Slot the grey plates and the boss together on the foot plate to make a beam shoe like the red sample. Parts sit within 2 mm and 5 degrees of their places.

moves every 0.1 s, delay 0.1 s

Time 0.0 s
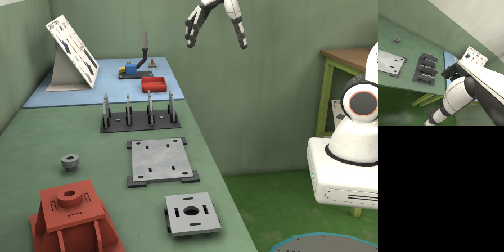C522 R524550538500600500402501521136t521485675i530648677m506649678r482650673l460647646e648497489

hold
R495502500500499500500t500506501i500494501m500494500r500494500l500496502
R488506499500498500500t500511501i500489501m500488500r500488500l500492504
R477512498500495500500t500511501i500488501m500488500r500488500
R467517497500493500500t500512500i500489500m500488500r500488500
R459520497500492500500t500512500i500489500m500488500r500488500l501497502
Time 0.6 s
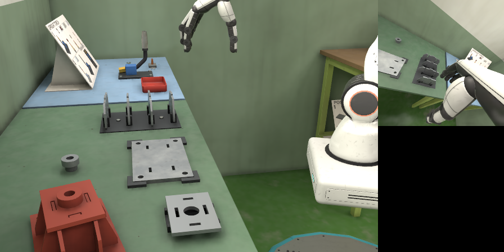C522 R517553537501600500401501516119t521496677i530636678m506637678r482637673l460640650e644496491

R455521497500492501500t500512500i500490500m500488500r500488500l501496502
R454522496500491501500t500512500i500489500m500488500r500488500
R452522496500491502500t500511500i500489500m500488500r500488500l500494503
R452522496500491502500t500510500i500489500m500488500r500488500l500492503
R454523496499491502500t500510500i500489500m500488500r500488500l500491503
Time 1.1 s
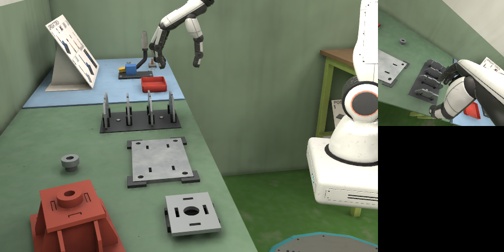C522 R492565535502600500400502499081t521515677i530618678m506617678r482617673l461633653e622494502

R457524496499492502500t500509500i500488500m500488500r500488500l500490501
R461525497500493502500t500509500i500488500m500488500r500488500l499492500
R471525497500494502500t500509500i500487500m500488500r500488500l499494499
R485523498t500509500i500487500m500488500r500488500l500492499
R495515500t500509500i500493500m500495500r500495500l500490500
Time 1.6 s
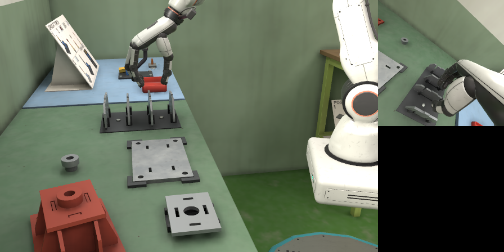C522 R472579533503600500401503486047t521530677i530598679m506598678r482598673l461616655e600498509

R500505501500500502500t500510500i500495500m500496500r500496500l500489500
Rt500501499i500496499l500488500
R501499500t501509498i500492498m500495499l500487500
Rt500503500i500500499m500499500l500499500
Rt500502501i500502501l500498500
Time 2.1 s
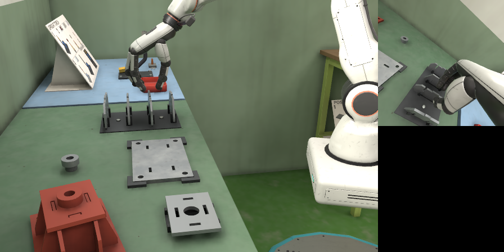C522 R471582533501600500401501485027t522541676i530587677m506590678r482592673l461597655e599499510

Rt499498501i500502501m500501500l500497500
Rt500508498i500496499m500498499
Rt500501500i500501500m500501500
R502498500m500501500
hold
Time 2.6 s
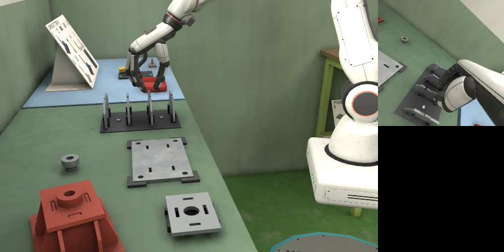C522 R471582533501600500401501485024t522544676i530589678m506591678r482592673l460595655e599499510

hold
hold
R501506500t500503500i500496500m500497500r500496500l500496500
R500514501t500505500i500495500m500496500r500495500l500494500
R500521501500500501500i500494500m500496500r500495500l501494500
R500523501t500504500i500494500m500496500r500495500l501494500
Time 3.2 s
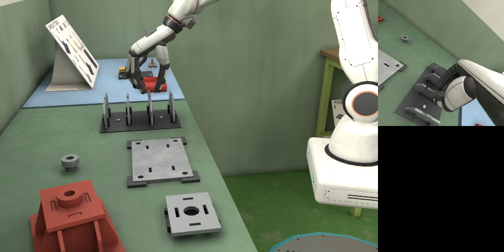C522 R471585533501600500401501485023t522545677i530588678m506589678r482589673l460591655e598499510

R501521501t500504500i500494500m500496500r500495500l500494500
R501515501t500504500i500494500m500496500r500495500l500494500
R501508500t500504500i500494500m500496500r500494500l500494500
Rt499504500i500494500m500496500r500494500l500494500
R501499500t499504500i500494499m500495500r500494500
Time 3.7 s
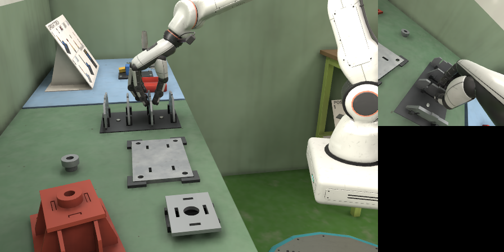C522 R470594534500600500401500485009t522551677i530579679m506583678r482581673l461581656e596500511

Rt500505500i500498499m500495500r500495500
Rt500500499m500495500r500499499
Rt500499499m500495500r500500499
Rt500508498i500495499m500500499r500497499l500497500
Rt501518495i499491497m500499498r500498499
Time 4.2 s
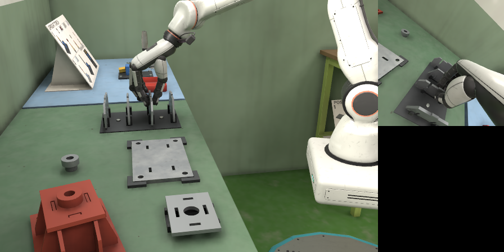C522 R470594534500600500401500485004t521551677i530577678m506577678r482577673l461577655e596500511

Rt502525492i499487496m500496497r501497499
Rt503526491i499487495m500494498r501496498l501498499
R501498500m501494497
R501490500t502524491i499486494r500496499
R501480499
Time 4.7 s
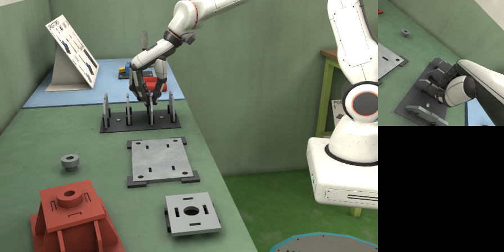C522 R470594534500600500401500485000t521555677i530576679m506577678r482576673l460575655e596500511

R502466494500500501500
R504459486
R508469470500500501500
R513486456500499501500
R515499448499498500500
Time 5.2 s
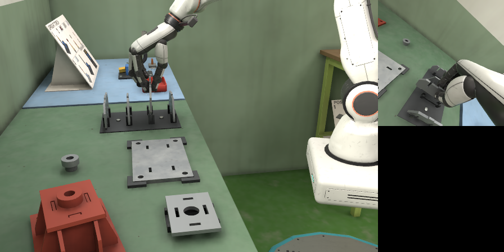C522 R472580527499600500401499485000t522555677i531577679m506576677r482575673l461574655e602497507

R513501448499498501500
R514503448499498501500
R516502447499498501500
R516502447499498501500
R516501448499498501500
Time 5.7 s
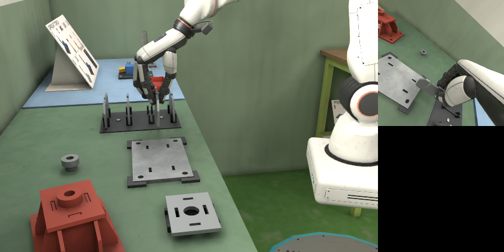C522 R479582499497600500402497482000t522555677i531577679m506576677r482575673l461574655e613495501

R516502448499498501500
R516503448499498501500
R515504452499498501500i498485494m500496498r501497499
R513505459
R508508474498499500500
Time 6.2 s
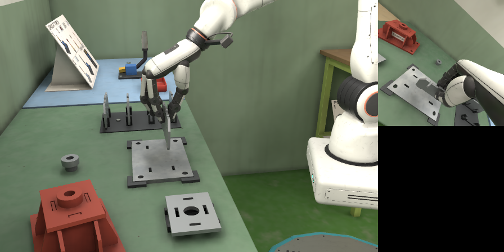C522 R487585471495600500402495479000t522555677i531577679m506576677r482575673l461574655e620494499

R504511487
R502507497499499500500
R501500500
hold
R501498501
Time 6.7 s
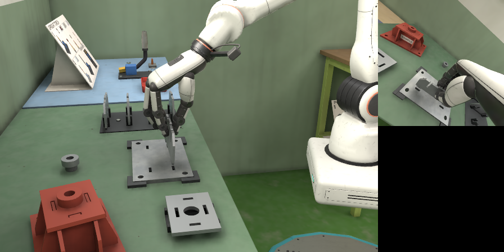C522 R489589463495600498403495477000t522555677i531577679m506576677r482575673l461574655e619494498

hold
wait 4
R501497502
hold
hold
hold
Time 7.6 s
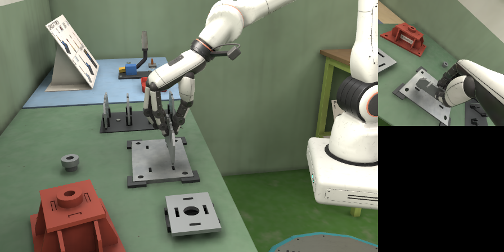C522 R489589463495600498403495477000t522555677i531577679m506576677r482575673l461574655e619494498

R501502501500501498500
R500505502500502496500
R500505502500501496500
R499502501500501498500
R500502501
R501503500
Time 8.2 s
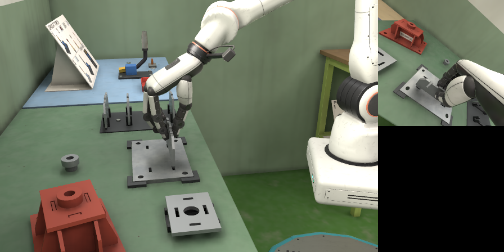C522 R489592464500600498402500479000t522555677i531577679m506576677r482575673l461574655e616494498

R502503501
R502503501
R502504501i498484493
R501503500
hold
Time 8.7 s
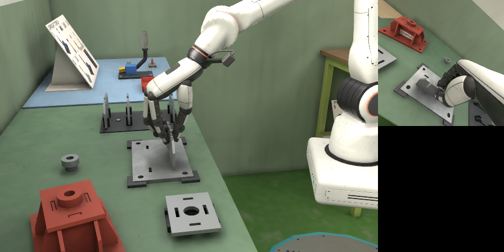C522 R489595464500600498402500479000t522555677i530577678m506576677r482575673l461574655e615494497

R501499501
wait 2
R501500501t501512496i499492497m500498499r500499499
R501499500t499500500i500499500m500499500r500499500
Rt500499500i500501500m500501500r500501500l500501500
Rt500499500i500502500m500502500r500502500l500502500
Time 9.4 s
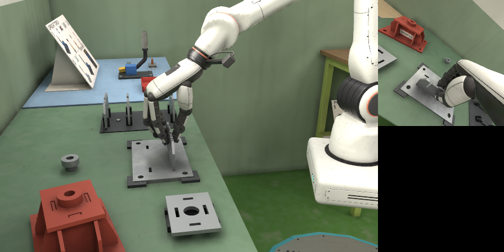C522 R489595463500600499402500479003t521553677i530578679m506577677r482575673l461574655e615494497

Rt500499500i500502500m500503500r500503500l500503500
Rt500498500i500503500m500503500r500503500l500504500
Rt500492499i500508499m500509500r500510500l500510500
Rt500490500i500512500m500511501r501509499l499516500
R500499501t500492500i500509500r500510500l500513500
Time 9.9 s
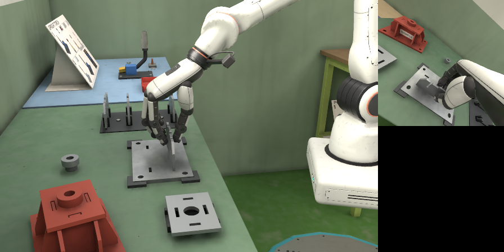C522 R489595463500600498402500479015t521548676i530584678m506584677r482583673l461582655e615494497

R500493501r500507500l500509500
R501484501
R500473502m500501500
R497465504500500499500
R488468515
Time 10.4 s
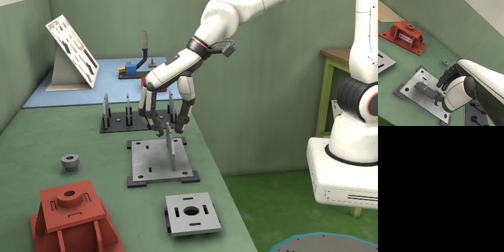C522 R488587464500600498402500480028t521542677i530591678m506591678r483592673l461594655e617494498

R477481530
R470493540500501500500
R468498542
R467498542500501500500
R467498542501502500500
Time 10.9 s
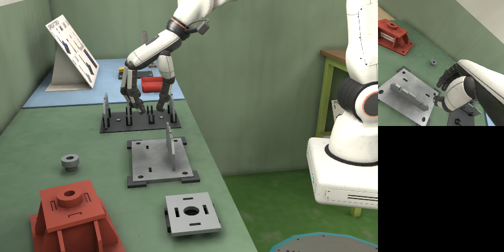C522 R475580481501600498402501480028t521542677i530591678m506591678r483592673l461594655e609495499

R466497543
R467498543
R467499544500501501500
R468500542500502501500
R467499542
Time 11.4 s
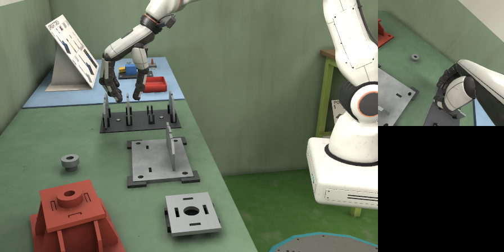C522 R456579504502600498402502482028t521542677i530591678m506591678r483592673l461594655e591501503

R467499541501502501500
R468499540
R469500538
R476504531501501502500
R485510520
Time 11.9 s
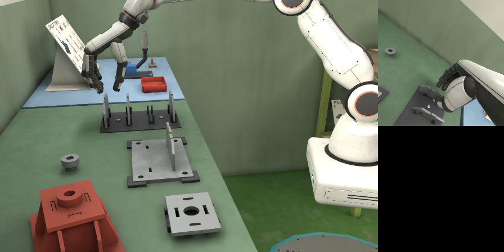C522 R438580525502600499401502484028t521542677i530591678m506591678r483592673l461594655e572514512

R494509509
R499504503
hold
hold
hold
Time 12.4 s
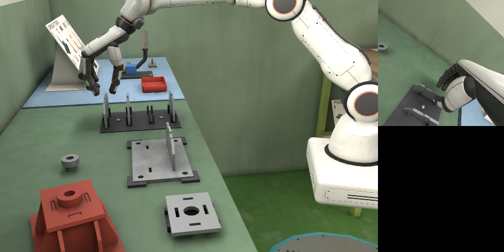C522 R436583529501600500401501485028t521542677i530591678m506591678r483592673l461594655e568518515

hold
hold
R501499499
hold
R501499499
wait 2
Rt500501500i500499500m500499500
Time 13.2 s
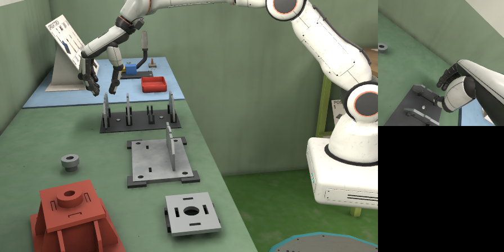C522 R435583528501600500401501485028t521542677i530591678m506591678r483592673l461594655e568517514

R502505501t500506500i500494500m500495500r500495500l500496500
R502511501
R502517501t500505500i500494500m500495500r500495500l500496500
R501519500t500505500i500494500m500495500r500495500l500496500
R501518500500501500500t500505500i500494500m500495500r500495500l500496500
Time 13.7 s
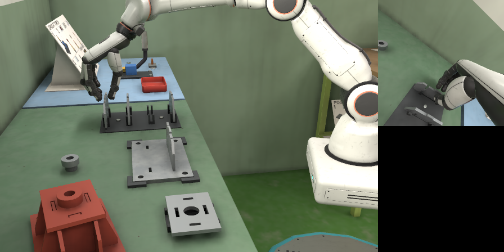C522 R436589529501600500401501485016t522548677i530584678m506585678r483586673l461590655e568517514

R501513500t500505500i500494500m500494500r500495500l500496500
R502506500t500505500i500494500m500494500r500495500l500496500
Rt500505500i500494500m500494500r500495500l500496500
Rt500500499i500499499m500494499r500495500l500496500
Rt500509497i499494497m500498498r500493500l500492500
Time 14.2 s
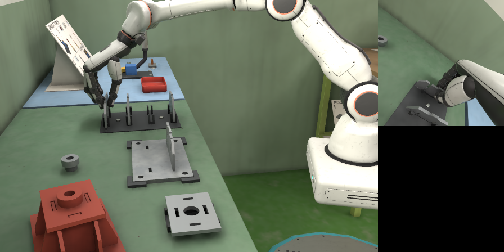C522 R436594529501600500401501486003t522553678i530577679m506578679r483578673l461583655e568518514

Rt501518493i499490495m500496497r500498499l500492500
Rt502526490i499487495m500495496r500497499
Rr500496498
Rm500495498r501496498
Rt502523492
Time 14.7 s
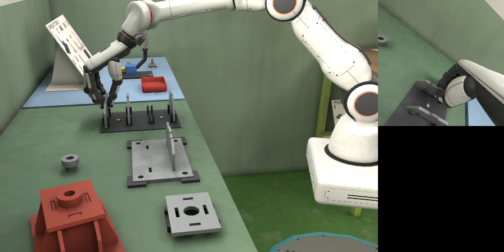C522 R436594529501600500401501485001t522555676i530576678m505577678r482576673l461575655e568518514

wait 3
R501498501
hold
hold
R500489501
R500478501
R501464500
R503456499
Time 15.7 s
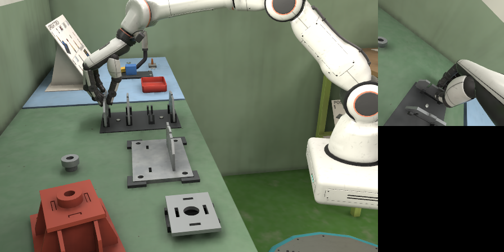C522 R436591529501600499401501485001t522555676i530576678m505577678r483576673l461575655e568518514

R507453492
R512455484500499501500
R518464471
R523478461500499500500
R526493454500498500500i499485495r500498499
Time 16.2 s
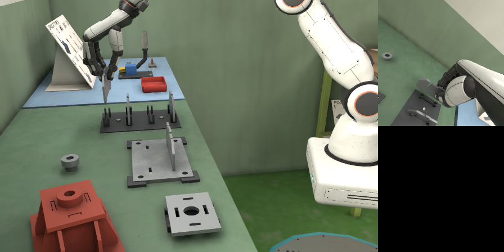C522 R440569522499600500401499485000t522555676i530577678m505577678r483575672l461575655e574512511

R528501454500498501500
R529504453499498501500
R529504453499498500500
R528504453499498500500
R528503455
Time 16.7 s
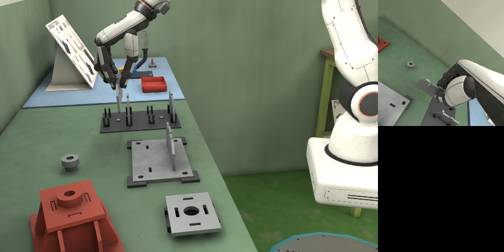C522 R454570497498600499402498482000t522555676i531577679m505576678r483575672l461575655e591501502

R529503455499498500500
R529505456499498500500
R527509459499498501500
R524513462
R520520469499499500500
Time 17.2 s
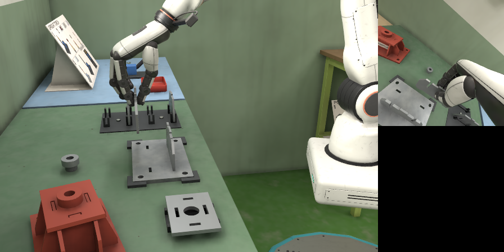C522 R469574472496600499402496479000t522555676i531577679m505576678r483575672l461575655e605496497

R516526477
R510526488499499500500
R505521496
R503511500
hold
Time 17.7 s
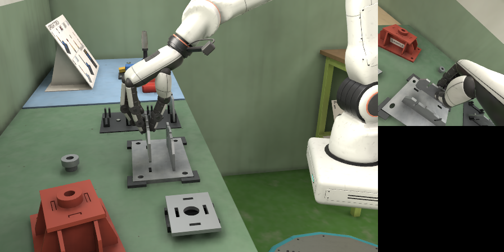C522 R475587461495600498403495478000t522555676i531577679m505576678r483575672l461575655e607496496

R501496501500500500500
hold
hold
hold
R501502501499500500500
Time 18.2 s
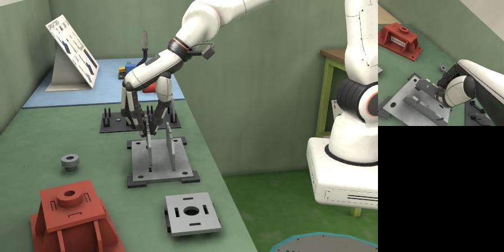C522 R475589461496600498403495478000t522555676i531577679m505576678r483575672l461575655e607496496

R501506501498501500500
R500507501498501500500
R500503500498500501500t500522492i498484494r500499500
R501503500
R502503500
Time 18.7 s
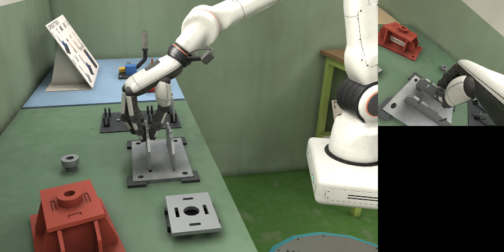C522 R475592461496600495402495478000t522555676i531577679m505576678r482575672l461575655e605496496

R502503501
R502503501
R501504501
R501505501
R501505502
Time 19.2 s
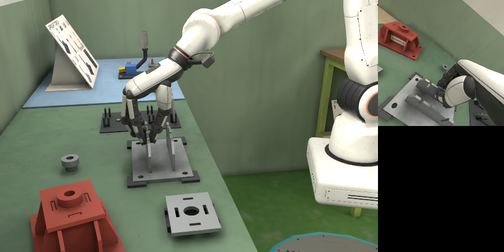C522 R475594461495600495403494478000t522555676i531577679m505576677r482575673l461575655e605496495

hold
hold
R501499503
R501494503i498484493m501496498r500498499
R501491503
R501489502
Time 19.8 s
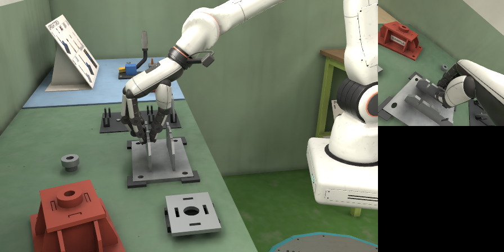C522 R475593461495600495403494478000t522555677i530577679m506576678r482575672l461575655e605496496

R501491500
hold
hold
hold
R501499502499501499500
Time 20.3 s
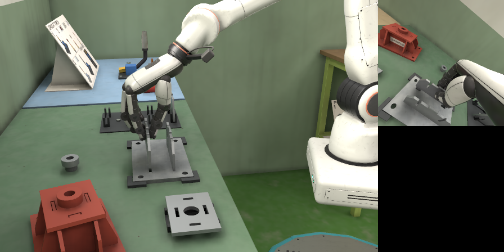C522 R475591461495600495403494478000t522555676i530577679m506576678r482575672l461575655e606496496

R501502502
R501503502499501499500
R502503501
R501502501
R501502500
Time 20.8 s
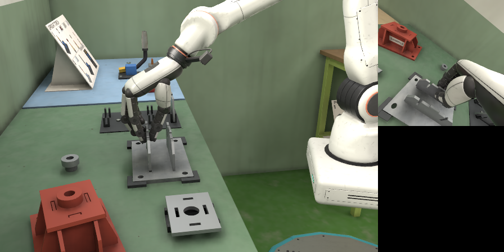C522 R475593461497600494402496480000t522555676i530577679m506576678r482575672l461575655e605496496

R501501500
R501501500
R501500501m500497499
hold
hold
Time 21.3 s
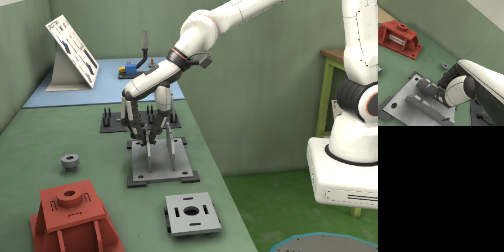C522 R475595461497600494402496480000t522555676i530577679m506577678r482575672l461575655e604497495

R502499501t500511496i499492497m500498499
Rt500499500i500499500m500499500r500499500
Ri500501500m500501500r500501500l500501500
R501499501t500499500i500502500m500502500r500502500l500502500
Rt500499500i500502500m500503500r500503500l500503500
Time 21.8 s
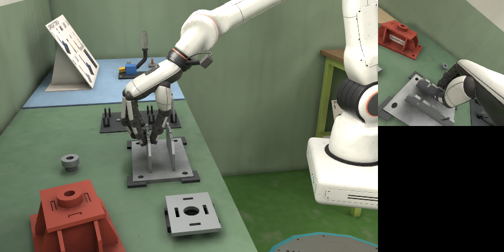C522 R475595461497600494402496480004t522553677i530578679m506577678r482576673l461575655e604497495

Rt500498500i500502500m500503500r500503500l500504500
Rt500492500i500509500m500508500r500510500l500508500
R501498500t500489500i500512499m500511500r500510500l500515500
R501492500t500492500r500511500l499513500
R501485500i500504500l499509500
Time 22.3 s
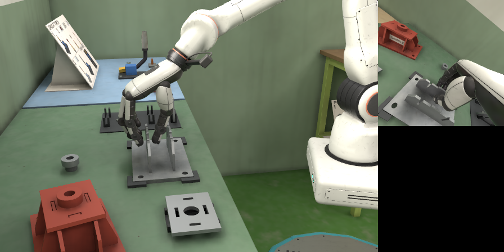C522 R475594461497600494402496480024t522544677i530589678m506588678r482587672l462589655e604497495

R501477501i500501500
R501473501
R500473501
R501479501
R501488501
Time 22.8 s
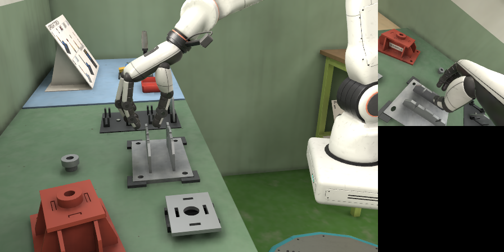C522 R475582461496600494402495480028t522542677i530591678m506591678r482592672l461594655e607496496

R501495501
hold
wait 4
R501500501
hold
hold
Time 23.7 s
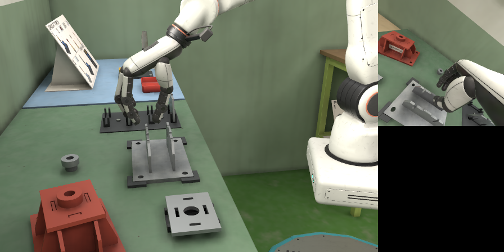C522 R475581461497600494402496480028t522542677i530591678m506591678r482592672l461594655e608496496

hold
Rt500498500i500503501m500501500
Rt499487503i501517504m500510502r501494497l501499500
Rt499467503i502537503m501526503r502475478l505483492
Rt500457500i503543499m502546501r503464450l510464470
Rt501459496i503537495m503545498r503473437l509464445
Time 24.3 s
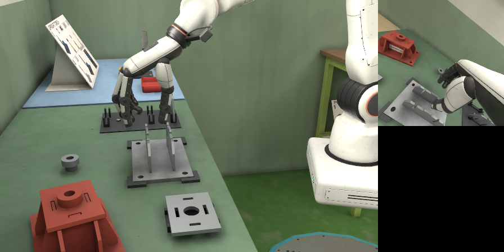C522 R475581461497600494402496480074t521519680i532620682m506610681r484572657l464582650e608496496

Rt501473495m502531497r501493454l504483446
Rt500487497r501502474l500497464
Ri500503499r500503491l501500489
Rr500501495l501500497
Ri500501500r500500498l500500498
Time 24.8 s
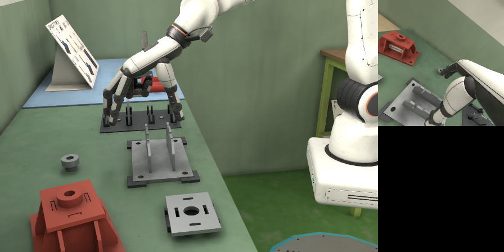C522 R475581461497600494402496480136t521484675i534648677m509649678r486557596l470554588e608496496

R501497504t500504501i500491501m500496499r500500498l500501496
R503490512t500509501i500485501m500490499
R505487524t500512501i500486500m500488500
R507492539501501500500t500513500i500489500m500487500
R509499549501501499500t500512500i500488500m500487500
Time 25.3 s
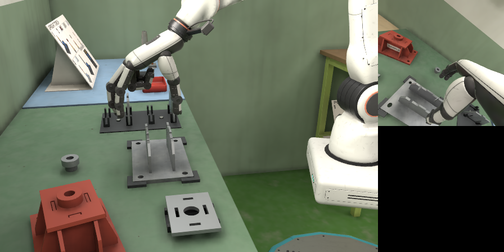C522 R476577468496600494402495480119t521496677i534633678m509638678r486557594l470555585e610495497

R510500554501501499500t500512500i500487500m500488500
R510500555502501499500t500513500i500488500m500488500
R511502554t500512500i500487500m500488500
R512503552502502498500t500511500i500488500m500488500
R511503552t500510500i500488500m500488500
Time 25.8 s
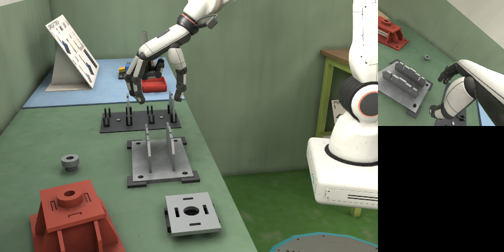C522 R481578497497600496402497481079t521515677i534612678m509618678r486557594l470555585e615494501

R511503552502501499500t500510500i500488500m500488500
R511502553502501499500t500510500i500488500m500488500
R510501552502502498500t500510500i500488500m500489500
R509502550t500510500i500495500m500489500
R508505543502501499500t500510500i500496500m500495500
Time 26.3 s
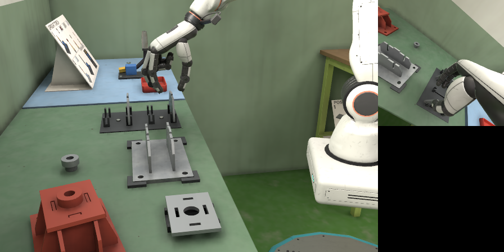C522 R487580525499600498401499484044t521531677i534593678m509599678r486557594l470555585e616494503

R505509530t500509500m500495500
R502510517t500504500m500497500
R501507506t500499500m501500500
Rt500503499i500498500m500499500r500500499l500500499
Rt500501500i500499500r499500500l500501500
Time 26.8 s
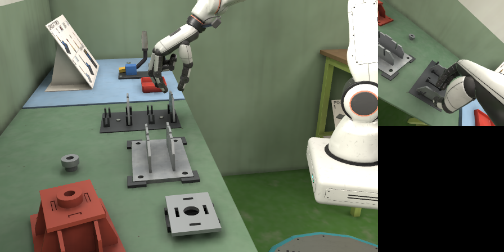C522 R489584536500600499401500485032t521539677i534591678m509593678r486557594l470555585e612495506

Rt500503500m500499500r499500500l500501500
Rt500506499i499497499m500497499r500500498l500500498
Rt500501500i500501500m500499500r501500500l500499500
R500502500t500503500i500496500m500496500
R500509500t500502501m500496501
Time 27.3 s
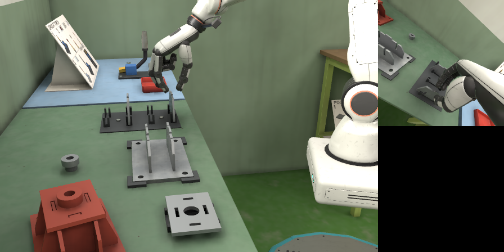C522 R489584536500600499401500485025t522544676i533589678m509590677r486557593l469555584e613495506

R499515500501501499500t500503500i500496500m500496500
R498517499t500504500i500495500m500495500
R499514499t500505500m500495500
R500507499i500495500m500495500
Rt500504500i500495500m500495500
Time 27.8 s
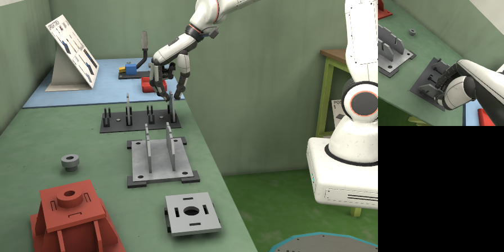C522 R488591536501600500401501486013t522548677i534583678m509584678r486557593l469555584e610495507

R501499500t499504500i500495500m500495500
Rt499504500i500495500m500495500
R501499500t500505500i500495500m500495500
Rt500503499i500498499m500499499
Rt501510496i499496497m500497497r499500498l501501498
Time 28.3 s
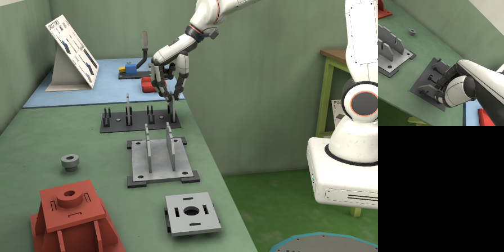C522 R488591536501600500401501486003t521552677i534576679m509577679r486557593l469555584e610495507

Rt502518494i498493497m499494496r500500496l501501496
Rt502519493i497491497m499492496r500500496
Rr500500496l501501496
Rt502517494i498490496m500491496r500500496l501501496
Rr500501496
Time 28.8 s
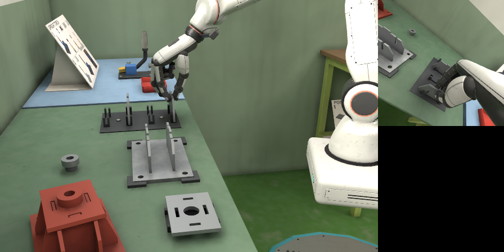C522 R488591536501600500401501486001t521555676i533577678m509577677r486557588l470557579e610495507

Rr500501496l500501497
Rr499501496l500501497
hold
R501498499r499501497l500501497
hold
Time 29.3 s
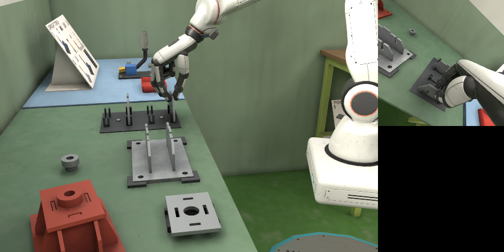C522 R488591536501600500401501486001t521555676i534576678m510577677r486558583l470558575e610495507

hold
Rr500502499l500501499
R501497500
R501490500
R502481500r500502499
R501470494500496500500
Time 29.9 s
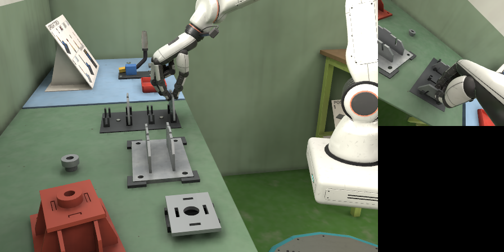C522 R488589536501600500401501486001t522555676i534576678m510577677r486560580l469560572e610495507

R500462485500491500500
R499466470500484500500
R499477457499477500500
R498487449499473500500
R498490447498472500500
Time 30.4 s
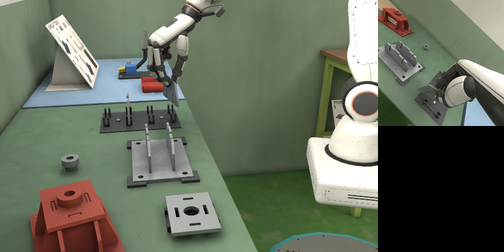C522 R487575521500600501409500459001t522555676i534576678m510577678r486561579l469560572e612495505

R498490447498471500500
R498491447498471500500
R498491447498471500500
R498491446497471500500
R498491446497471500500
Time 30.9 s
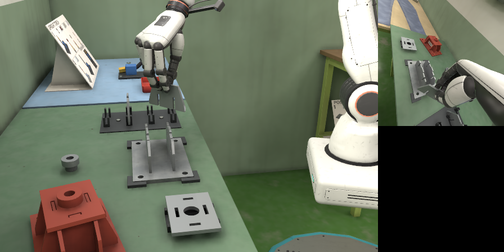C522 R485570493499600500443500418001t522555676i534576678m510577678r486561579l469560572e603497505

R498491446498471500500
R499492447498472500500
R501492447498472499500
R500496450498473499500
R499500454498475500500
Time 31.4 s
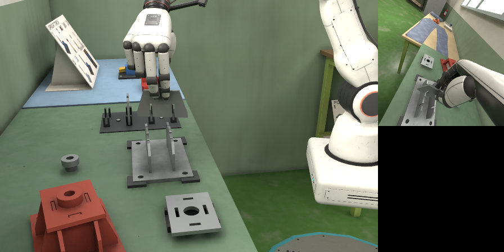C522 R484566464500600498493498400001t522555676i534576678m510577678r486561579l469560572e587503500

R499508468498482500500
R500513483498491499500t503518494
R500510496
R501503500
hold
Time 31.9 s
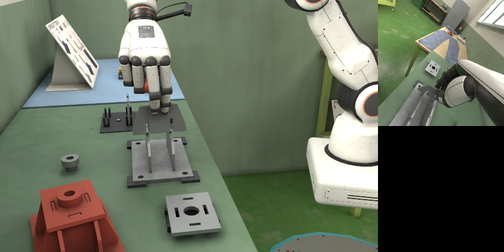C522 R483571452501600497514497401001t522555676i534576678m510577678r486561579l469560572e576510495

hold
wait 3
R501499501
hold
hold
hold
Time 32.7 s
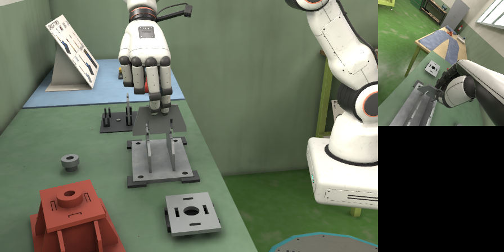C522 R483571452501600496514496401001t522555676i534576678m510577678r486561579l469560572e576509496

R503504500500500501500
R504511499501501502500
R503515499
R502516500
R501515500
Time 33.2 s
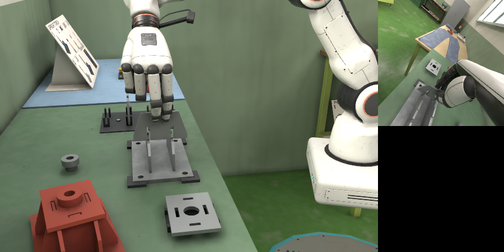C522 R484576451499600498513498401001t522555676i534576678m510577678r486561579l469560572e578508495

R501513500
R501506500
R501501501
hold
hold
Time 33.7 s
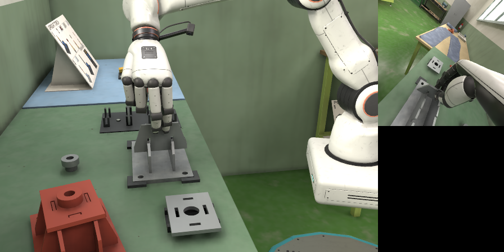C522 R484582451499600497513498401001t522555676i534576678m510577678r486561579l469560572e577509495

R501499501499500500500
R500500501498501500500
R500502501498501500500
R501503501
R502504501
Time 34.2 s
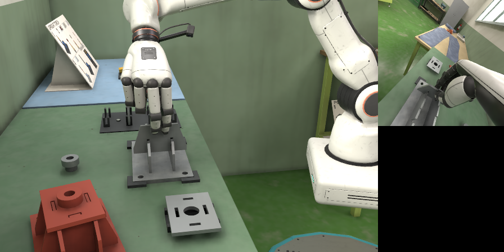C522 R483583451499600495513496401001t522555676i534576678m510577678r486561579l469560572e577509496

R502503501
R501504501
R501503500
R501503500
R501503500
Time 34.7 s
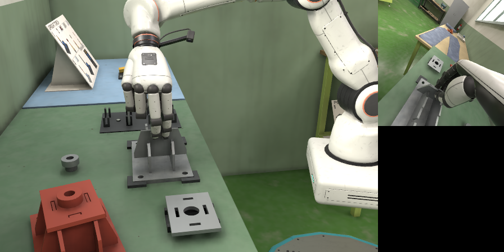C522 R483586451499600495513496401001t522555676i534576678m510577678r486561579l469560572e577509496

R501503500
R501504500
R502504500
R502504501
R502503501
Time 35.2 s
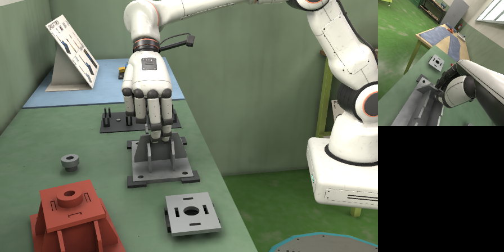C522 R483589451499600496512496401001t522554676i534576678m510577678r486561579l469560572e576509496

R501503500t504518494i498492497m498491496
R501503500
R501503500
R501502501
hold
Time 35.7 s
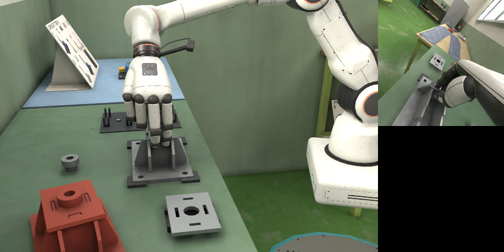C522 R483592451499600495513496401001t522554676i534576678m508577678r486561579l469560572e576510496

hold
Rt502509497i499496498m500496498
Rt500499500i500499500m500499500
Ri500501500m500501500
Rt500499500i500502500m500502500
Rt500499500i500503500m500503500
Rt500498500i500503500m500503500
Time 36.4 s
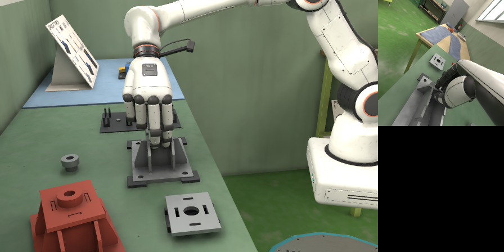C522 R483592451499600495513495401005t522552677i534578678m508578678r486561579l469560572e576510496

Rt500492500i500509500m500509500r500497504l501497503
Rt500490500i500511500m500511500r500498504l500498504
Rr500497509l501497508
R501496500t500497500r500500506l500499505
R501488501r500499504
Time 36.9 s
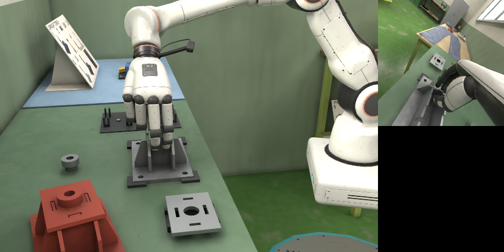C522 R483592451499600495513495401026t521542677i534589678m508590678r486559585l469557577e576510496

R500479504500502500500i499501500r500500503l501500502
R498473512500506500500l501500502
R494474522500511500500r500500503l501500502
R488483535500519500500r500500503l500500503
R483493545500525499500
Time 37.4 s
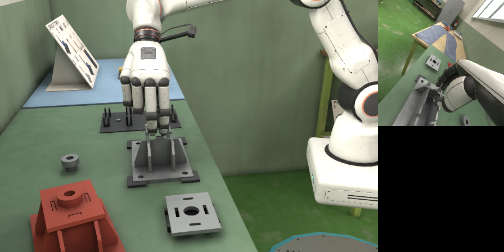C522 R482583455499600495506496400028t521542677i533591678m508591678r486558591l470556582e579508498

R482498550500527499500r500499502
R483498550501527500500l501499501
R484498550502527500500
R484498549502528501500
R484499548501527501500
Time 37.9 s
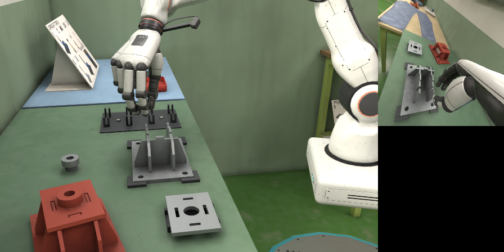C522 R472580482500600497456497410028t521542677i533591678m508591678r486557594l470555585e584504505

R483498547501527500500
R482498548502527500500
R482498548502527501500
R482499549502528501500
R482500548502527500500
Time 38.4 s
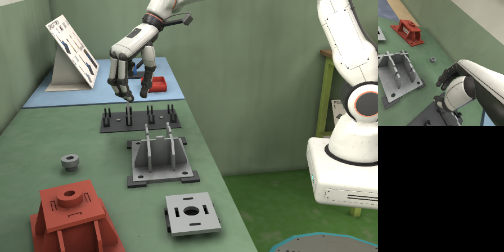C522 R463580507500600498418499443028t521542677i533591678m508591678r486557594l470555585e587503509

R482500546503526500500
R484501541503523501500
R490506528502515501500m501500500
R494510516502509501500
R498507506
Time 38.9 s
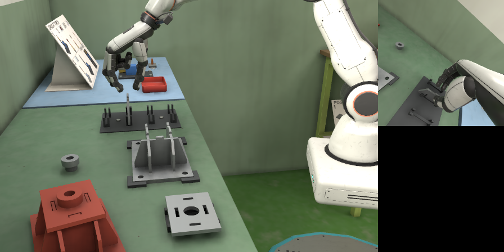C522 R454581530501600499402500482028t521542677i533591678m509591678r486557594l470555585e584505512

hold
R501499499
hold
R501500500500500500500
hold
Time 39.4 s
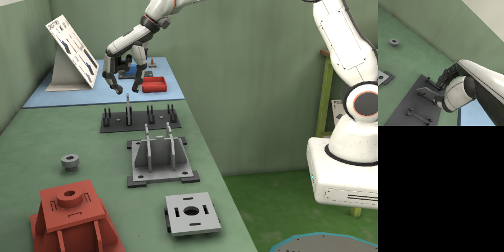C522 R453583531500600500401500486028t521542677i533591678m509591678r486557594l470555585e584505512

R501502500t500504500i500497500m500496500
R501510500t500505500i500496500m500495500
R501517500t500505500i500495500m500494500
R501520500t500504500i500495500m500494500
R501516500499500500500t500504500i500495500m500494500
R501509500t500504500i500495500m500494500
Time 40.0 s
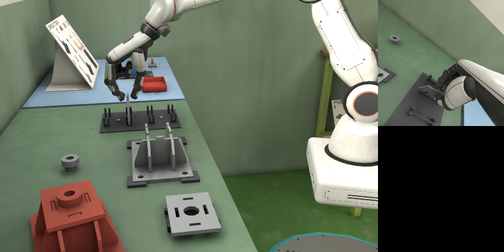C522 R453589531500600500401500486016t522548677i533586678m509584678r486557594l470555585e583506512

R501502500500500500500t500504500i500495500m500494500
R501498500t500504500i500495500m500494500
Rt499505500i500495500m500495500
Rt499500500i500495500m499499499
Rt500502499i500499499m499496498
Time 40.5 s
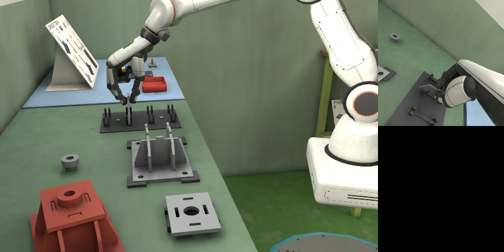C522 R453592531501600500401501486004t522553677i533578678m510577679r486557594l470555585e583506513

Rt501510497i499497498m499493497r500500498l500501498
Rt502518494i499494497m499490496r500500496l501500496
Rt502521493i498492497m499489495r500500496l501500496
Rr500500496l501501496
Rr500500496l501501496
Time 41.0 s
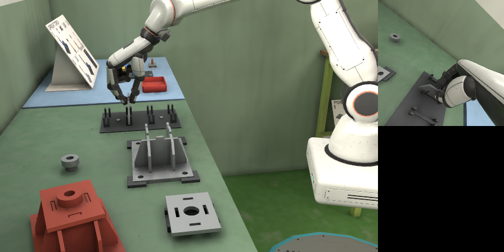C522 R453592531501600500401501486001t522554677i534576677m509576679r486557591l471555581e583506513

Rr500500496
R501496500r500501496l500500497
R501489501r500501496l500500497
R502479498500498500500
R505471491500493500500t502519493r499501496l500501497
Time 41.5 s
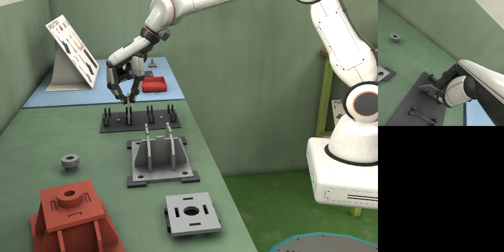C522 R453591531501600500401501486001t521554677i533576677m509576679r487557584l470557576e583506513

R509470482500486500500
R513477473499479500500
R516485467499474500500r500502499l500502499
R518488463498472500500
R519488462498472500500
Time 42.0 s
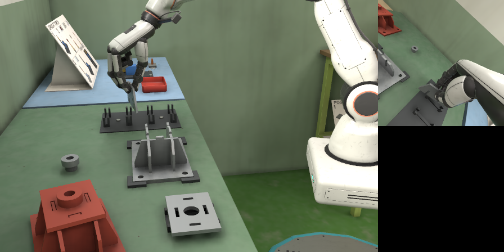C522 R457579522500600500407500462001t522554676i533577678m509576679r486558581l470558573e585505511

R519488463498472500500t501518494r499502499
R519489463498472499500
R518489462498472499500
R518489462498471499500
R519488464498472499500
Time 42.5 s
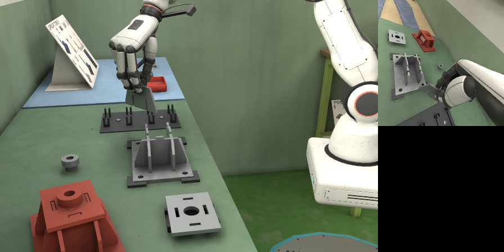C522 R467573500499600499443498418001t522554676i533577678m509576679r486561580l469560572e584505509

R519488465498472499500
R519488464498472499500
R518489464499472498500
R516494467499474498500
R513502472499478498500
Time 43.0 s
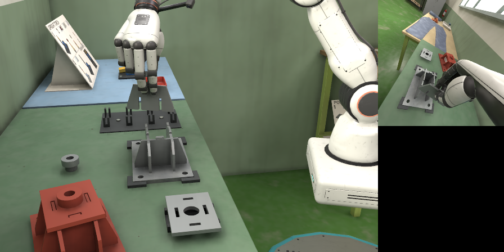C522 R477568481499600498492498400001t522554676i533577678m509575679r485561580l469560572e578508505

R509510483499487499500
R505513493499494499500
R503508499
hold
hold
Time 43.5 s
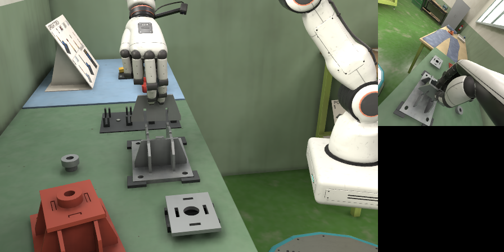C522 R480572472500600497515497401001t522554676i533577678m509575679r485561580l469560572e574511502

hold
hold
R502500500500497500500
R502502500500495500500
R502506500500496499500
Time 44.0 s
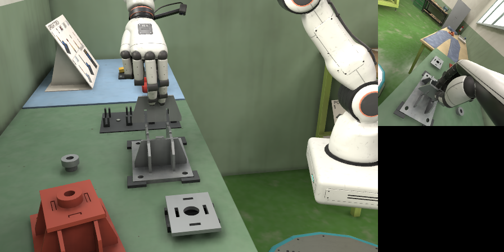C522 R481572472501600497516496401001t522554676i533577678m509575679r485561580l469560572e573512502

R502510501500498499500t500518493
R501515501500499500500
R500515501
R501514500
R501510500
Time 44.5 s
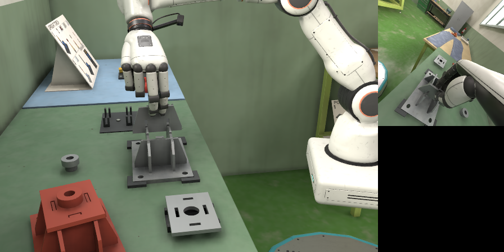C522 R480580472502600497520496402001t522554676i533577678m509575679r485561580l469560572e571513502

R502505501
hold
hold
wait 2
R501499501
R501500501499499500500
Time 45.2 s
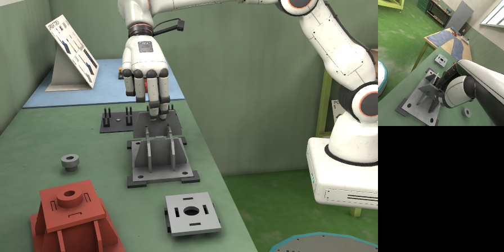C522 R481583472502600497520496402001t522554676i533577678m509575679r485561580l469560572e571513502

R501501501
R500502501
R501503501
R501504501
R502504501
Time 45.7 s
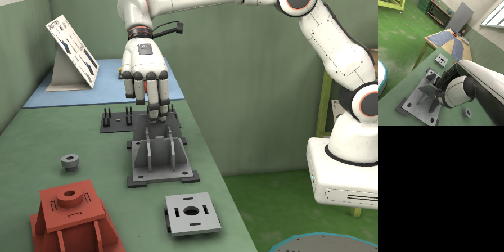C522 R480584472502600496521495402001t522554676i533577678m509575679r485561580l469560572e570514502

R502503501
R501503501
R501503501
R501504501
R501503501500500501500
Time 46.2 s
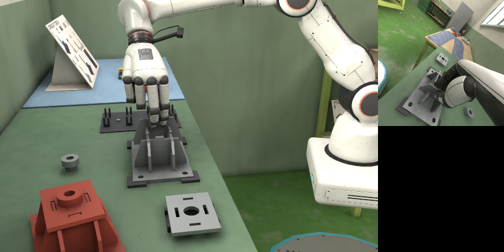C522 R481587472502600496521495402001t522554676i533577678m509575679r485561580l469560572e570514502

R501503501
R502503501
R502504501t499518494
R501503501
R501503501
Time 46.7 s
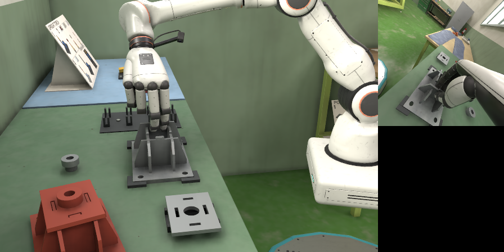C522 R481591472501600496521496402001t521554676i533577678m509575679r485561580l469560572e570514502

R502504501
R502503501
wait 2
R501499501t500509497i499496498m500495497
Rt500499500i500499500m500499500
Ri500501500m500501500
Rt500499500i500502500m500502500
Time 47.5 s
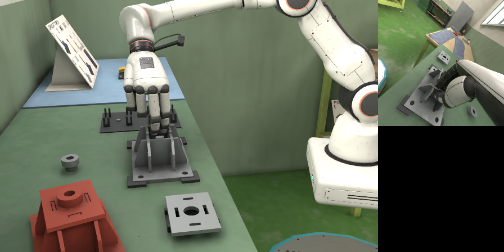C522 R481593472501600496521495402003t522553676i533578678m509576679r485561580l469560572e570514502

Rt500498500i500502500
Rt500497500i500503500m500502500
Rt500492500i500510500m500511499r500497504l501497503
Rt500490500i501516500m500513499r501496505l501496505
Rt500493500i501515500r500498508l501497508
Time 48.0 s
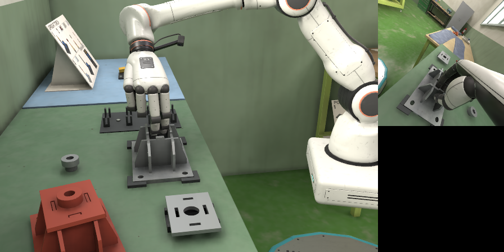C522 R481593473501600496521496402016t521547677i533584677m509584678r486559582l469558574e570514502

Ri501511500r500499505l500499506
Rr500500503l501499504
R502494501t500494500i500509500m500505500r500500503l500500503
R502486500t500489500i500513500m500511500r500500503
R503476496t500485500i500518499m500515500r500500503l500500502
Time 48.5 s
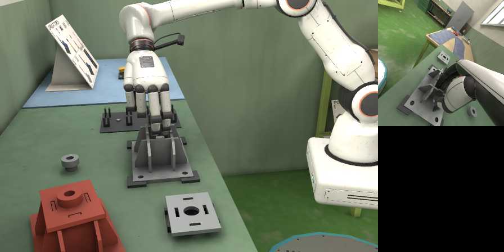C522 R481592473501600496521496402034t521541676i534599677m509592678r486557589l470555582e570514502

R504470489t500483500i500516500m500517500r500500503l501500502
R508475477500501500500t500483500i500511501m500517500
R513489463501501500500t500482500i500510501m500517500
R516499453501501500500t500482500i500511501m500517500r500500501
R516501450501501500500t500482500i500514500m500517500
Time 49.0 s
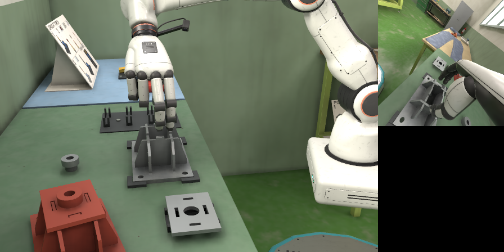C522 R485581460501600497520496402089t521512677i534624678m509621678r486557593l470555585e575510499

R516500451500502501500t500484500i500514500m500517500
R516501450500502501500t500484500i500512501m500517500
R515500450t500488499m500512500
R514501449500501501500
R513500450i500504499
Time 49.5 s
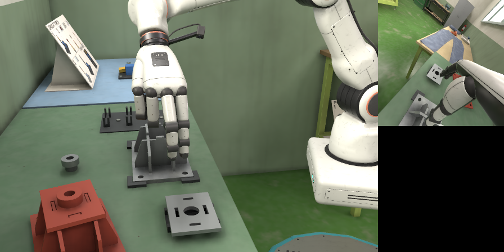C522 R492582433501600499517499401136t521487676i534643679m509647678r486557594l470555585e581507490

R514499451499501501500
R514502453499501501500
R514508455500501501500
R512517461500501501500i500501500
R509525471499501501500
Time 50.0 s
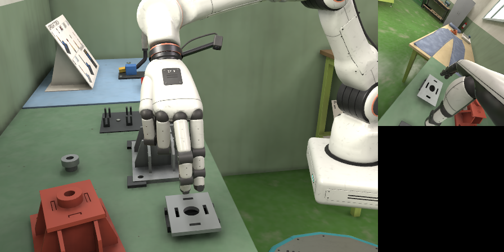C522 R499585407501600501515501401136t521486676i534647678m509647678r486557594l470555585e582508481

R506529482
R505530491
R503523497
R501510500
hold
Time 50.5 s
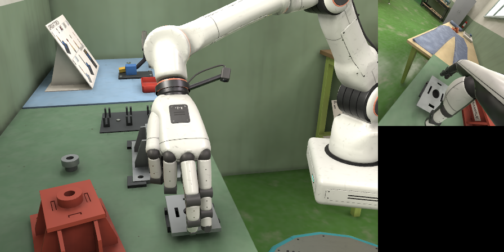C522 R501599399500600501515501401136t521486676i534645678m509647678r486557594l470555585e581510477

hold
R501499501
hold
hold
R501505501
R501512501
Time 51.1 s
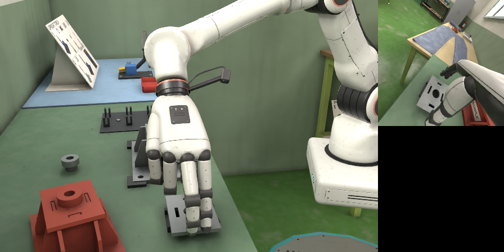C522 R501599399500600500515500401136t521486676i534645678m509647678r486557594l470555585e581510477

R501515501
R501513501
R501507501
hold
hold
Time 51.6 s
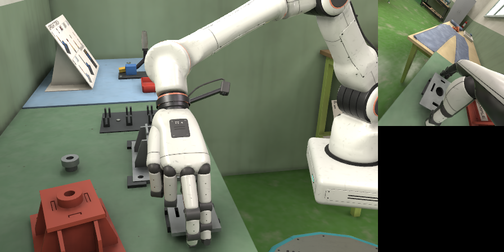C522 R501606400500600500515500401136t521486676i534645678m509647678r486557594l470555585e580511476

R501499501t500506501i500499500m500498500
R501500500t500508501i500497500m500496500
Rt500507501m500496500
Rt500505500i500506498m500496500
Rt500504500m500496500
Rt500504500m500495500
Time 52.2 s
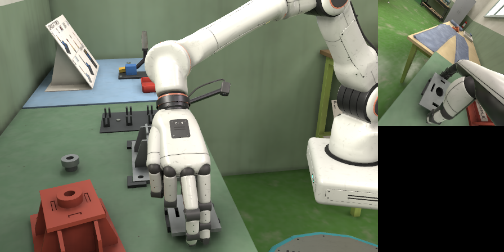C522 R501606399500600500515500401125t521495677i533640680m509642678r486557594l470555585e580511476

R501499501t500504500m500495500
Rt500499500m500495500
Rt500499500m500495500
Rt500504501i501504499m500499500
Rt500515501i500499500m500495500r500500497l500501497
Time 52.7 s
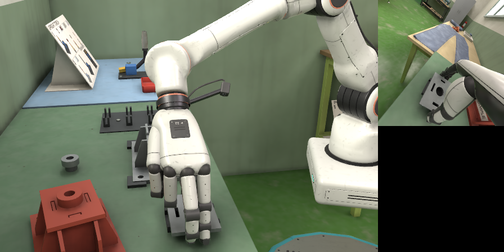C522 R501606399500600500515500401121t521496677i533642679m509636678r486557594l470555585e580511476

Rt500524501i500494502m500490500r500500496l500500496
Rt501525501i500491502m500488500r500500496l501500496
Ri500492502m500484500r500500496l501501496
Rr500500496
Rt500523500r500501496l500501497
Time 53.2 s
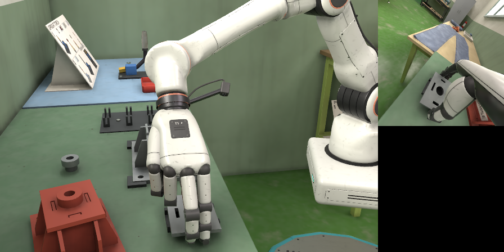C522 R501606400500600500515500401116t522502677i533640680m509637678r486557588l471556579e580511476

R501497501r500501496l500501497
R501488501
R501477502r500501496l500501497
R498463509500501501500
R496455518r499501497l500501497
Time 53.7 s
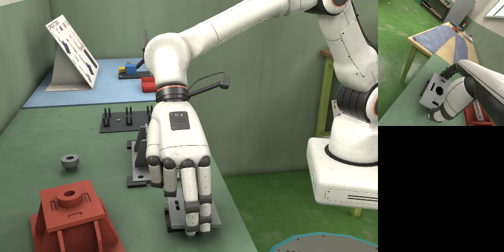C522 R501600400500600500515500401115t522502677i534639680m509637678r486558582l470558575e580510477

R492457530
R490467539r499502498l500501499
R487480546
R486487548
R485491548
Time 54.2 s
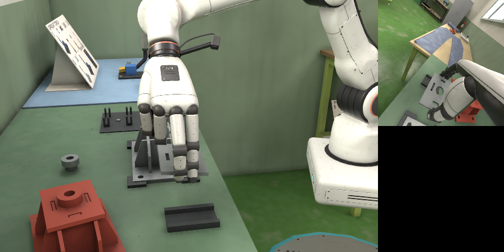C522 R495584419499600500514500401115t522502677i534639680m509637678r486560580l469559572e584506484

R485492550
R485492549
R484491549
R485490549
R487492547
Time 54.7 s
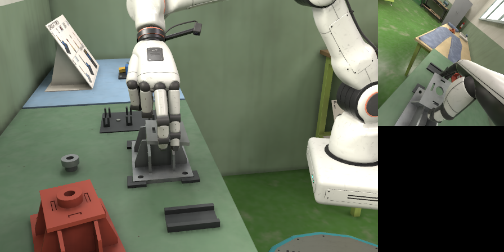C522 R488581442499600499514500401115t522502677i534639680m509637678r485560580l469559572e580507492

R489500542
R490509537
R494514524
R499513510
R502506501
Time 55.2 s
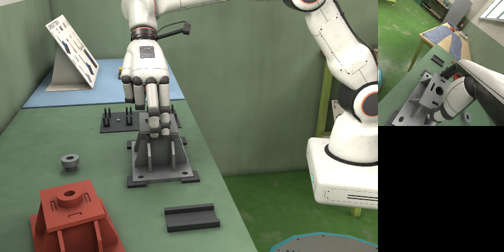C522 R481585463500600500514500401115t522502677i534639680m509637678r485560580l469559572e575510498

R502501500
Rt499523500i499494501r500501499
hold
hold
R501495500
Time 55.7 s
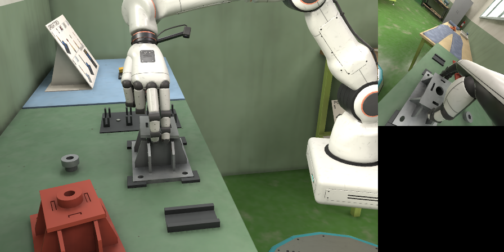C522 R482586462500600500514500401115t522502677i533639680m509637678r486561579l469559572e575510498

R501494500
hold
R502496501
R502496501
R501496501
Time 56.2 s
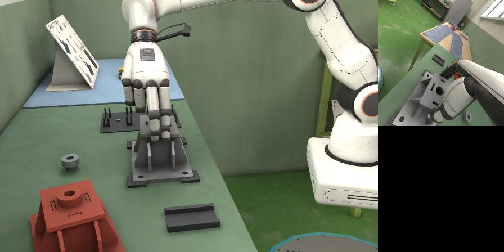C522 R482585462500600500514500401115t522502677i533639680m509637678r486561579l469559572e575510498

hold
hold
hold
R501498501500499498500
R501499501500499497500
R500500501500499496500
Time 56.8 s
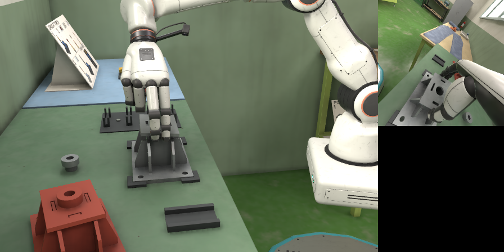C522 R482585462502600500515500401115t522502677i533639680m509637678r486561579l469559572e574511498

R500499502500499495500
R500500502500500496500
R500500502500500496500
hold
R501498501
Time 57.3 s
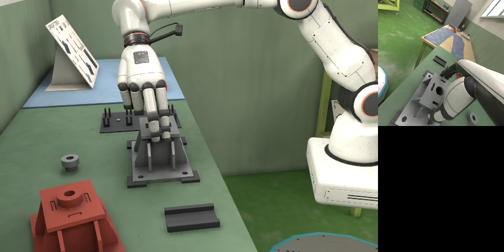C522 R482587463509600501516499401115t521502677i533639680m509637678r486561579l469559572e569515498

hold
hold
hold
R501497501499500500500
R501498501
R501499501
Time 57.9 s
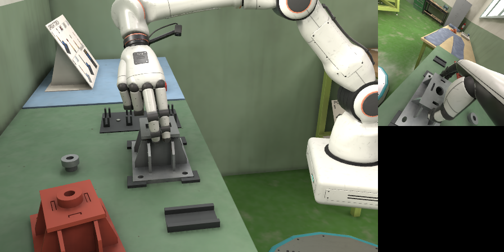C522 R482587463509600500516498401115t521502677i533639680m509637678r486561579l469559572e569515498

R501501501
R501502501
R501502501
R501502501
R501502501
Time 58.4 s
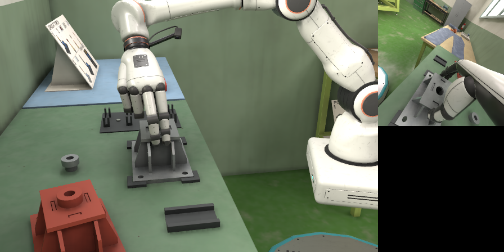C522 R482589463510600500515498401115t521502677i533639680m509637678r486561579l469559572e568515498

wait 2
R501500501t499511501i500497501m500492500
R502499501t500499500i500499500m500499500
Ri500501500m500501500
R501499501t500499500i500501500m500502500
Rt500499500i500502500m500502500
Rt500498500i500501499m500502500
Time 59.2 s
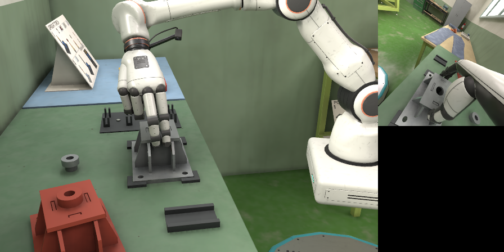C522 R482589463509600500515498401119t521500677i533641679m508639678r486561579l469559572e568515498

R501499500t500490500i500504499m500507500r500498505l500498504
Rt500490500i500507498m500506500
Rt500492499i501510497m500503500r500496506l501497508
Rt500497499i501506498r500499507l501499505
R501497501t500502500i500497501m500498500r500499509l501499507
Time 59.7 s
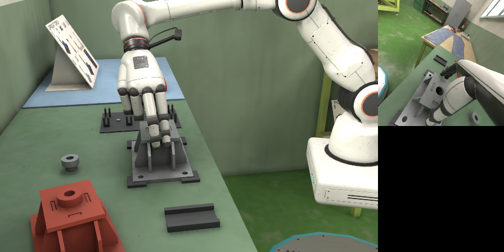C522 R482589463509600500515498401135t521489677i533646678m509646678r486559584l469557576e568515498

R502490501t500508500i500490501m500493499
R500482501500501500500t500513501i500488501m500489500
R492476499500507500500t500512500i500490499m500488500
R482477497500515501500t500511500i500490499m500488500
R474489495501521501500t500510500i500489500m500488500
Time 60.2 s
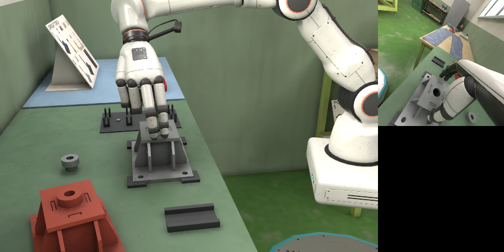C522 R481584463509600500514498401117t521499677i534637678m509637678r486557594l470556584e568515498

R469502494501525502500t500511500i500487500m500488500
R465509492501527502500t500511500i500487500m500488500
R464509492501528503500t500509500i500488500m500488500
R464509492501528504500t500509500i500488500m500488500
R465509492501528505500t500509500i500495500m500495500
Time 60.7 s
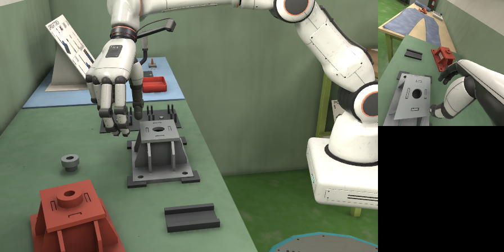C522 R463583459509600498467502406077t521517677i534616678m508615678r486557594l470556584e567517497

R465509493501528505500t500502500i500495500m500495500
R465510493502528504500t500503500
R465511492502528504500t500501500i500499500m500499500
R465511492502527505500t500509499i500496500m500496499r500500498l500500498
R466510493502526505500t500501500i500499500m500499500r500500501l500500501
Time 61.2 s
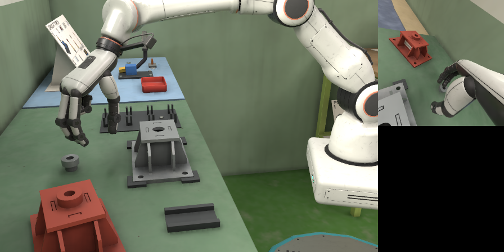C522 R443589455506600498424503435062t521524677i534607678m508607678r486557594l470556584e565519493

R469510494502524504500t500506499i500496499m500497499r500500499l500500499
R477512495501517504500t500498500i500501500m500502500r500500501l500500501
R487513497501510503500t500498500
R495509499501505502500
hold
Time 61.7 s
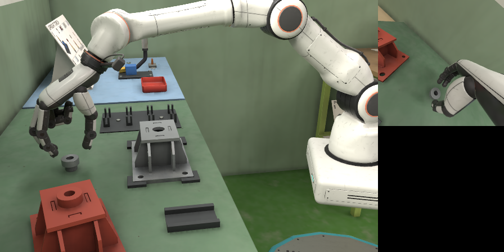C522 R429596452502600499406501467057t521528676i534606678m508606677r486557593l469556584e560525487

hold
hold
R501505501
R501511501
R501513501501500501500
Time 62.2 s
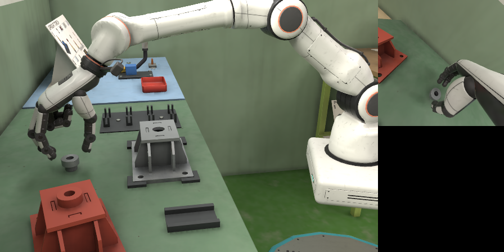C522 R428597452500600500405500468059t521527676i534606678m508607677r486557594l469556584e560525487

R501510501
R500505500
hold
hold
hold
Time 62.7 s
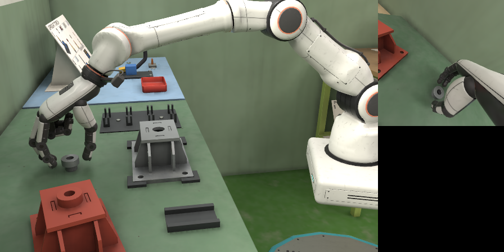C522 R428603452500600501405500468059t521527676i534606678m508607677r486557594l469556584e559526487

Rt500505500i500495500m500496500
R501500501
Rt500505500i500495500m500496500
Rt500504500i500495500m500496500
Rt500503500i500495500
Rt500503500i500495500m501496501
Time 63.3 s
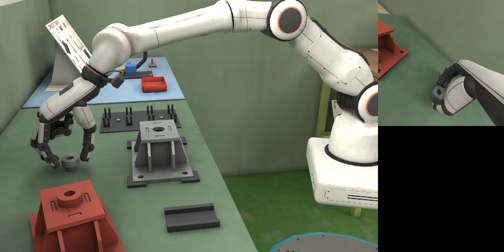C522 R428603452500600501405500468046t522533677i534599678m508601677r486557594l469556584e559526487

Rt500504500i500495500m501496501
Rt500504500i500495500m500496500
Rt500499500i500495500m500494500
Ri500500499m500494500
Ri500501500m500495500
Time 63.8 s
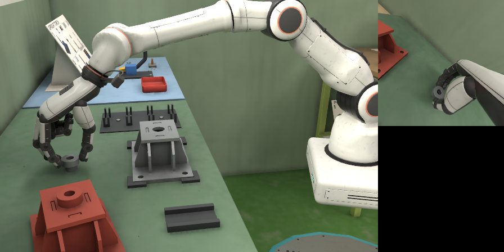C522 R428603452500600501405500468038t522535677i534593678m509595678r486557594l469556584e559526487

Rm500494500
Rt500505499i500498500m500498499
Rt501511498i499494499m500497498r500501496l501500497
Rr500500496l501501496
R501498501t500510498m499496498r500500496
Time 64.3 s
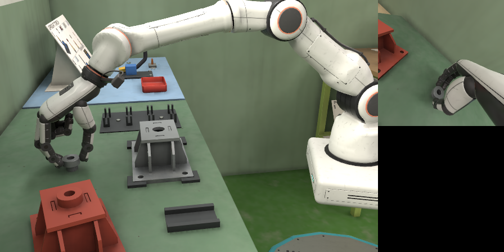C522 R428603452500600501405500468035t522535676i534592678m509591678r486558591l470556583e559526487

Rt500512498i499495499m499495498r500500496l501501496
Rt501513497i499494498m500494498r500500496
Rr500501496l500501497
R501497501t501514497i499492498m500493498r500501496l500501497
Rr500501496l500501497
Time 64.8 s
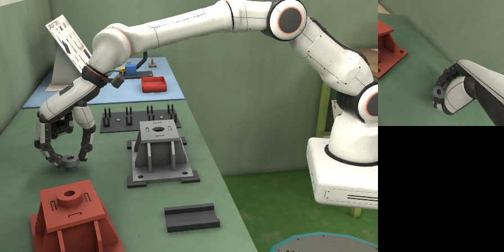C522 R428603452500600501405500468034t522537676i533592678m509591678r486558585l470558577e559526487

hold
Rr499501497l500501497
hold
R502492500
R504481501500499500500t500514497r500502499l500500499
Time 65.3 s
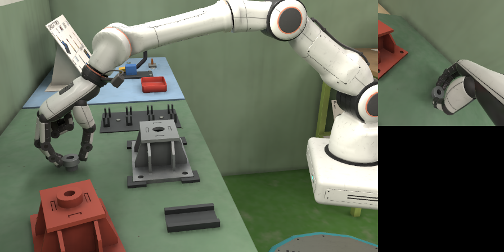C522 R428603452500600501405500468034t522536676i533592678m509590678r486559581l469559573e559526487

R513470503500497499500t500515497m500493497r500502499
R527465506501494498500r500502499
R540467508502491497500t501517497i499491498m500492497
R547474509502489496500t501519496i499490498m499491497
R550480511502488495500t501520495i499490497
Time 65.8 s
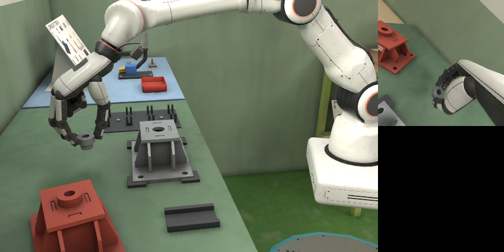C522 R441588454502600503409503458033t521536677i533592678m509590678r486561580l469559572e568517489

R551481512502488494500
R552482511503488494500m500490496
R553482509503488494500
R551484508502488494500
R547487509502489494500
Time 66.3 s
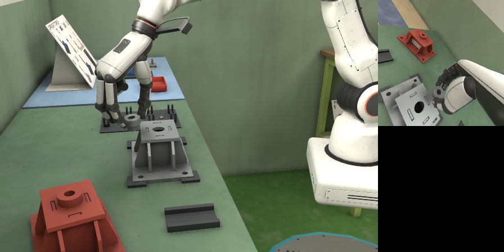C522 R468579460507599509421511440033t521537677i534592678m509590678r486561580l469559572e587503494

R536495507502492494500
R520505504501495496500
R508509502501498497500
hold
R501500501
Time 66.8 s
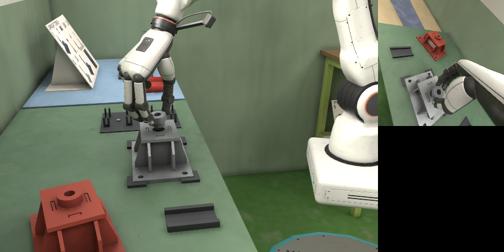C522 R481579462512599512428517432033t521537677i534592678m509590678r486561580l469559572e596499495

hold
hold
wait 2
R502499500
hold
hold
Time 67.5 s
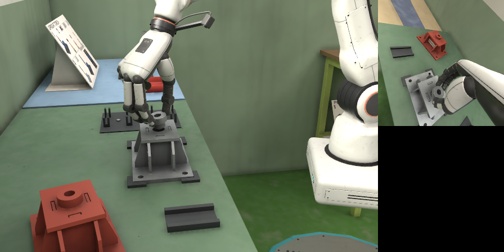C522 R481580462512598512428517432033t521537677i534592678m509590678r486561580l469559572e596499495

hold
R501499501
R500500500500500499500
R500502500
R501502500
R501501500
R500500499
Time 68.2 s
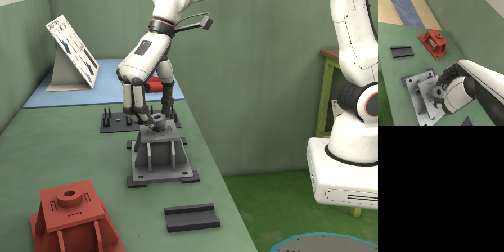C522 R481581462513598512429518432033t521537677i534592678m509590678r486561580l469559572e595500495

R500500499499500501500
hold
R502499501497500503500
R503500503495500505500
R504500504494500506500t502520495i498489497m500491497
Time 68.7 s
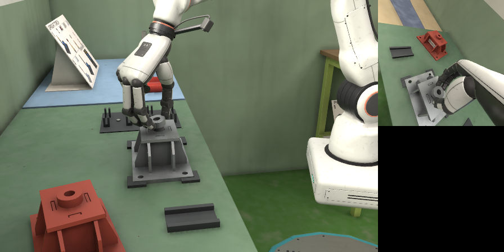C522 R481582461512599511428517432033t521537677i534592678m509590678r486561580l469559572e595499495

R504502504494500507500
R504502504495500506500
R504502503496500504500
R503502502
R502504501499500501500
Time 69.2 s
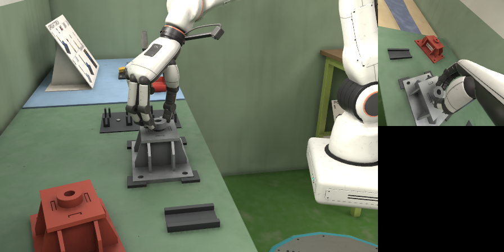C522 R482583462501600501428501431033t521537677i534592678m509590678r486561580l469559572e602497498

hold
hold
hold
R501499500t501510498i499495499m500496499
Rt500499500i500499500m500499500
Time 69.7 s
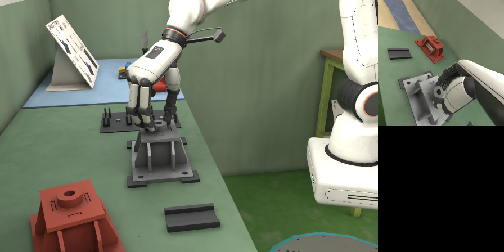C522 R482585462500600500428500431033t521537677i534592678m509590678r486561580l469559572e603497498

Ri500501500m500501500
Rt500499500i500502500m500502500
R502499501t500499500i500502500m500502500
Rt500498500i500503500m500503500
R501498501t500492500i500509500m500511500r500499502l501498504
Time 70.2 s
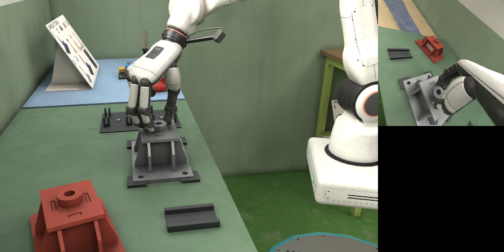C522 R482585462500600500428500431038t521534677i534594678m509592678r486561580l469559572e602497498

R501497501t500489500i500512500m500514500r500497509
R501491501t500493500r500499507l501498508
R501484501t500499500r500499504l501498506
R502474501r500500503l500500504
R502468501l500500502
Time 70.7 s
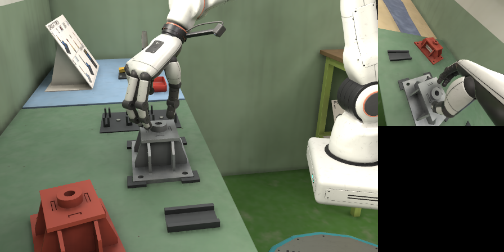C522 R482580462500600500428500431060t521525677i534607678m509607679r486559587l470556580e603497498

R501465501r500500503l500500503
R501469500r500500503
R501477500r500500503
R501484501r500499502l501500501
R500491501r500499502
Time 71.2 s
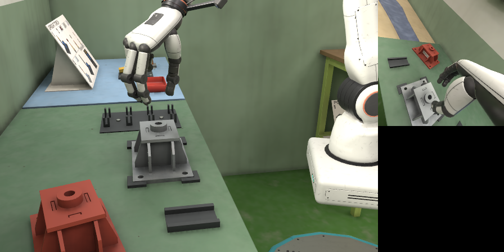C522 R482566462500600500428500431059t521526677i534607678m509607679r486558592l469556584e605496498

hold
hold
hold
hold
hold
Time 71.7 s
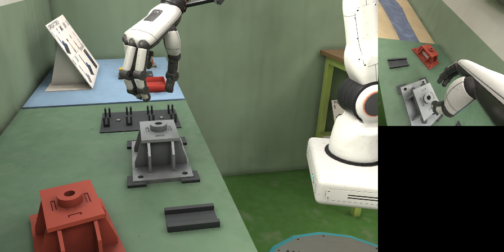C522 R482564462500600500428500431059t521526677i534607678m509607679r486557594l470556584e605496498

hold
hold
hold
hold
hold
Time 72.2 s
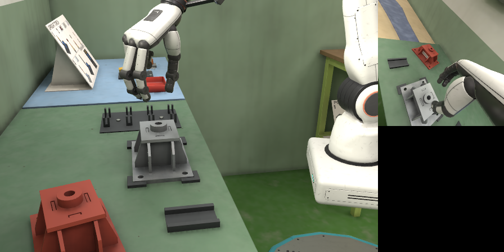C522 R482564462500600500428500431059t521526677i534607678m509607679r486557594l470556584e605496498

done
